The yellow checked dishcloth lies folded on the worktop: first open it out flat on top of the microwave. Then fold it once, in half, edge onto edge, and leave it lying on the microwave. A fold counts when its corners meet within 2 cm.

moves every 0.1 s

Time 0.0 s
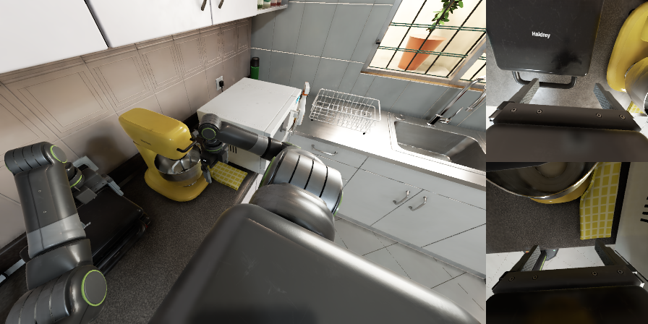C547 R475630360500600500549500587110e542603354 L390618313500600500548500587110e425590253

R501499498 L501499498
R501496498 L501496498
R501489499e498492500 L501489498e498488501
R500481499e497484500 L501482498e498480501
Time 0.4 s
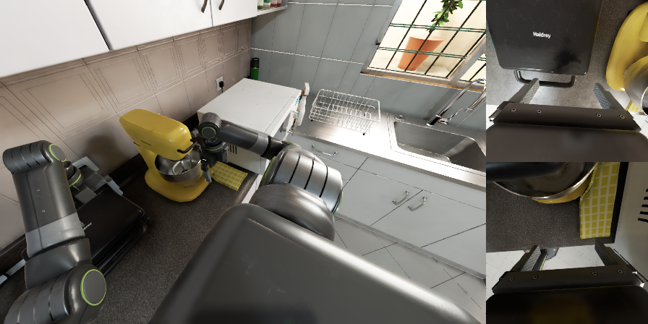C547 R475629359500600500549500587110e542604354 L390617312500600500548500587110e425591253

R500477498e497481500 L501478498e498476501
R501479498e498482499 L501479497e498477501
R501484498e498485497 L501483498e499479500
R501492498e498493497 Le499487500
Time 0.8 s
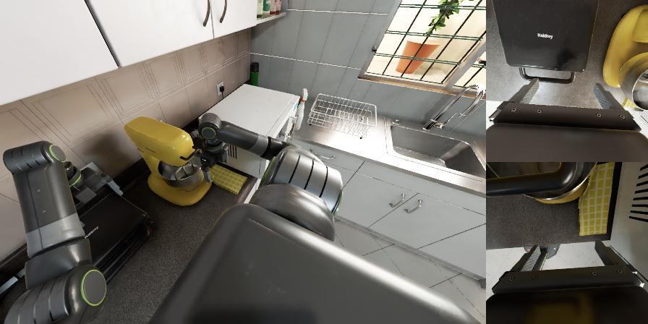C547 R475630359500600500549500587110e542604354 L390618313500600500548500587110e425591254

L501499498
hold
hold
hold
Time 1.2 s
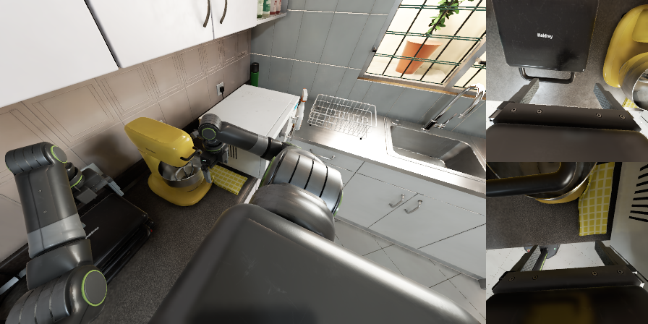C547 R475630359500600500549500587110e542603353 L390619313500600500548500587110e426590253

R509505500502507502460
R518511501503514504460
R523513500504517502460
R522513500504517499500
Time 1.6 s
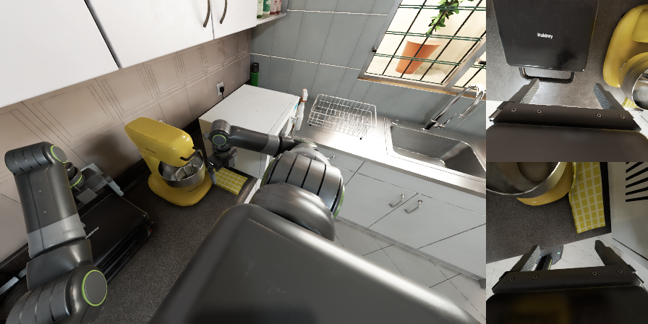C547 R482635360498600505566498575109e553599353 L390618313500600500548500587110e425590253

R518513502504516499500
R515512504504516501460
R513512504505517501460
R512512505505517501472
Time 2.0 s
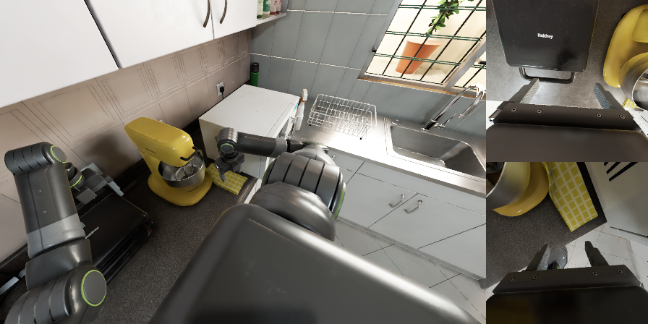C547 R488642362499599512583494556065e560598349 L390618313500600500548500587110e425590253

R510512506504517501500
R509512507504516501500
R507512507504516501500 L501499498
R506511507504517502500
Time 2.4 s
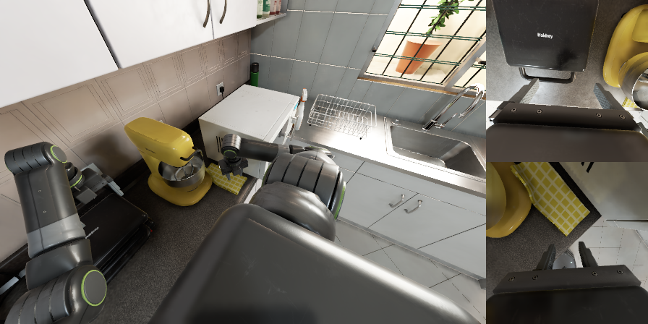C547 R492647366501598517594493533045e563601346 L390618313500600500549500587110e425590253

R505511508504517502500
R504511508504516501500
R504511508505516501500
R504511509505516501500
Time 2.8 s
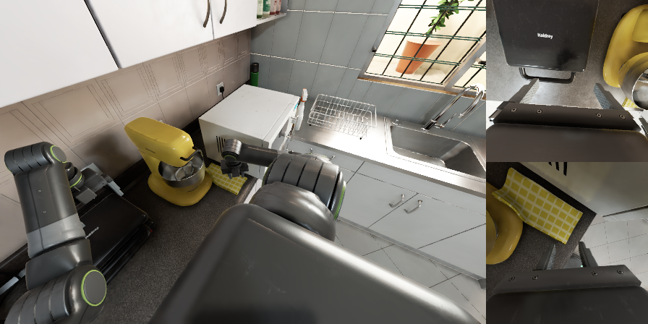C547 R494653370505597523600494507045e562606342 L390618313500600500548500587110e425590253

R504511509504517501500
R503511509504517501500
R503511508504516501500
R503511508504516501500
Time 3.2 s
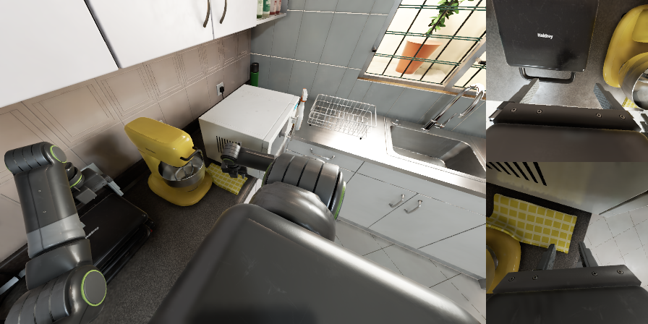C547 R495658375510596527598495481045e560611339 L390618313500600500548500587110e425590253

R504511508505516501500
R504511508505517501500
R503511508504517502500
R503510508504515502500
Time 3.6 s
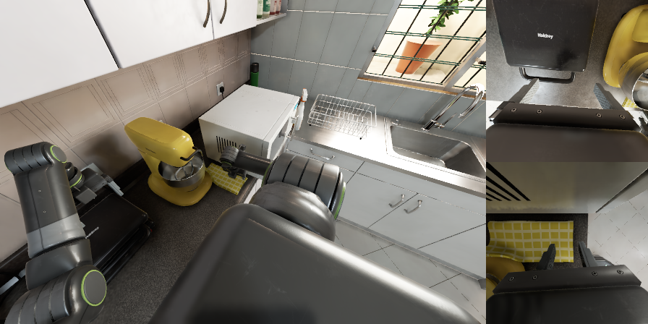C547 R496664379515594530590499456045e557615336 L390618313500600500548500587110e425590254

R503506504503509501500
hold
hold
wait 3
R500498498
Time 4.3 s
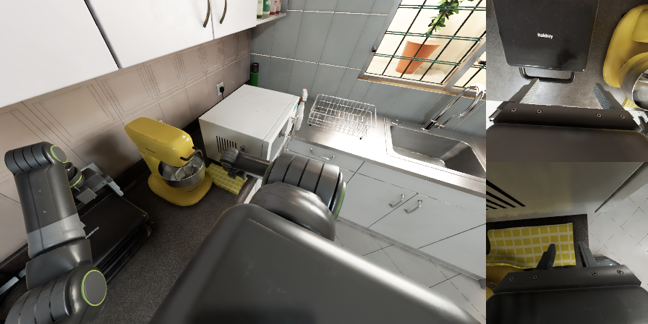C547 R497665380516594531588500452045e556616335 L390618313500600500548500587110e425590254

hold
R501498498
hold
hold
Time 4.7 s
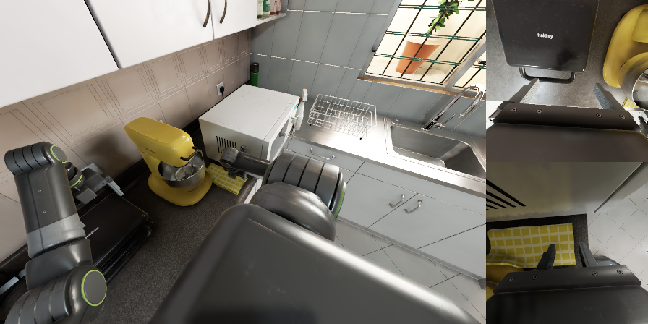C547 R497665380516594531588500452045e556616335 L390618313500600500548500587110e425590253

R498510501
R496521503
R495525503500500500500
R495524503
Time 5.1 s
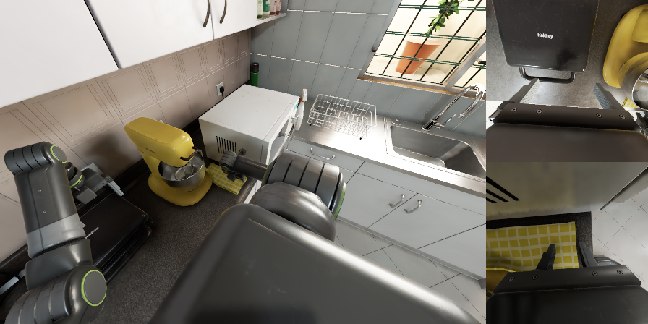C547 R495673381516594530588500452045e552620332 L390618313500600500548500587110e425590254

R497519501
R500514499500500500500
R501509499
R501506499
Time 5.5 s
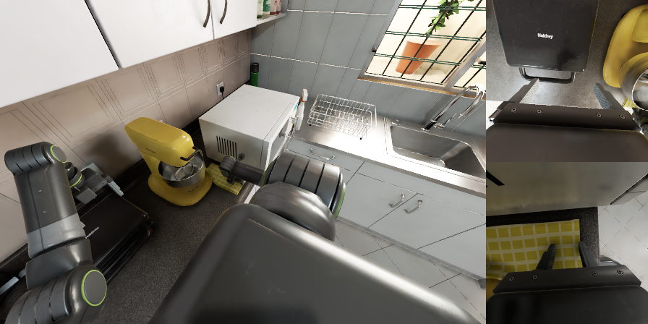C547 R495679382517594530588500452045e549623329 L390618313500600500548500587110e425590254

R500504499
R500503498
hold
hold
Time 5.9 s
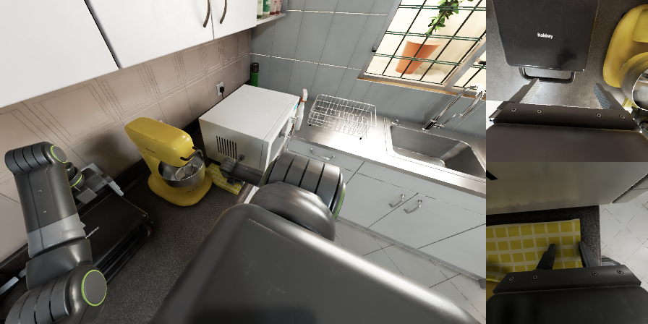C547 R494681382516594530588500452045e549624328 L390618313500600500548500587110e425590254

hold
R501501499
R501503499
hold
hold
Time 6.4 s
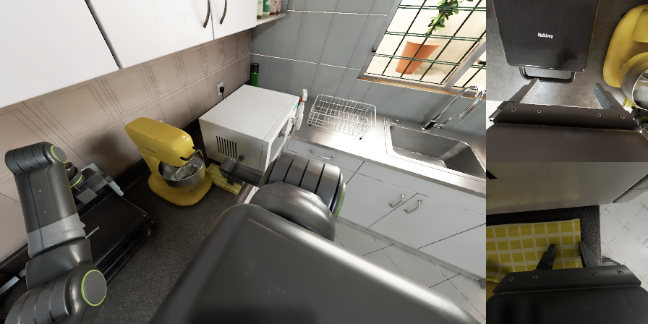C547 R494682382516594530588500452045e549624329 L390618313500600500548500587110e425590254

hold
R501501499499500500490
R501500499500500500490
R501500499500500500490
hold
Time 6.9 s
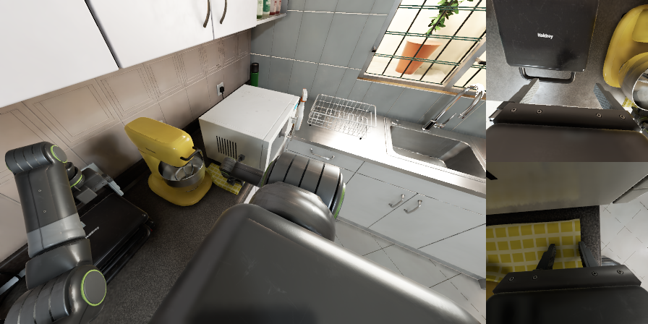C547 R494681382516594530588500452045e549624329 L390618313500600500548500587110e425590254

hold
hold
hold
hold
R501501498500500500490
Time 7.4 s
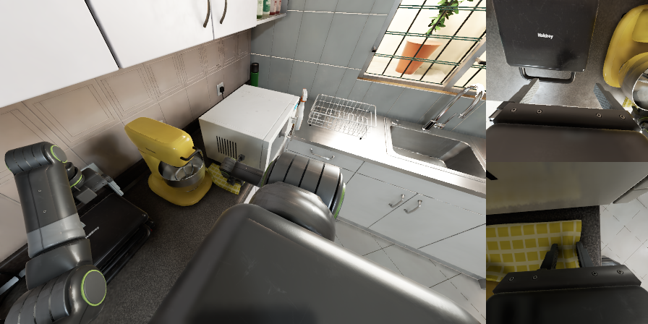C547 R494682382516594530588500452035e549624329 L390618313500600500548500587110e425590254

R501501498500500500490
R501500498500500500490
R501500498500500500490
R501501499500500500490
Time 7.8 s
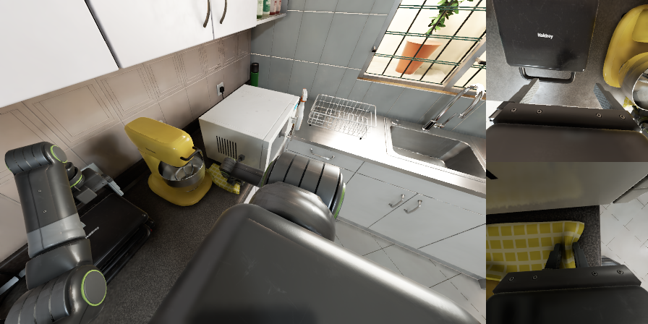C547 R494681382516594530588500453018e549624328 L390618313500600500548500587110e425590254

R501501499500500500490
R501500499500500499492
R501501498500500499493
R501501498500501500495
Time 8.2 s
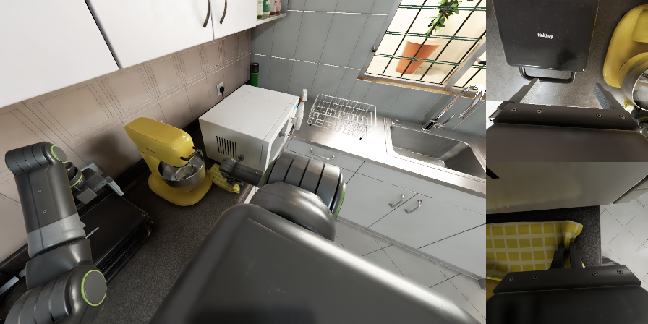C547 R494681382517594531588500453008e548624328 L390618313500600500548500587110e425590254

R501501498499501500495
R502501499499500500500
hold
hold
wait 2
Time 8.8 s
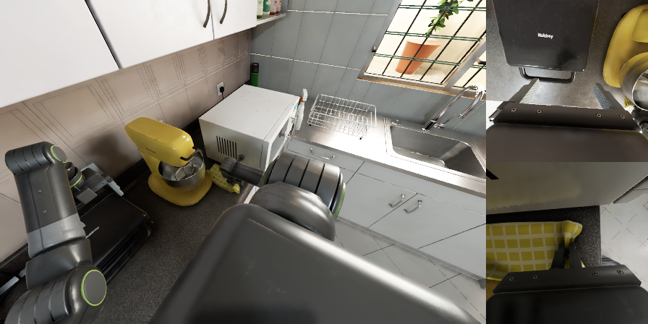C547 R494681382516594530588500452008e549624329 L390618313500600500548500587110e425590254

R502484494499496499500
R502467490498492499500
R501460489496489499500
R501459490495488499500
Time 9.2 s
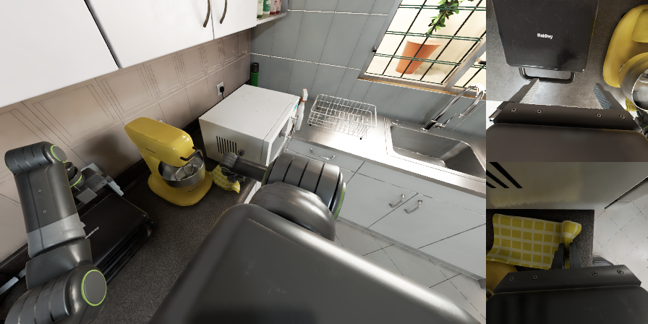C547 R495672380515595529591498460008e554619332 L390618313500600500548500587110e425590253

R500460493495485499500
R500463496495483498500
R500466498494482498500
R499468499494482498500
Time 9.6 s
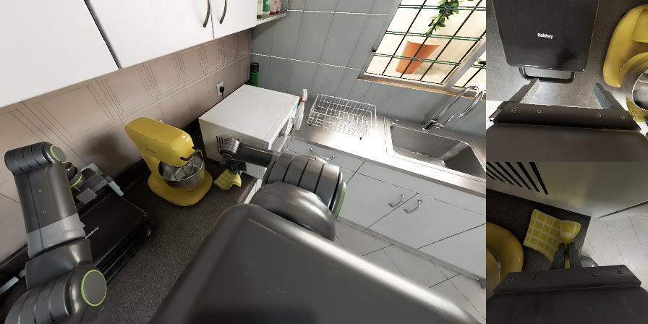C547 R494654378510597524599493486008e559606343 L390618313500600500548500587110e425590254

R499469500494482498500
R499469500494482499500
R500469499494482499500
R500469499494482498500
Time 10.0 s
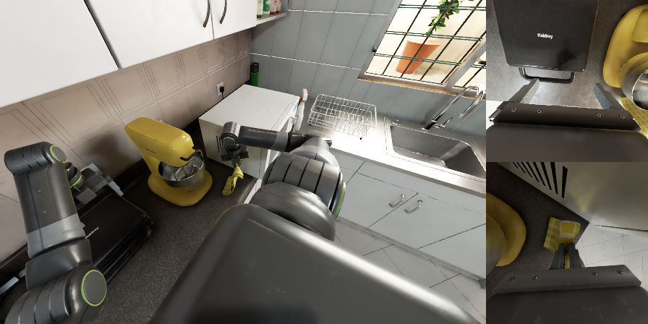C547 R494641378507598517599491514008e562590353 L390618312500600500548500587110e425590253

R500469499494483498500
R500469499494483499500
R500469499494482499500
R500469499494482499500
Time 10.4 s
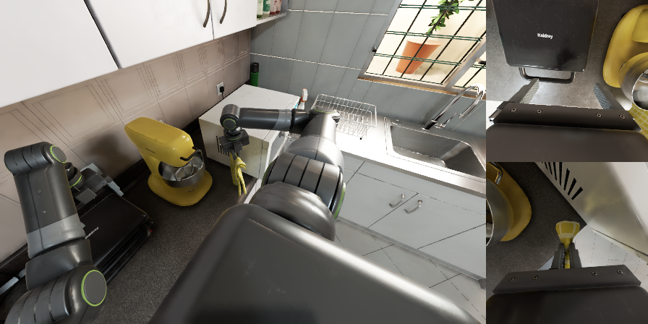C547 R494627378505599509591491541008e563571360 L390618312500600500548500587110e425590253

R501469499495482498500
R501470499495483498500
R501475499495486498500
R501481499496489498500
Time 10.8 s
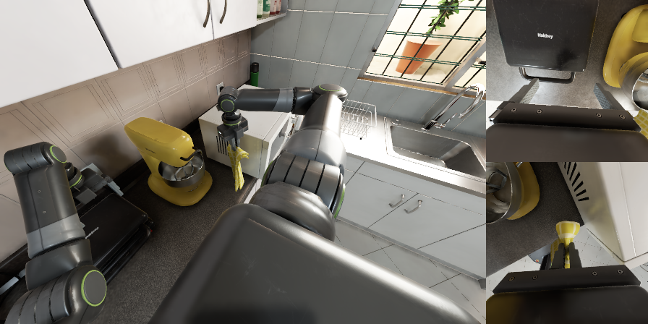C547 R493615378506600503578493563008e562557363 L390618312500600500548500587110e425590253

R502484499496491498500
R503484500497491498500
R504484502497491498500
R504483503496491498500
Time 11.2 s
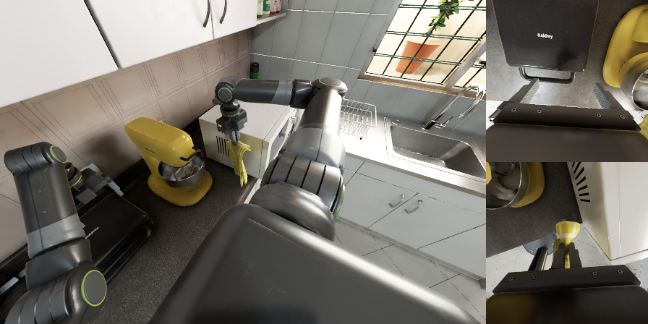C547 R494608379509600498568495573008e560553363 L390618312500600500548500587110e425590253

R504483504496491498500
R505484506497491499500
R510483517497491499500
R516482529497491499500
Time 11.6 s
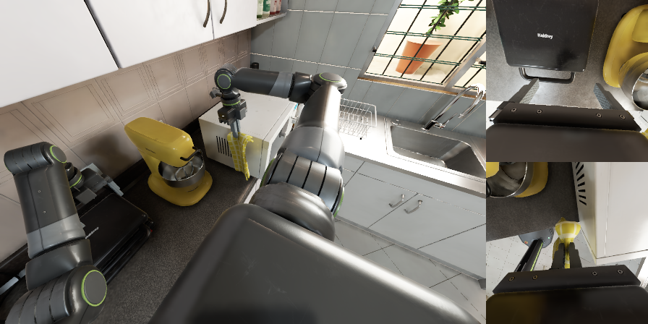C547 R496601385512599494557498582008e559550364 L390618312500600500548500587110e425590253

R520487535498494501500
R521494538500497502500
R521497538502499502500
R521498538503500502500
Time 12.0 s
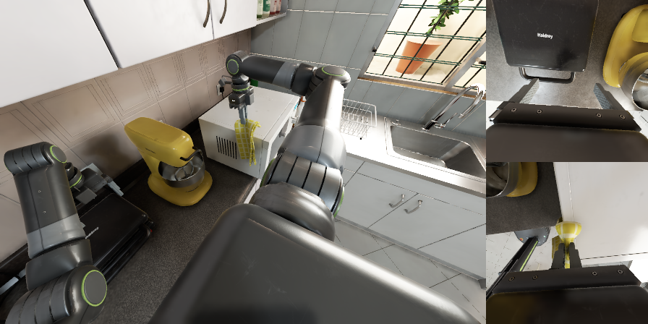C547 R504598402510599493553501585008e559547364 L390618312500600500548500587110e425590253

R522498538504500502500
R523499536505499502500
R525499536507499503500
R527499535510499504500
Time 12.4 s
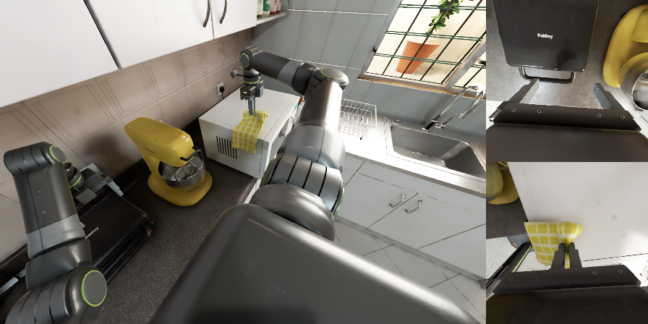C547 R514598420506600499553497585008e559548364 L390618312500600500548500587110e425590253

R528499535511498504500
R528498535511498504500
R528499534511499505500
R527499535511499505500
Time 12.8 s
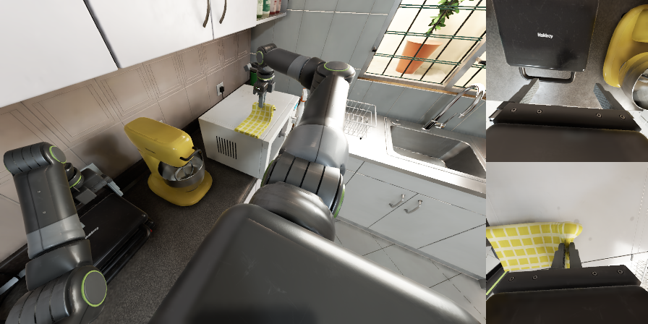C547 R525598437499599515551488585008e561543363 L390618312500600500548500587110e425590253

R526500534512499504500
R524504531512499502500
R519511522511500499500
R511517511510500496500
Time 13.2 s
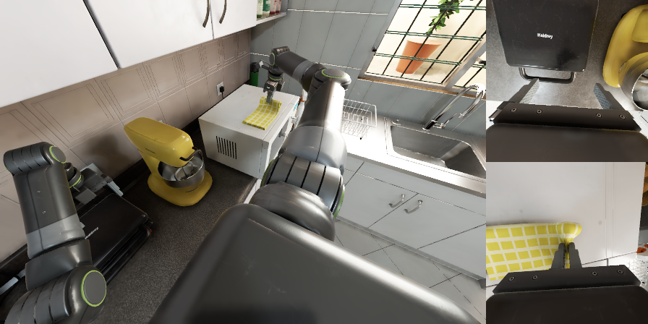C547 R535599450495596529551478583008e560549363 L390618312500600500548500587110e425590253

R504517500507500496500
R499514493503500499500
R499507493
R500501495
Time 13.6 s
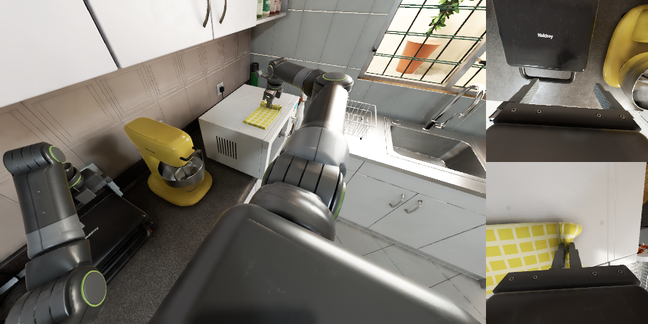C547 R536607452499593536550469581008e562550362 L390618312500600500548500587110e425590253

R501499496
hold
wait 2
R502498495
R502498493
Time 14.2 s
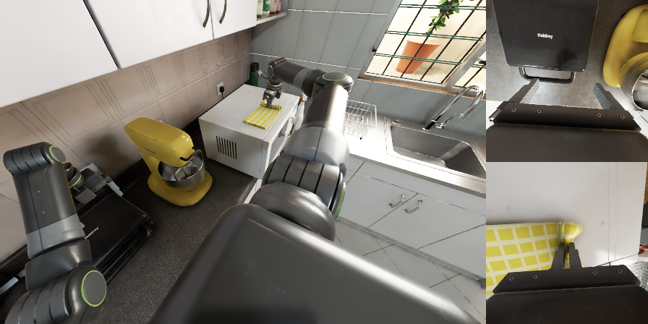C547 R536607452498593536550470581008e562550362 L390618312500600500548500587110e425590253

hold
hold
hold
hold
hold
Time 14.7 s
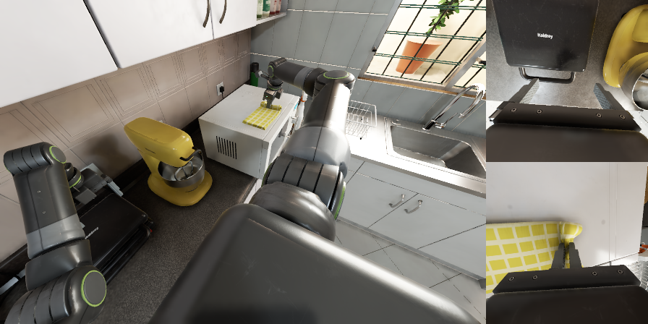C547 R536607451498593536550470581008e563549362 L390618312500600500548500587110e425590253

R502498496501500500528
hold
hold
R501498496
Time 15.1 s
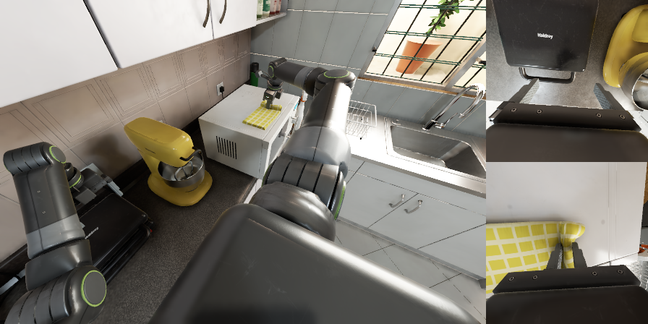C547 R536607451498593537550469581027e563548362 L390618312500600500548500587110e425590253

hold
hold
hold
hold
R503492496500503501486
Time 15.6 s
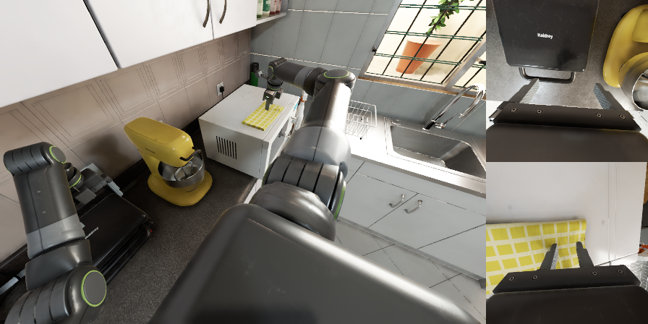C547 R536607451498593537550469581036e563548362 L390618312500600500548500587110e425590253

R505480496499508502500
R506476496499512503500
R506483495498515504500
R508491495498517505500
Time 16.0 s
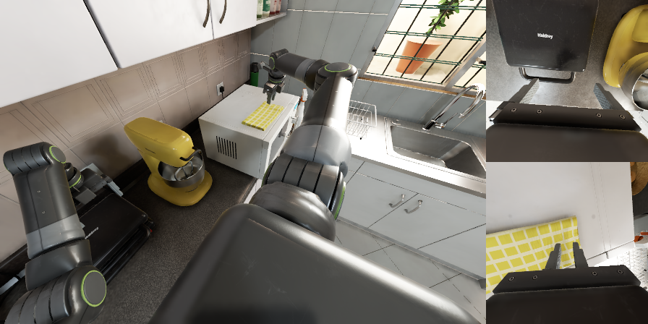C547 R537600451500594535562472574023e562544362 L390618312500600500548500587110e425590253

R508494496498518505500
R508495496498518504500
R507496495498517504500
R507496495499517505500
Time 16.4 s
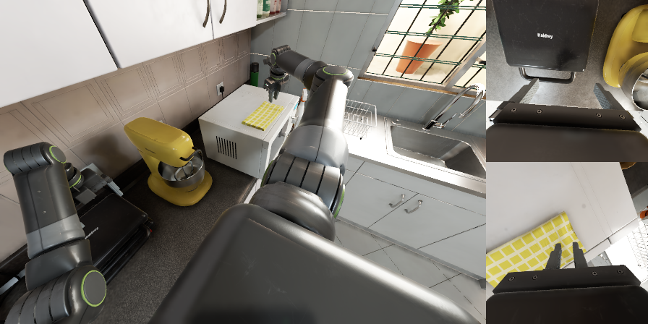C547 R540598451503595531583481552022e560546363 L390618312500600500548500587110e425590253

R507496495499517505500
R508496495499518504500
R507497495499518504500
R507498495499517504500
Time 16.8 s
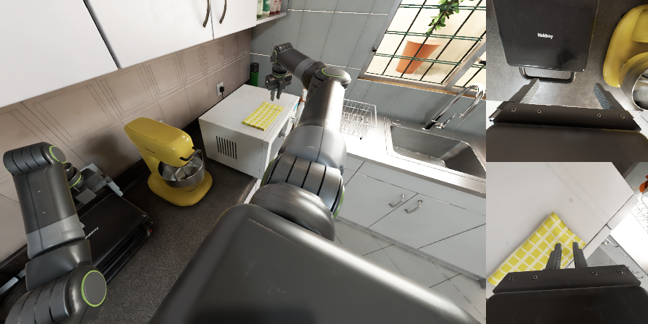C547 R543597451504596528595488528022e559548363 L390618312500600500548500587110e425590253

R507498496499517503500
R507498496500518503500
R507499495500518503500
R508500495500518502500
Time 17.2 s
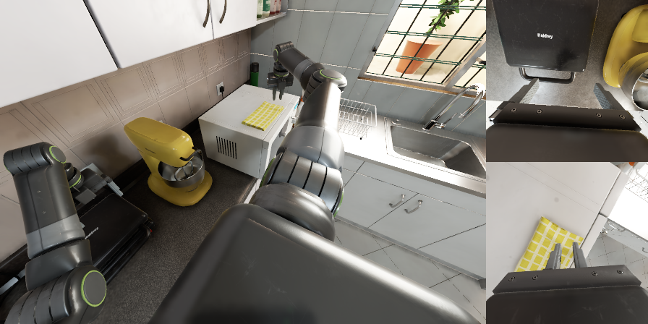C547 R545596451507596526600493501022e558549364 L390618312500600500548500587110e425590253

R507500495501518502500
R507500495501518502500
R508501495501518502500
R507502495501517502500
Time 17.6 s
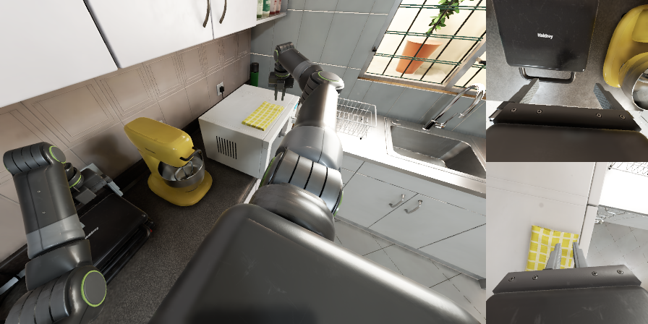C547 R548597451510596524597495476022e557551365 L390618312500600500548500587110e425590253

R507501496501517502500
R507501496501518502500
R507501495501518502500
R506501495501514501500
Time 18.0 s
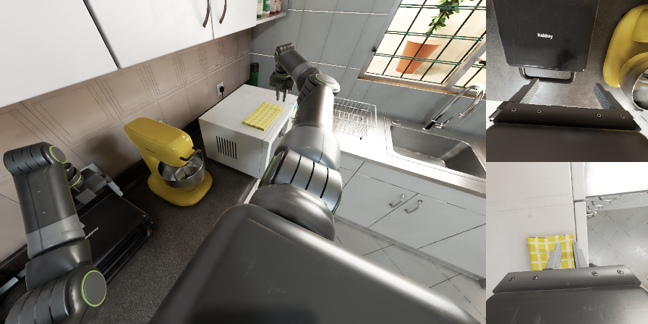C547 R550598451514597522587499451022e555552366 L390618312500600500548500587110e425590253

hold
R502499495500501500500
hold
hold
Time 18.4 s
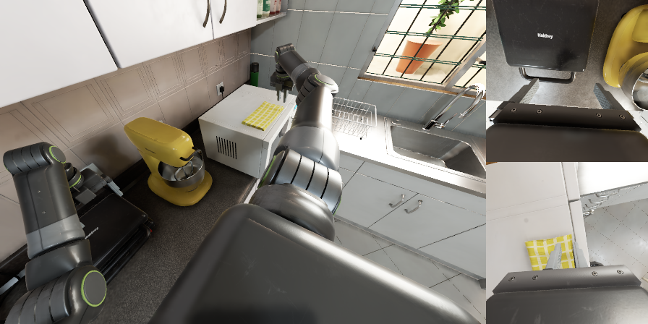C547 R551599450515597521582499443022e554553366 L390618312500600500548500587110e425590253

hold
hold
hold
R500499495
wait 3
R500509504501498500500
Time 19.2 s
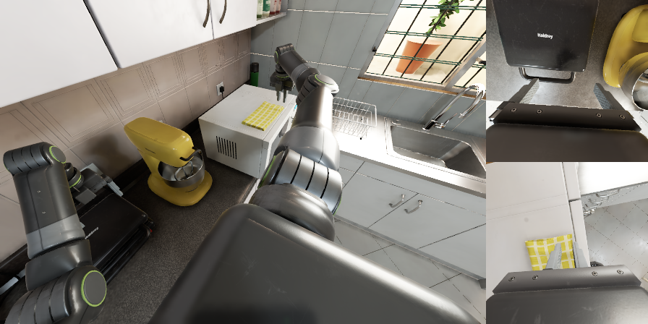C547 R551599450515597521582499443022e555553366 L390618312500600500548500587110e425590253

R498518511501497501500
R495520507500497501500
R497515499
R501510495
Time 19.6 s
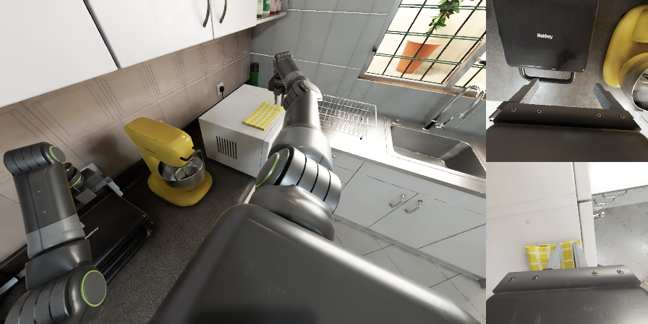C547 R550607454514597522584500446022e547558368 L390619312500600500548500587110e425590252

R502506494501500500478
R501503494
R501501495
R500501496
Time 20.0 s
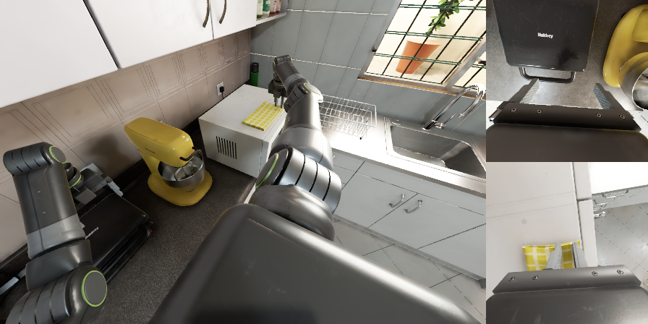C547 R550609455514597522584500446017e547560368 L390618312500600500548500587110e425590253

hold
hold
hold
hold
R495488497501499501500
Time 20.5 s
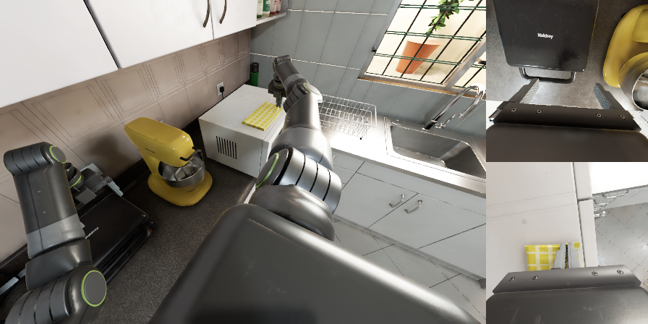C547 R550609455514597522584500446003e547560368 L390618312500600500548500587110e425590253

R489476499501498503500
R483471500502496503500
R477473501503493503500
R471475503505490502500
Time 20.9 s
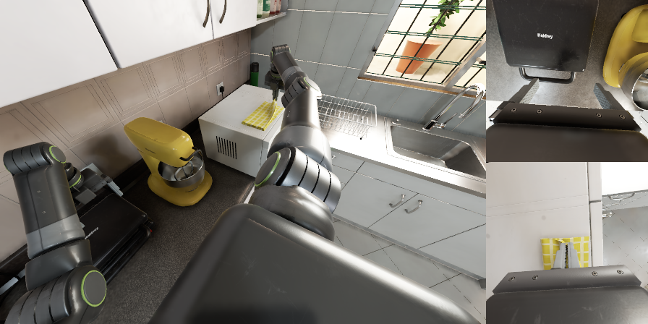C547 R543598457508596525588505452003e545556369 L390618312500600500548500587110e425590253

R464479505506487501500
R460486506506486500500
R457493508506485500500
R457502508506486499500
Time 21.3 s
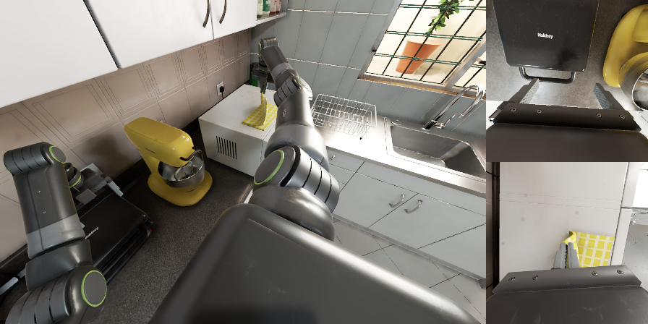C547 R525592461501594535596509472003e538556371 L390618312500600500548500587110e425590253

R458509507506487498500
R462513507506488498500
R467515505506489499500
R474515503506491499500
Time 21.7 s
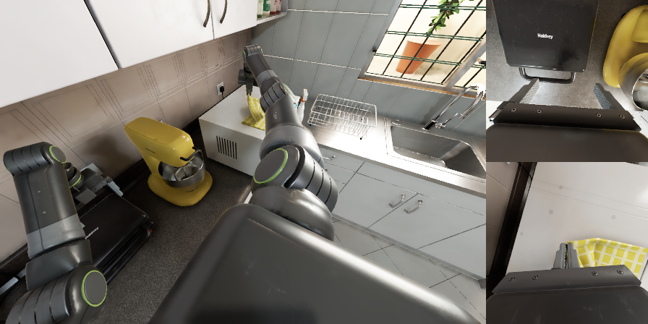C547 R508598466497591542599508491003e529562372 L390618312500600500548500587110e426590253

R481515501506494499500
R485515500505495500500
R487515500505496500527
R492509499
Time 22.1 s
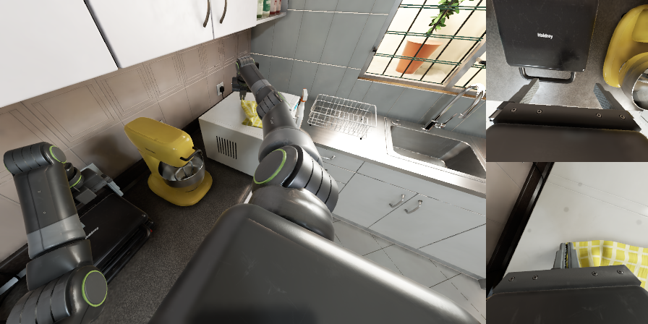C547 R500605468494587549600507500003e526568371 L390618312500600500548500587110e425591253

R498502497501499500500
hold
R502498496
hold
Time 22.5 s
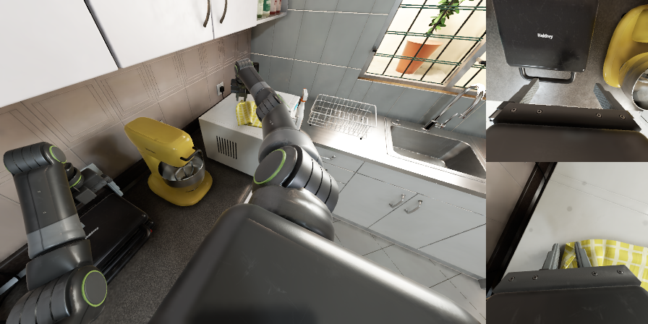C547 R499606468494587550600507501030e526569371 L390618312500600500548500587110e426590253

hold
hold
R501496495500500500493
R503483485499499499500
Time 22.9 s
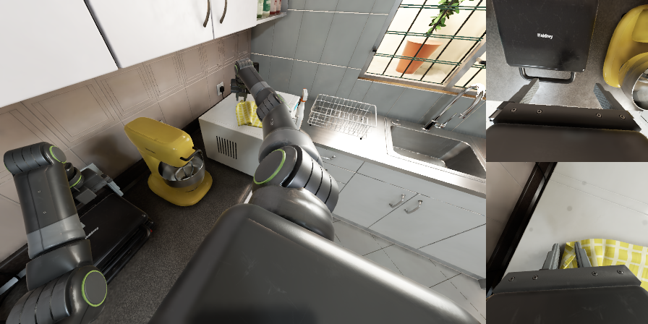C547 R499605467494587549600506501030e527569371 L390618312500600500548500587110e426590253

R505471473497498498500
R507475460493497498500
R508485452489495497500
R507492454486495497500
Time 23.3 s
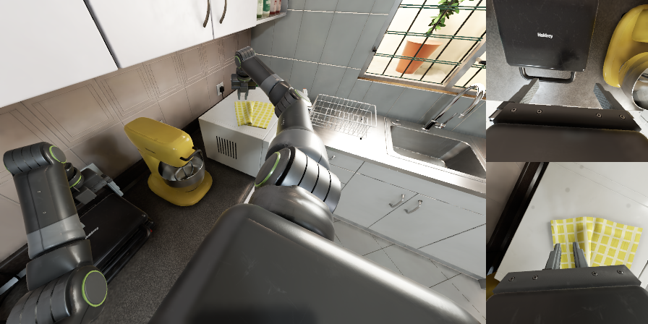C547 R501596451496592539600502506023e541565370 L390618312500600500548500587110e425591253

R505496461484497497500
R504499467482497497500
R503500471482497498500
R504500472484498500500
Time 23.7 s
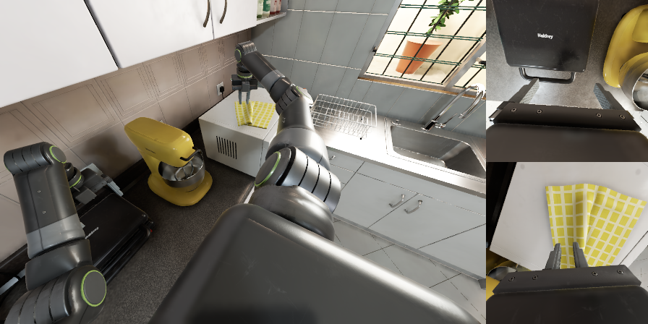C547 R502596438497599514599501510023e542562369 L390618312500600500548500587110e425590253

R505499473487498501500
R505498482493498501500
R503498492498499500500
hold
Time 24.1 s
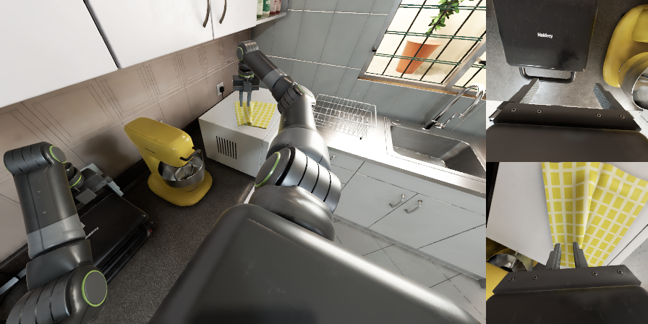C547 R503596433497600505599503512023e543561370 L390618312500600500548500587110e425590253

hold
hold
R501499497
R494505498503498500477
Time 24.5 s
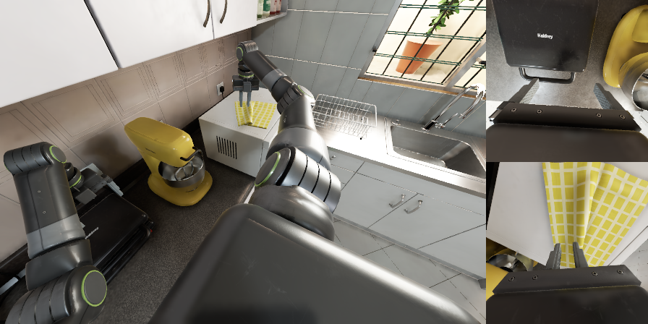C547 R503596433497600505599502512023e543562369 L390618312500600500548500587110e425590253

R480515500508494499500
R477524500508493499500
R486528500505495500500
R496524499
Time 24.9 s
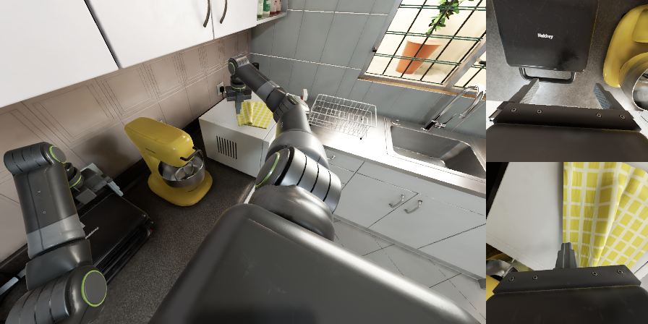C547 R495608434497599514598500521000e541569369 L390618312500600500548500587110e426590253

R501514498
R498505501503500501500
R490500507507500501500
R484499512509500502500
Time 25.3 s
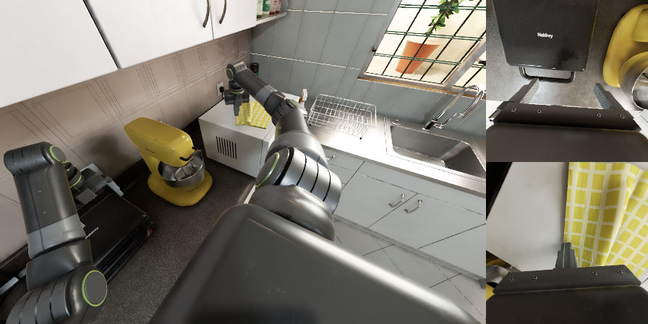C547 R492610437496598520598500521000e539572369 L390618312500600500548500587110e425590253

R482500514509500502500
R482500514509500502500
R483499514510500502500
R484499514510500503500
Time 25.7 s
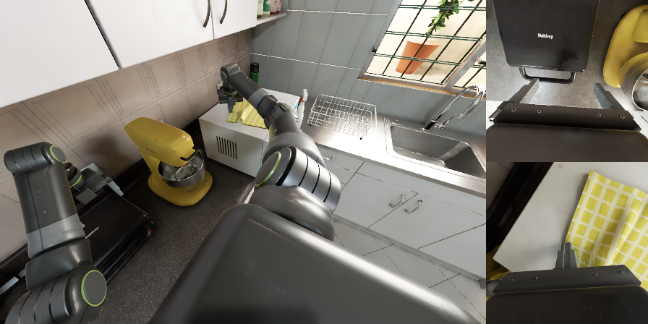C547 R484610444493594534598500521000e534575369 L390618312500600500548500587110e425590253

R484499514510500503500
R487490510508500502500
R494474504
R499470495501505500526
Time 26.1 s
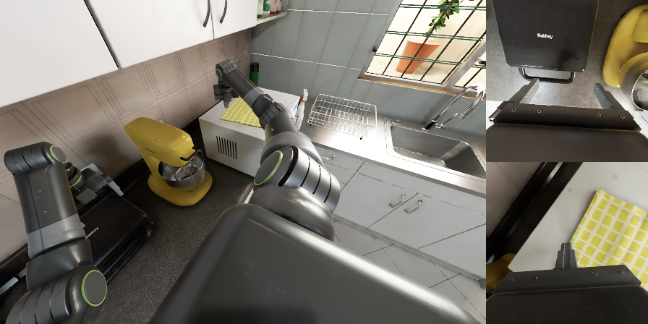C547 R480605448491591542598500521000e530575369 L390618312500600500548500587110e426590253

R500481485500512500500
R499492480500516500500
R499497479500518500500
R499498480500518500500
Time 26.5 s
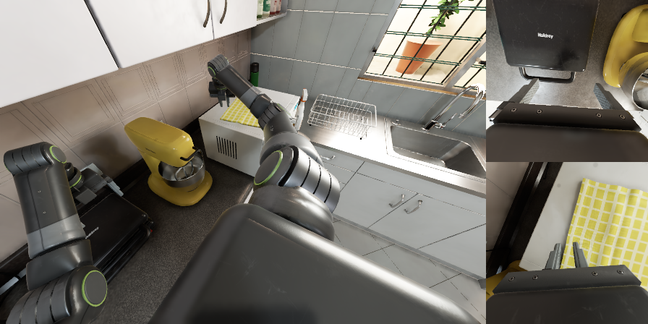C547 R479600440502590543600500495026e528576369 L390618312500600500548500587110e426590253

R498498480500518500500
R498498480501517501500
R499498479501516503500
R500499483501512503500
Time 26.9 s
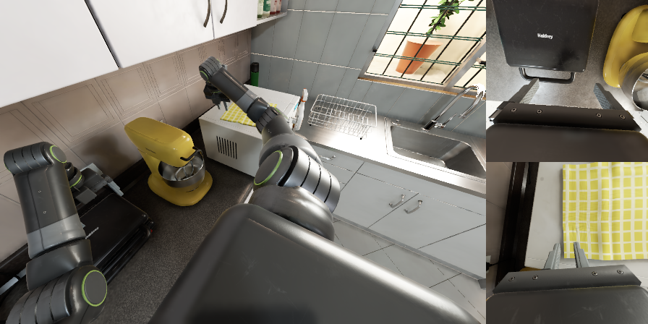C547 R478600433510590542596502473026e527579368 L390618312500600500548500587110e426590253

R501499491
R501499497500501500500
hold
hold
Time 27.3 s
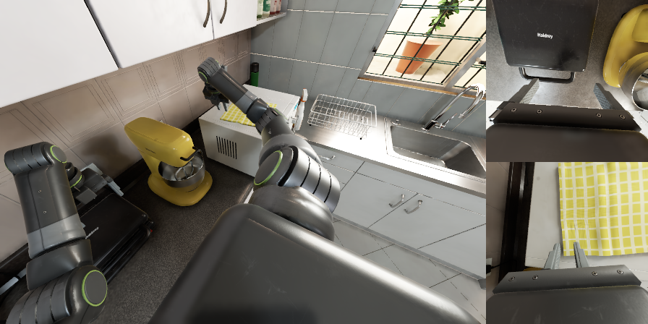C547 R478600431511590542595503468026e526579368 L390618312500600500548500587110e426590253

hold
hold
R501498499
R501498500
hold
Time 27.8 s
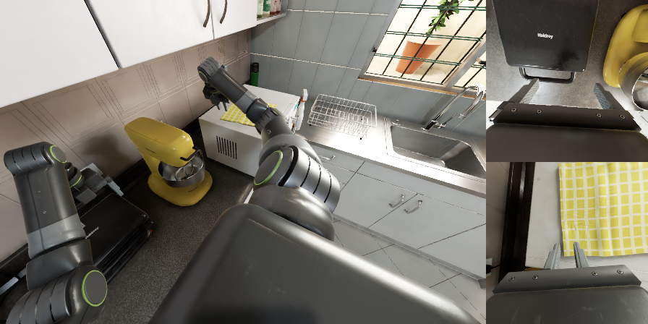C547 R478599432511590542595503468026e526579369 L390618312500600500548500587110e426590253

hold
R504509498499502499500
R506518498498504498500
R504518498498502498500
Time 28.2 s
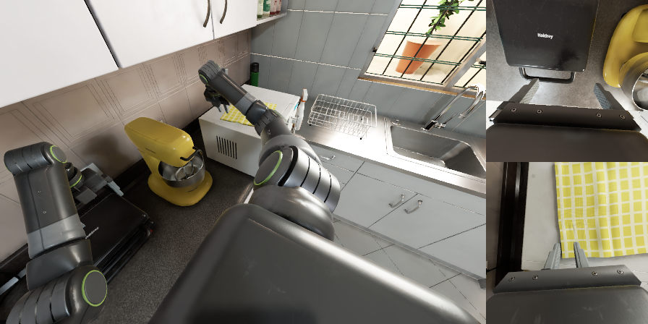C547 R479604432514591540594501465026e526581368 L390618312500600500548500587110e426590253

R502513498
R501509498
R501506498501500500474
R501503498
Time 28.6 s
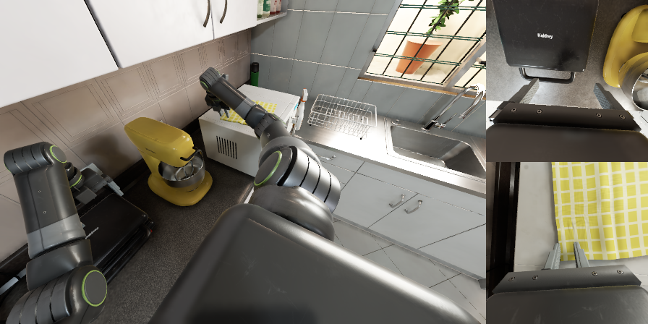C547 R479609432515591539594500465026e526584367 L390618312500600500548500587110e426590253

R501501497
hold
R500500498
hold
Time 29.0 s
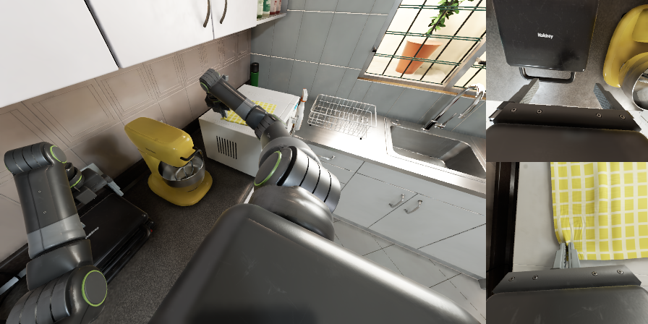C547 R479609432515591540594500465003e526584367 L390618312500600500548500587110e426590253

hold
hold
R506489497500499504500
R511477495499498507500
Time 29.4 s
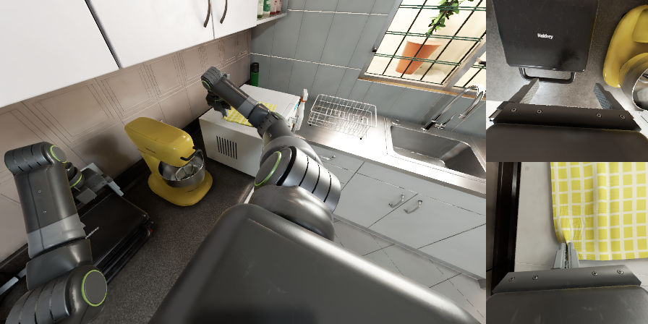C547 R481606432511591540594503466003e529582367 L390618312500600500548500587110e426590253

R516472492497497508500
R520473490494496507500
R524476489490494504500
R526480488486493502500
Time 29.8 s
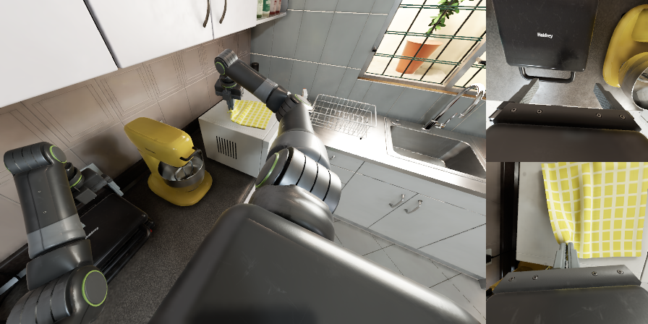C547 R489596428501596529596507473003e542568369 L390618312500600500548500587110e425590253

R528485488484493501500
R530489487484493499500
R534496485485492497500
R539503483486491496500
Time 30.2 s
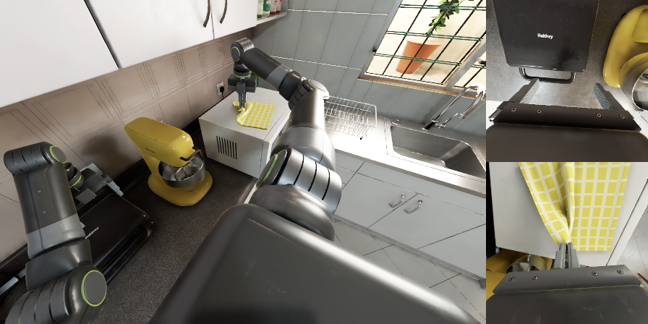C547 R503593423501600506599500483003e551557367 L390618312500600500548500587110e425590253

R542510482487491496500
R541515482488492495500
R533516485491493495500
R524516488493495495500
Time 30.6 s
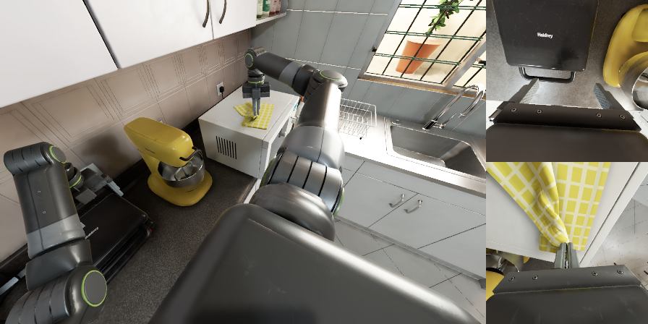C547 R517599418507599491600492494003e558549364 L390618312500600500548500587110e425590253

R519517490494496495500
R516516491495496496527
R510509493497498498500
R505502495
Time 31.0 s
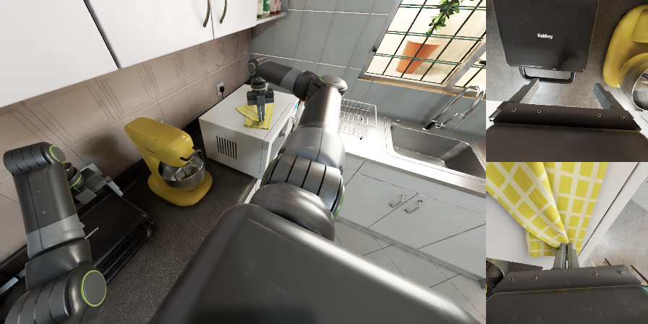C547 R523606415513598484599487500003e560552363 L390618312500600500548500587110e425590253

hold
hold
hold
hold
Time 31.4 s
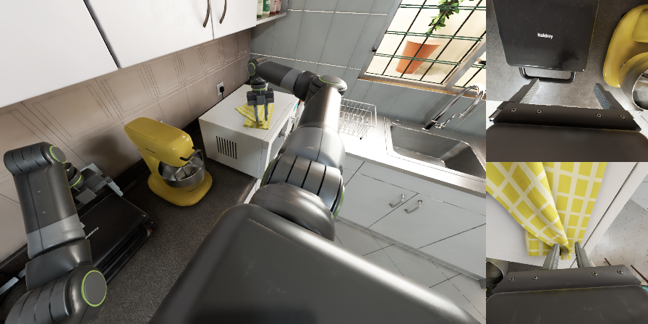C547 R523605415513598484599487500030e560552364 L390618312500600500548500587110e425590253

R502499497
hold
hold
R501496498501499500500
R498487503504497501500
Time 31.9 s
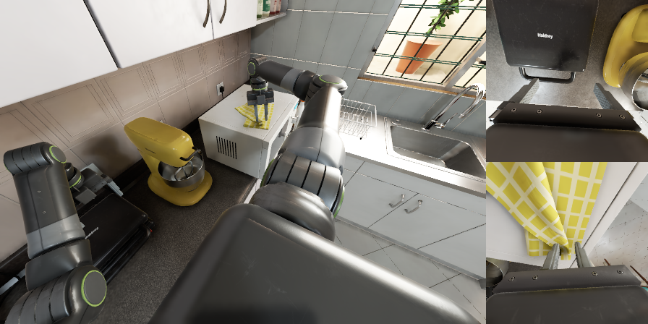C547 R523605415513598485599487501030e559552364 L390618312500600500548500587110e425590253

R494478510507495502500
R492481515510493503500
R490490518512492505500
R489494519513491505500
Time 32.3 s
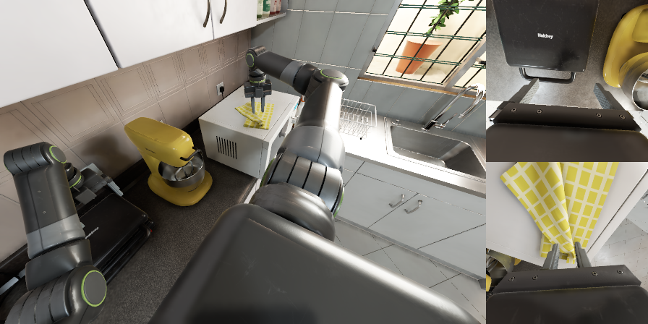C547 R518598424508600502599491510030e559549364 L390618312500600500548500587110e425590253

R489494520513491505500
R488495521513491505500
R487496522513491505500
R486497524512490505500
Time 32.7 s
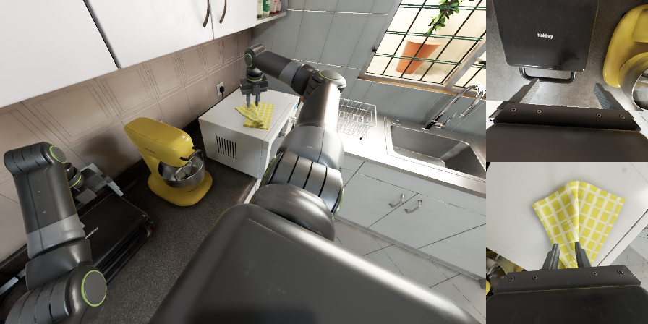C547 R512597435500598522597495523030e558550364 L390618312500600500548500587110e425590253

R485499526511489506500
R483501528509488506500
R482502530508488506500
R481504531508487506500
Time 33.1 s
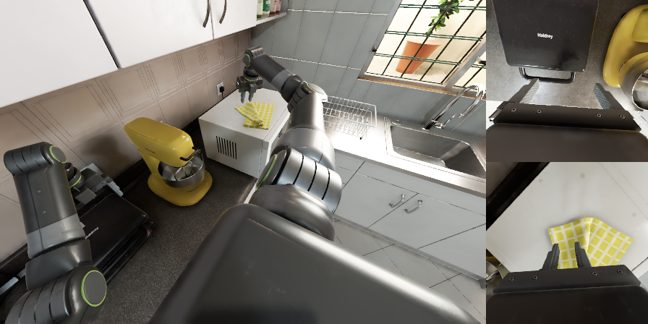C547 R505597447488594532593499538030e550559367 L390618312500600500548500587110e425590253

R483504528508488505500
R490502516505493503500
hold
R502498497501500500500
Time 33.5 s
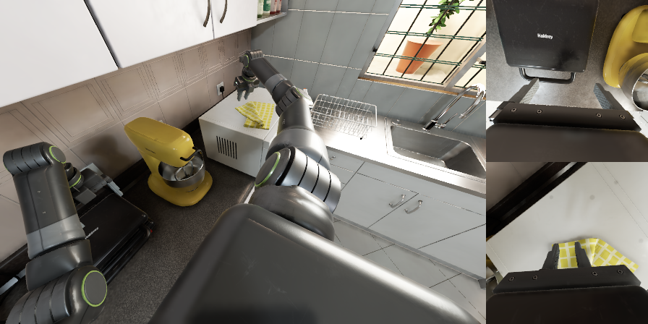C547 R500599456479591536587501549030e542564369 L390618312500600500548500587110e426590253

hold
R500500496501499500500
R491510494501495500500
R483519492501491500500
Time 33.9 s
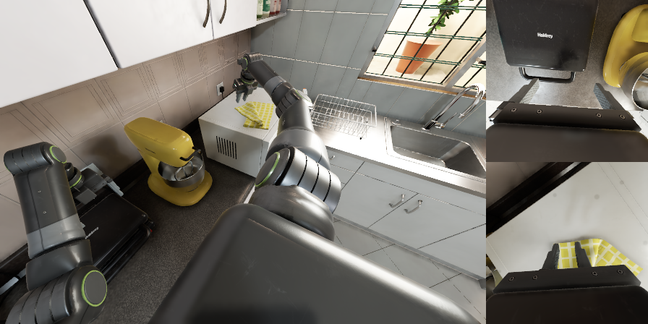C547 R497602455477591536585500553030e542565369 L390618312500600500549500587110e425590253

R487519493500493500500
R496514496
R501509497
R503506497501500500470
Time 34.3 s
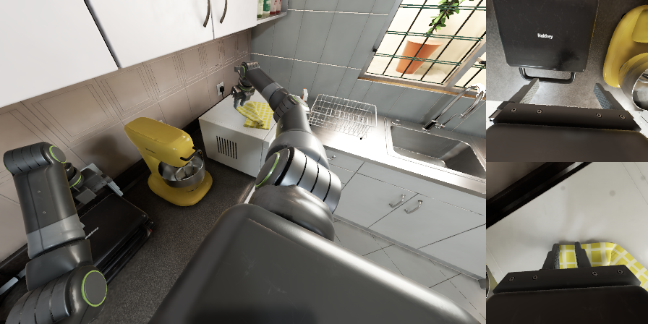C547 R495608454476591535582500557030e541569369 L390618312500600500548500587110e425590253

R502503497
R501501497
hold
hold
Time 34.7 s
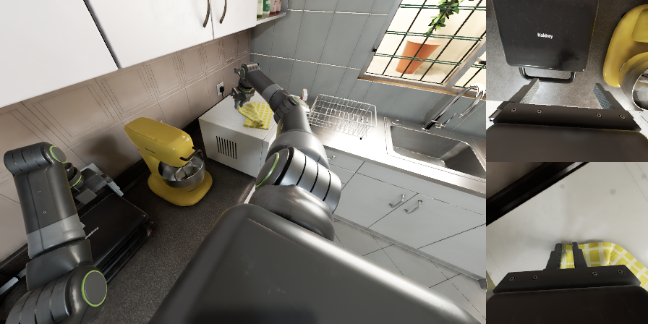C547 R495609454476590536582499557014e541570369 L390618312500600500548500587110e425590253

hold
hold
hold
R506485498501502497500
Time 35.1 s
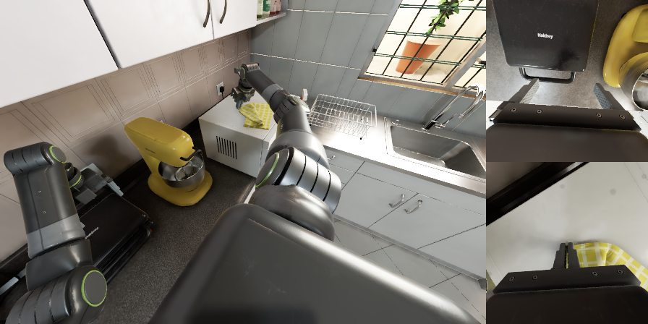C547 R495609454477591535582499557003e541570369 L390618312500600500548500587110e425590253

R512472499501505495500
R517467499500508495500
R521469500498511495500
R525474501495515496500
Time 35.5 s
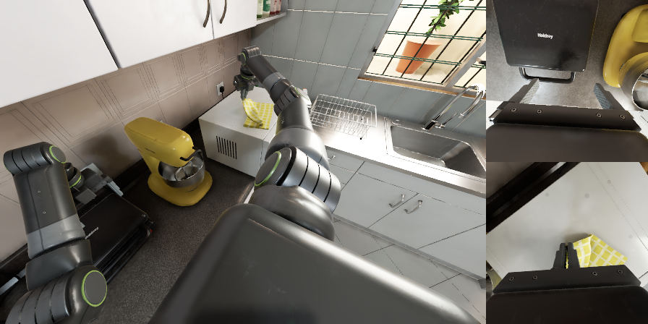C547 R503595455489593536589493545003e540563370 L390618312500600500548500587110e425590253

R526480502493517498500
R527487502494517499500
R528492501496518500500
R531498501498519501500
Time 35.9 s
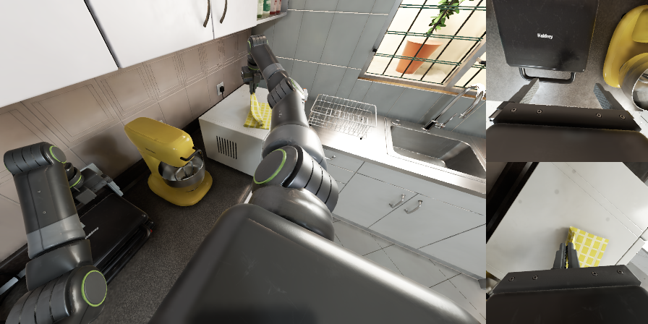C547 R515591457498596529598496519003e535558371 L390618312500600500548500587110e426590253

R532504501501518503500
R532510502503518504500
R532514502504518504500
R528517501504515503500
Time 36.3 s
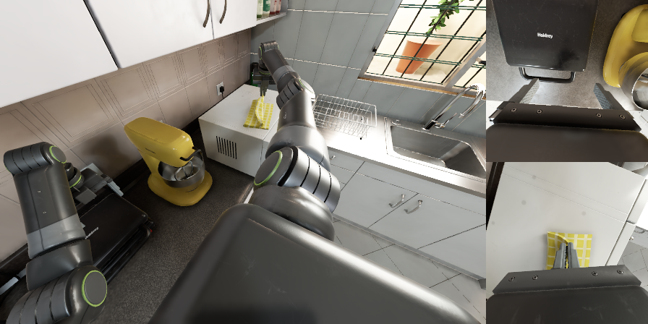C547 R529596460501594533600501492003e541557370 L390618312500600500548500587110e425590253

R522519500503512503500
R518519499501510503500
R515519499500509502529
R509512498
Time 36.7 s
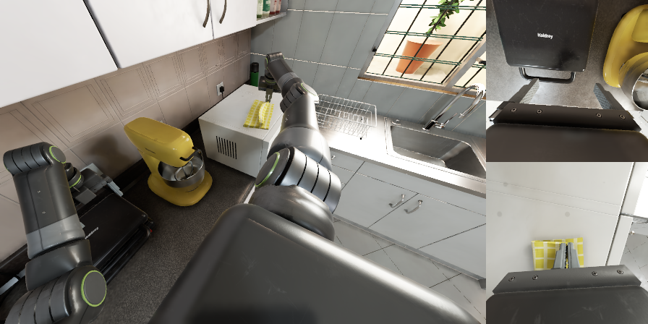C547 R536605461503594534597505478003e545560369 L390618312500600500548500587110e425590253

hold
hold
hold
R501498495
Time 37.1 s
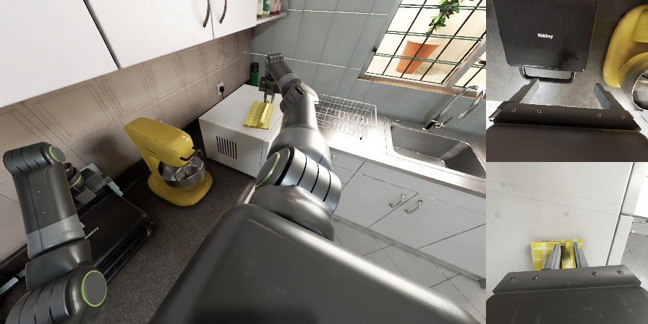C547 R536605461503594534597505478031e545560369 L390618312500600500548500587110e425590253

hold
hold
hold
hold
R502499495
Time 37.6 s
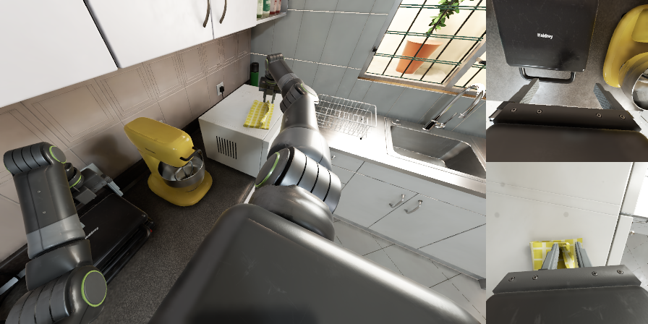C547 R536605461503594534597505478032e545560369 L390618312500600500548500587110e425590253

R510500493
R520501491
R525500491
R526497491
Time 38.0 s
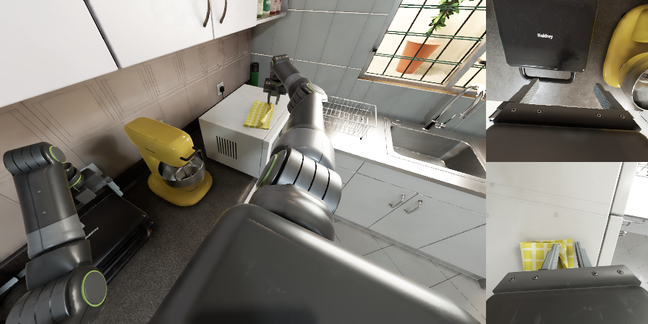C547 R542606460503594534597504478032e551559367 L390618312500600500548500587110e425590253

R521485491
R515476491
R508482493
hold
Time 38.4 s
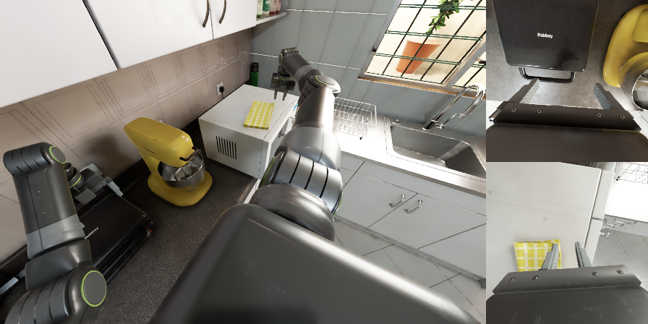C547 R549600458503594534597505478032e555553365 L390618312500600500548500587110e425590253

hold
R501499496
R500496495
R492485488498500500500
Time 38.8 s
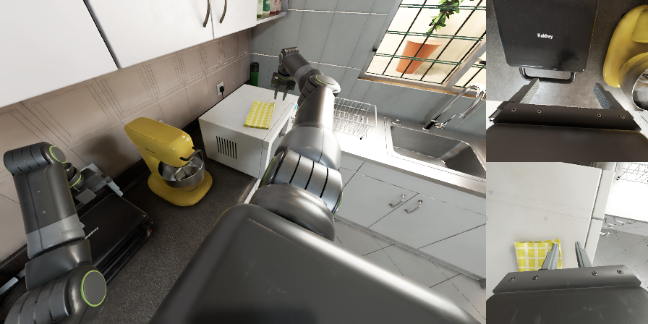C547 R549599458503594534597505478032e556553365 L390618312500600500548500587110e425590253

R483473481496500500500
R479468479495500500500
R480470480495500500500
R488482486
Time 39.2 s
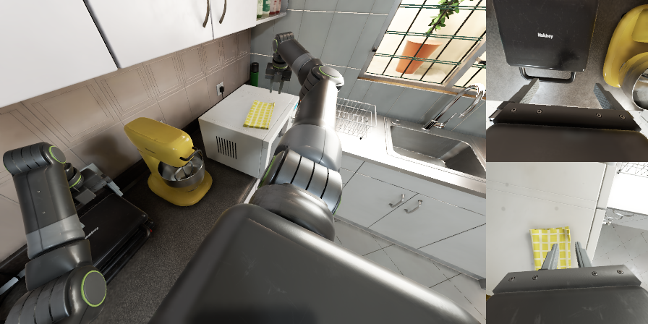C547 R541587452503596527597503478032e555547365 L390618312500600500548500587110e425590253

R497494493
hold
hold
R502499495
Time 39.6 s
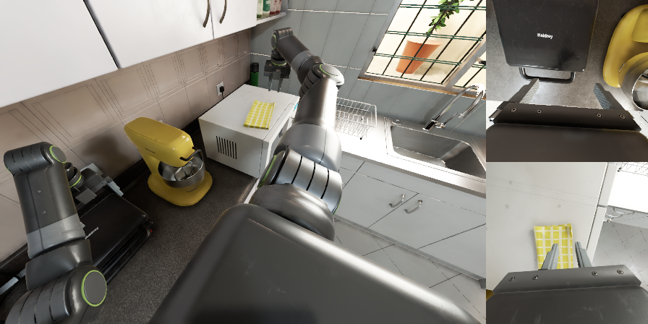C547 R540586451503596527597503478032e555546365 L390618312500600500548500587110e425590253

hold
R499507500
R496522509503502498500
R493533516505503497500
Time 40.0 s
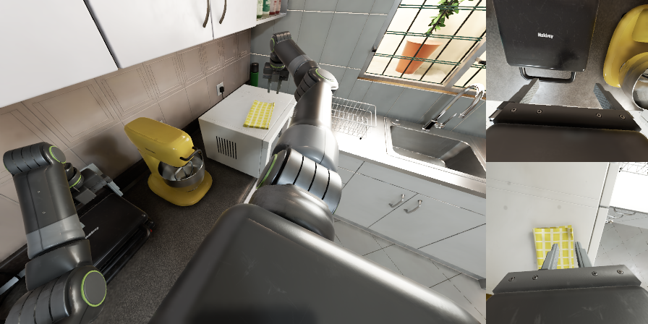C547 R539588453504596527597503477032e552551367 L390618312500600500548500587110e425590253

R493536518505503497500
R495532513504502498500
R500525505503501498500
R506516499
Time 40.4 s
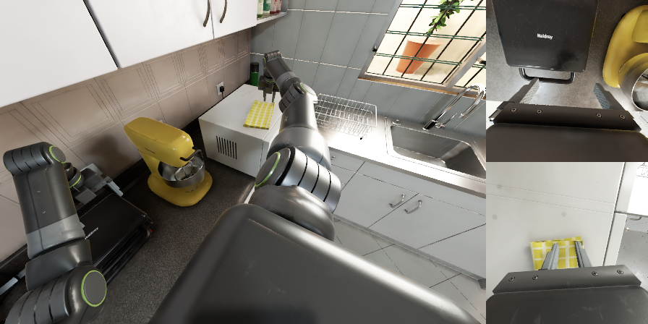C547 R537605460509594533596500474032e544560369 L390618312500600500548500587110e425590252

R507508497
R505504496
R504504496
R503503496
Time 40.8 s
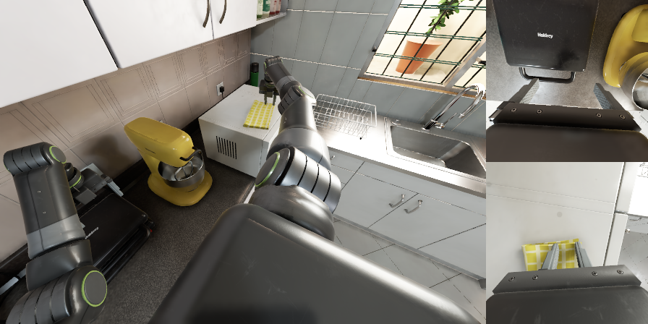C547 R539608461509594533596500474032e543562369 L390618312500600500549500587110e425590253

hold
hold
hold
hold
hold
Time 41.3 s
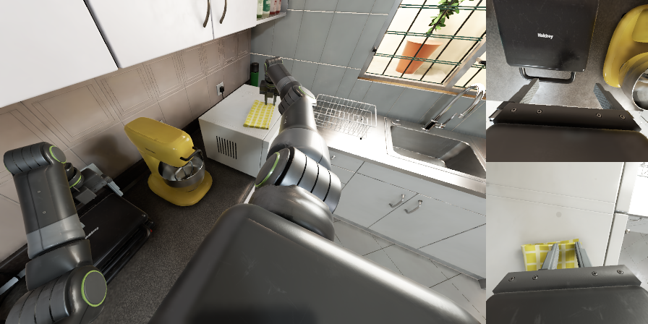C547 R539609461509594533596500474032e544562369 L390618312500600500548500587110e425590253

R500482495
R498465494499500501500
R492460488498500503500
R485465481497500504500
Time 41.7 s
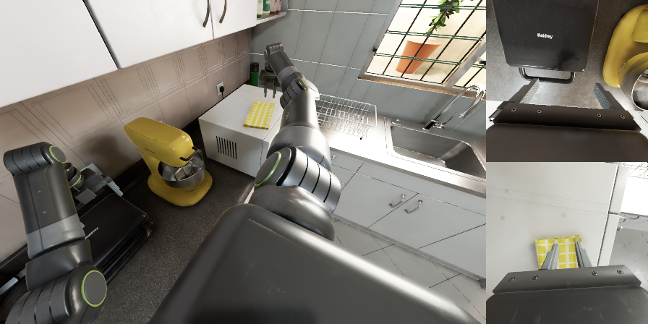C547 R536595458507595531596502474032e544557369 L390618312500600500548500587110e425590253

R482467479496499504500
R481470480496499505500
R488482486497500503500
hold
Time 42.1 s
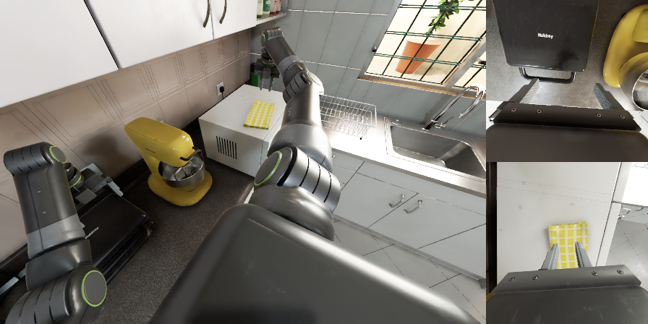C547 R529585453502596526596505474032e546552369 L390618312500600500548500587110e425590253

hold
hold
hold
hold
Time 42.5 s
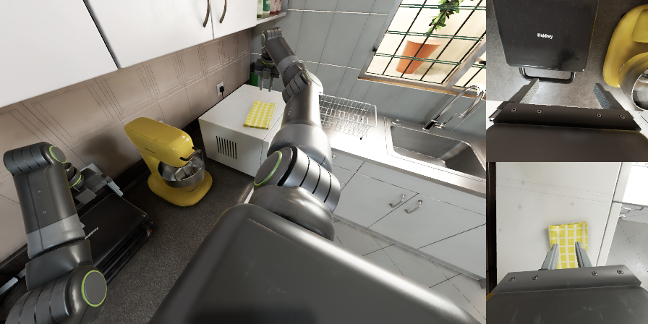C547 R529586453502597526596505474032e545552369 L390618312500600500548500587110e425590253

R501498494
R501499494
hold
R501500495500500501500
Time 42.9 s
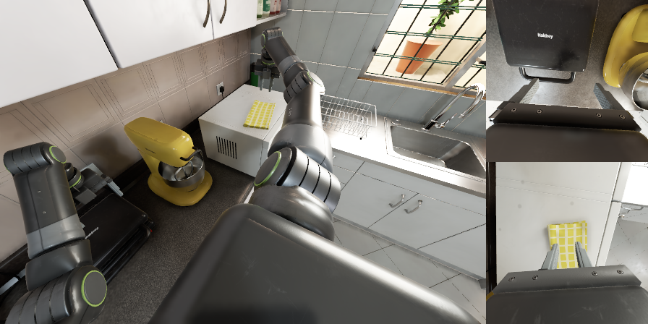C547 R529586453502596526596505474032e546552369 L390618312500600500548500587110e425590253

hold
R502499496
hold
R501499496
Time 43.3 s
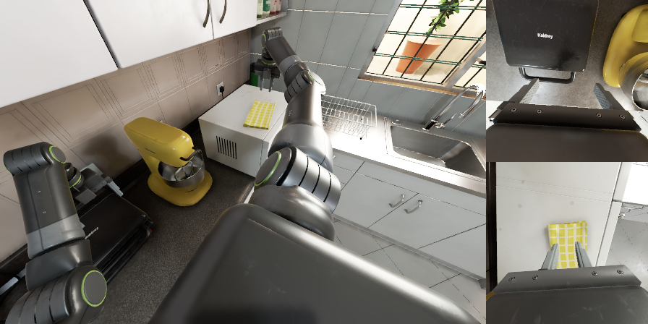C547 R529586453501597526596506474032e547552369 L390618312500600500548500587110e425590253

hold
hold
hold
hold
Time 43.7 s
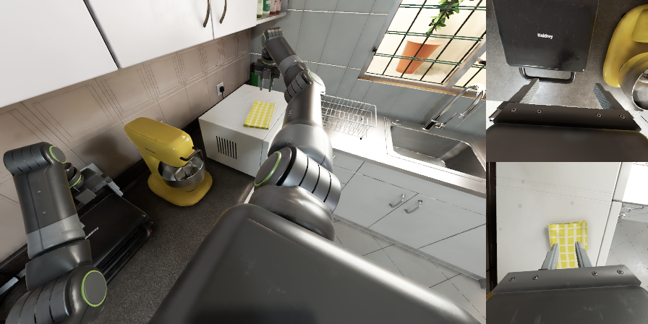C547 R529586453501597526596506474032e546552369 L390618312500600500548500587110e425590253

hold
hold
hold
hold
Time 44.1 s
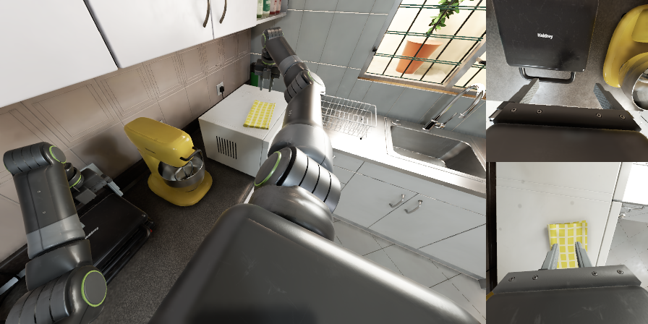C547 R529586453501597526596506474032e546552369 L390618312500600500548500587110e425590253

done
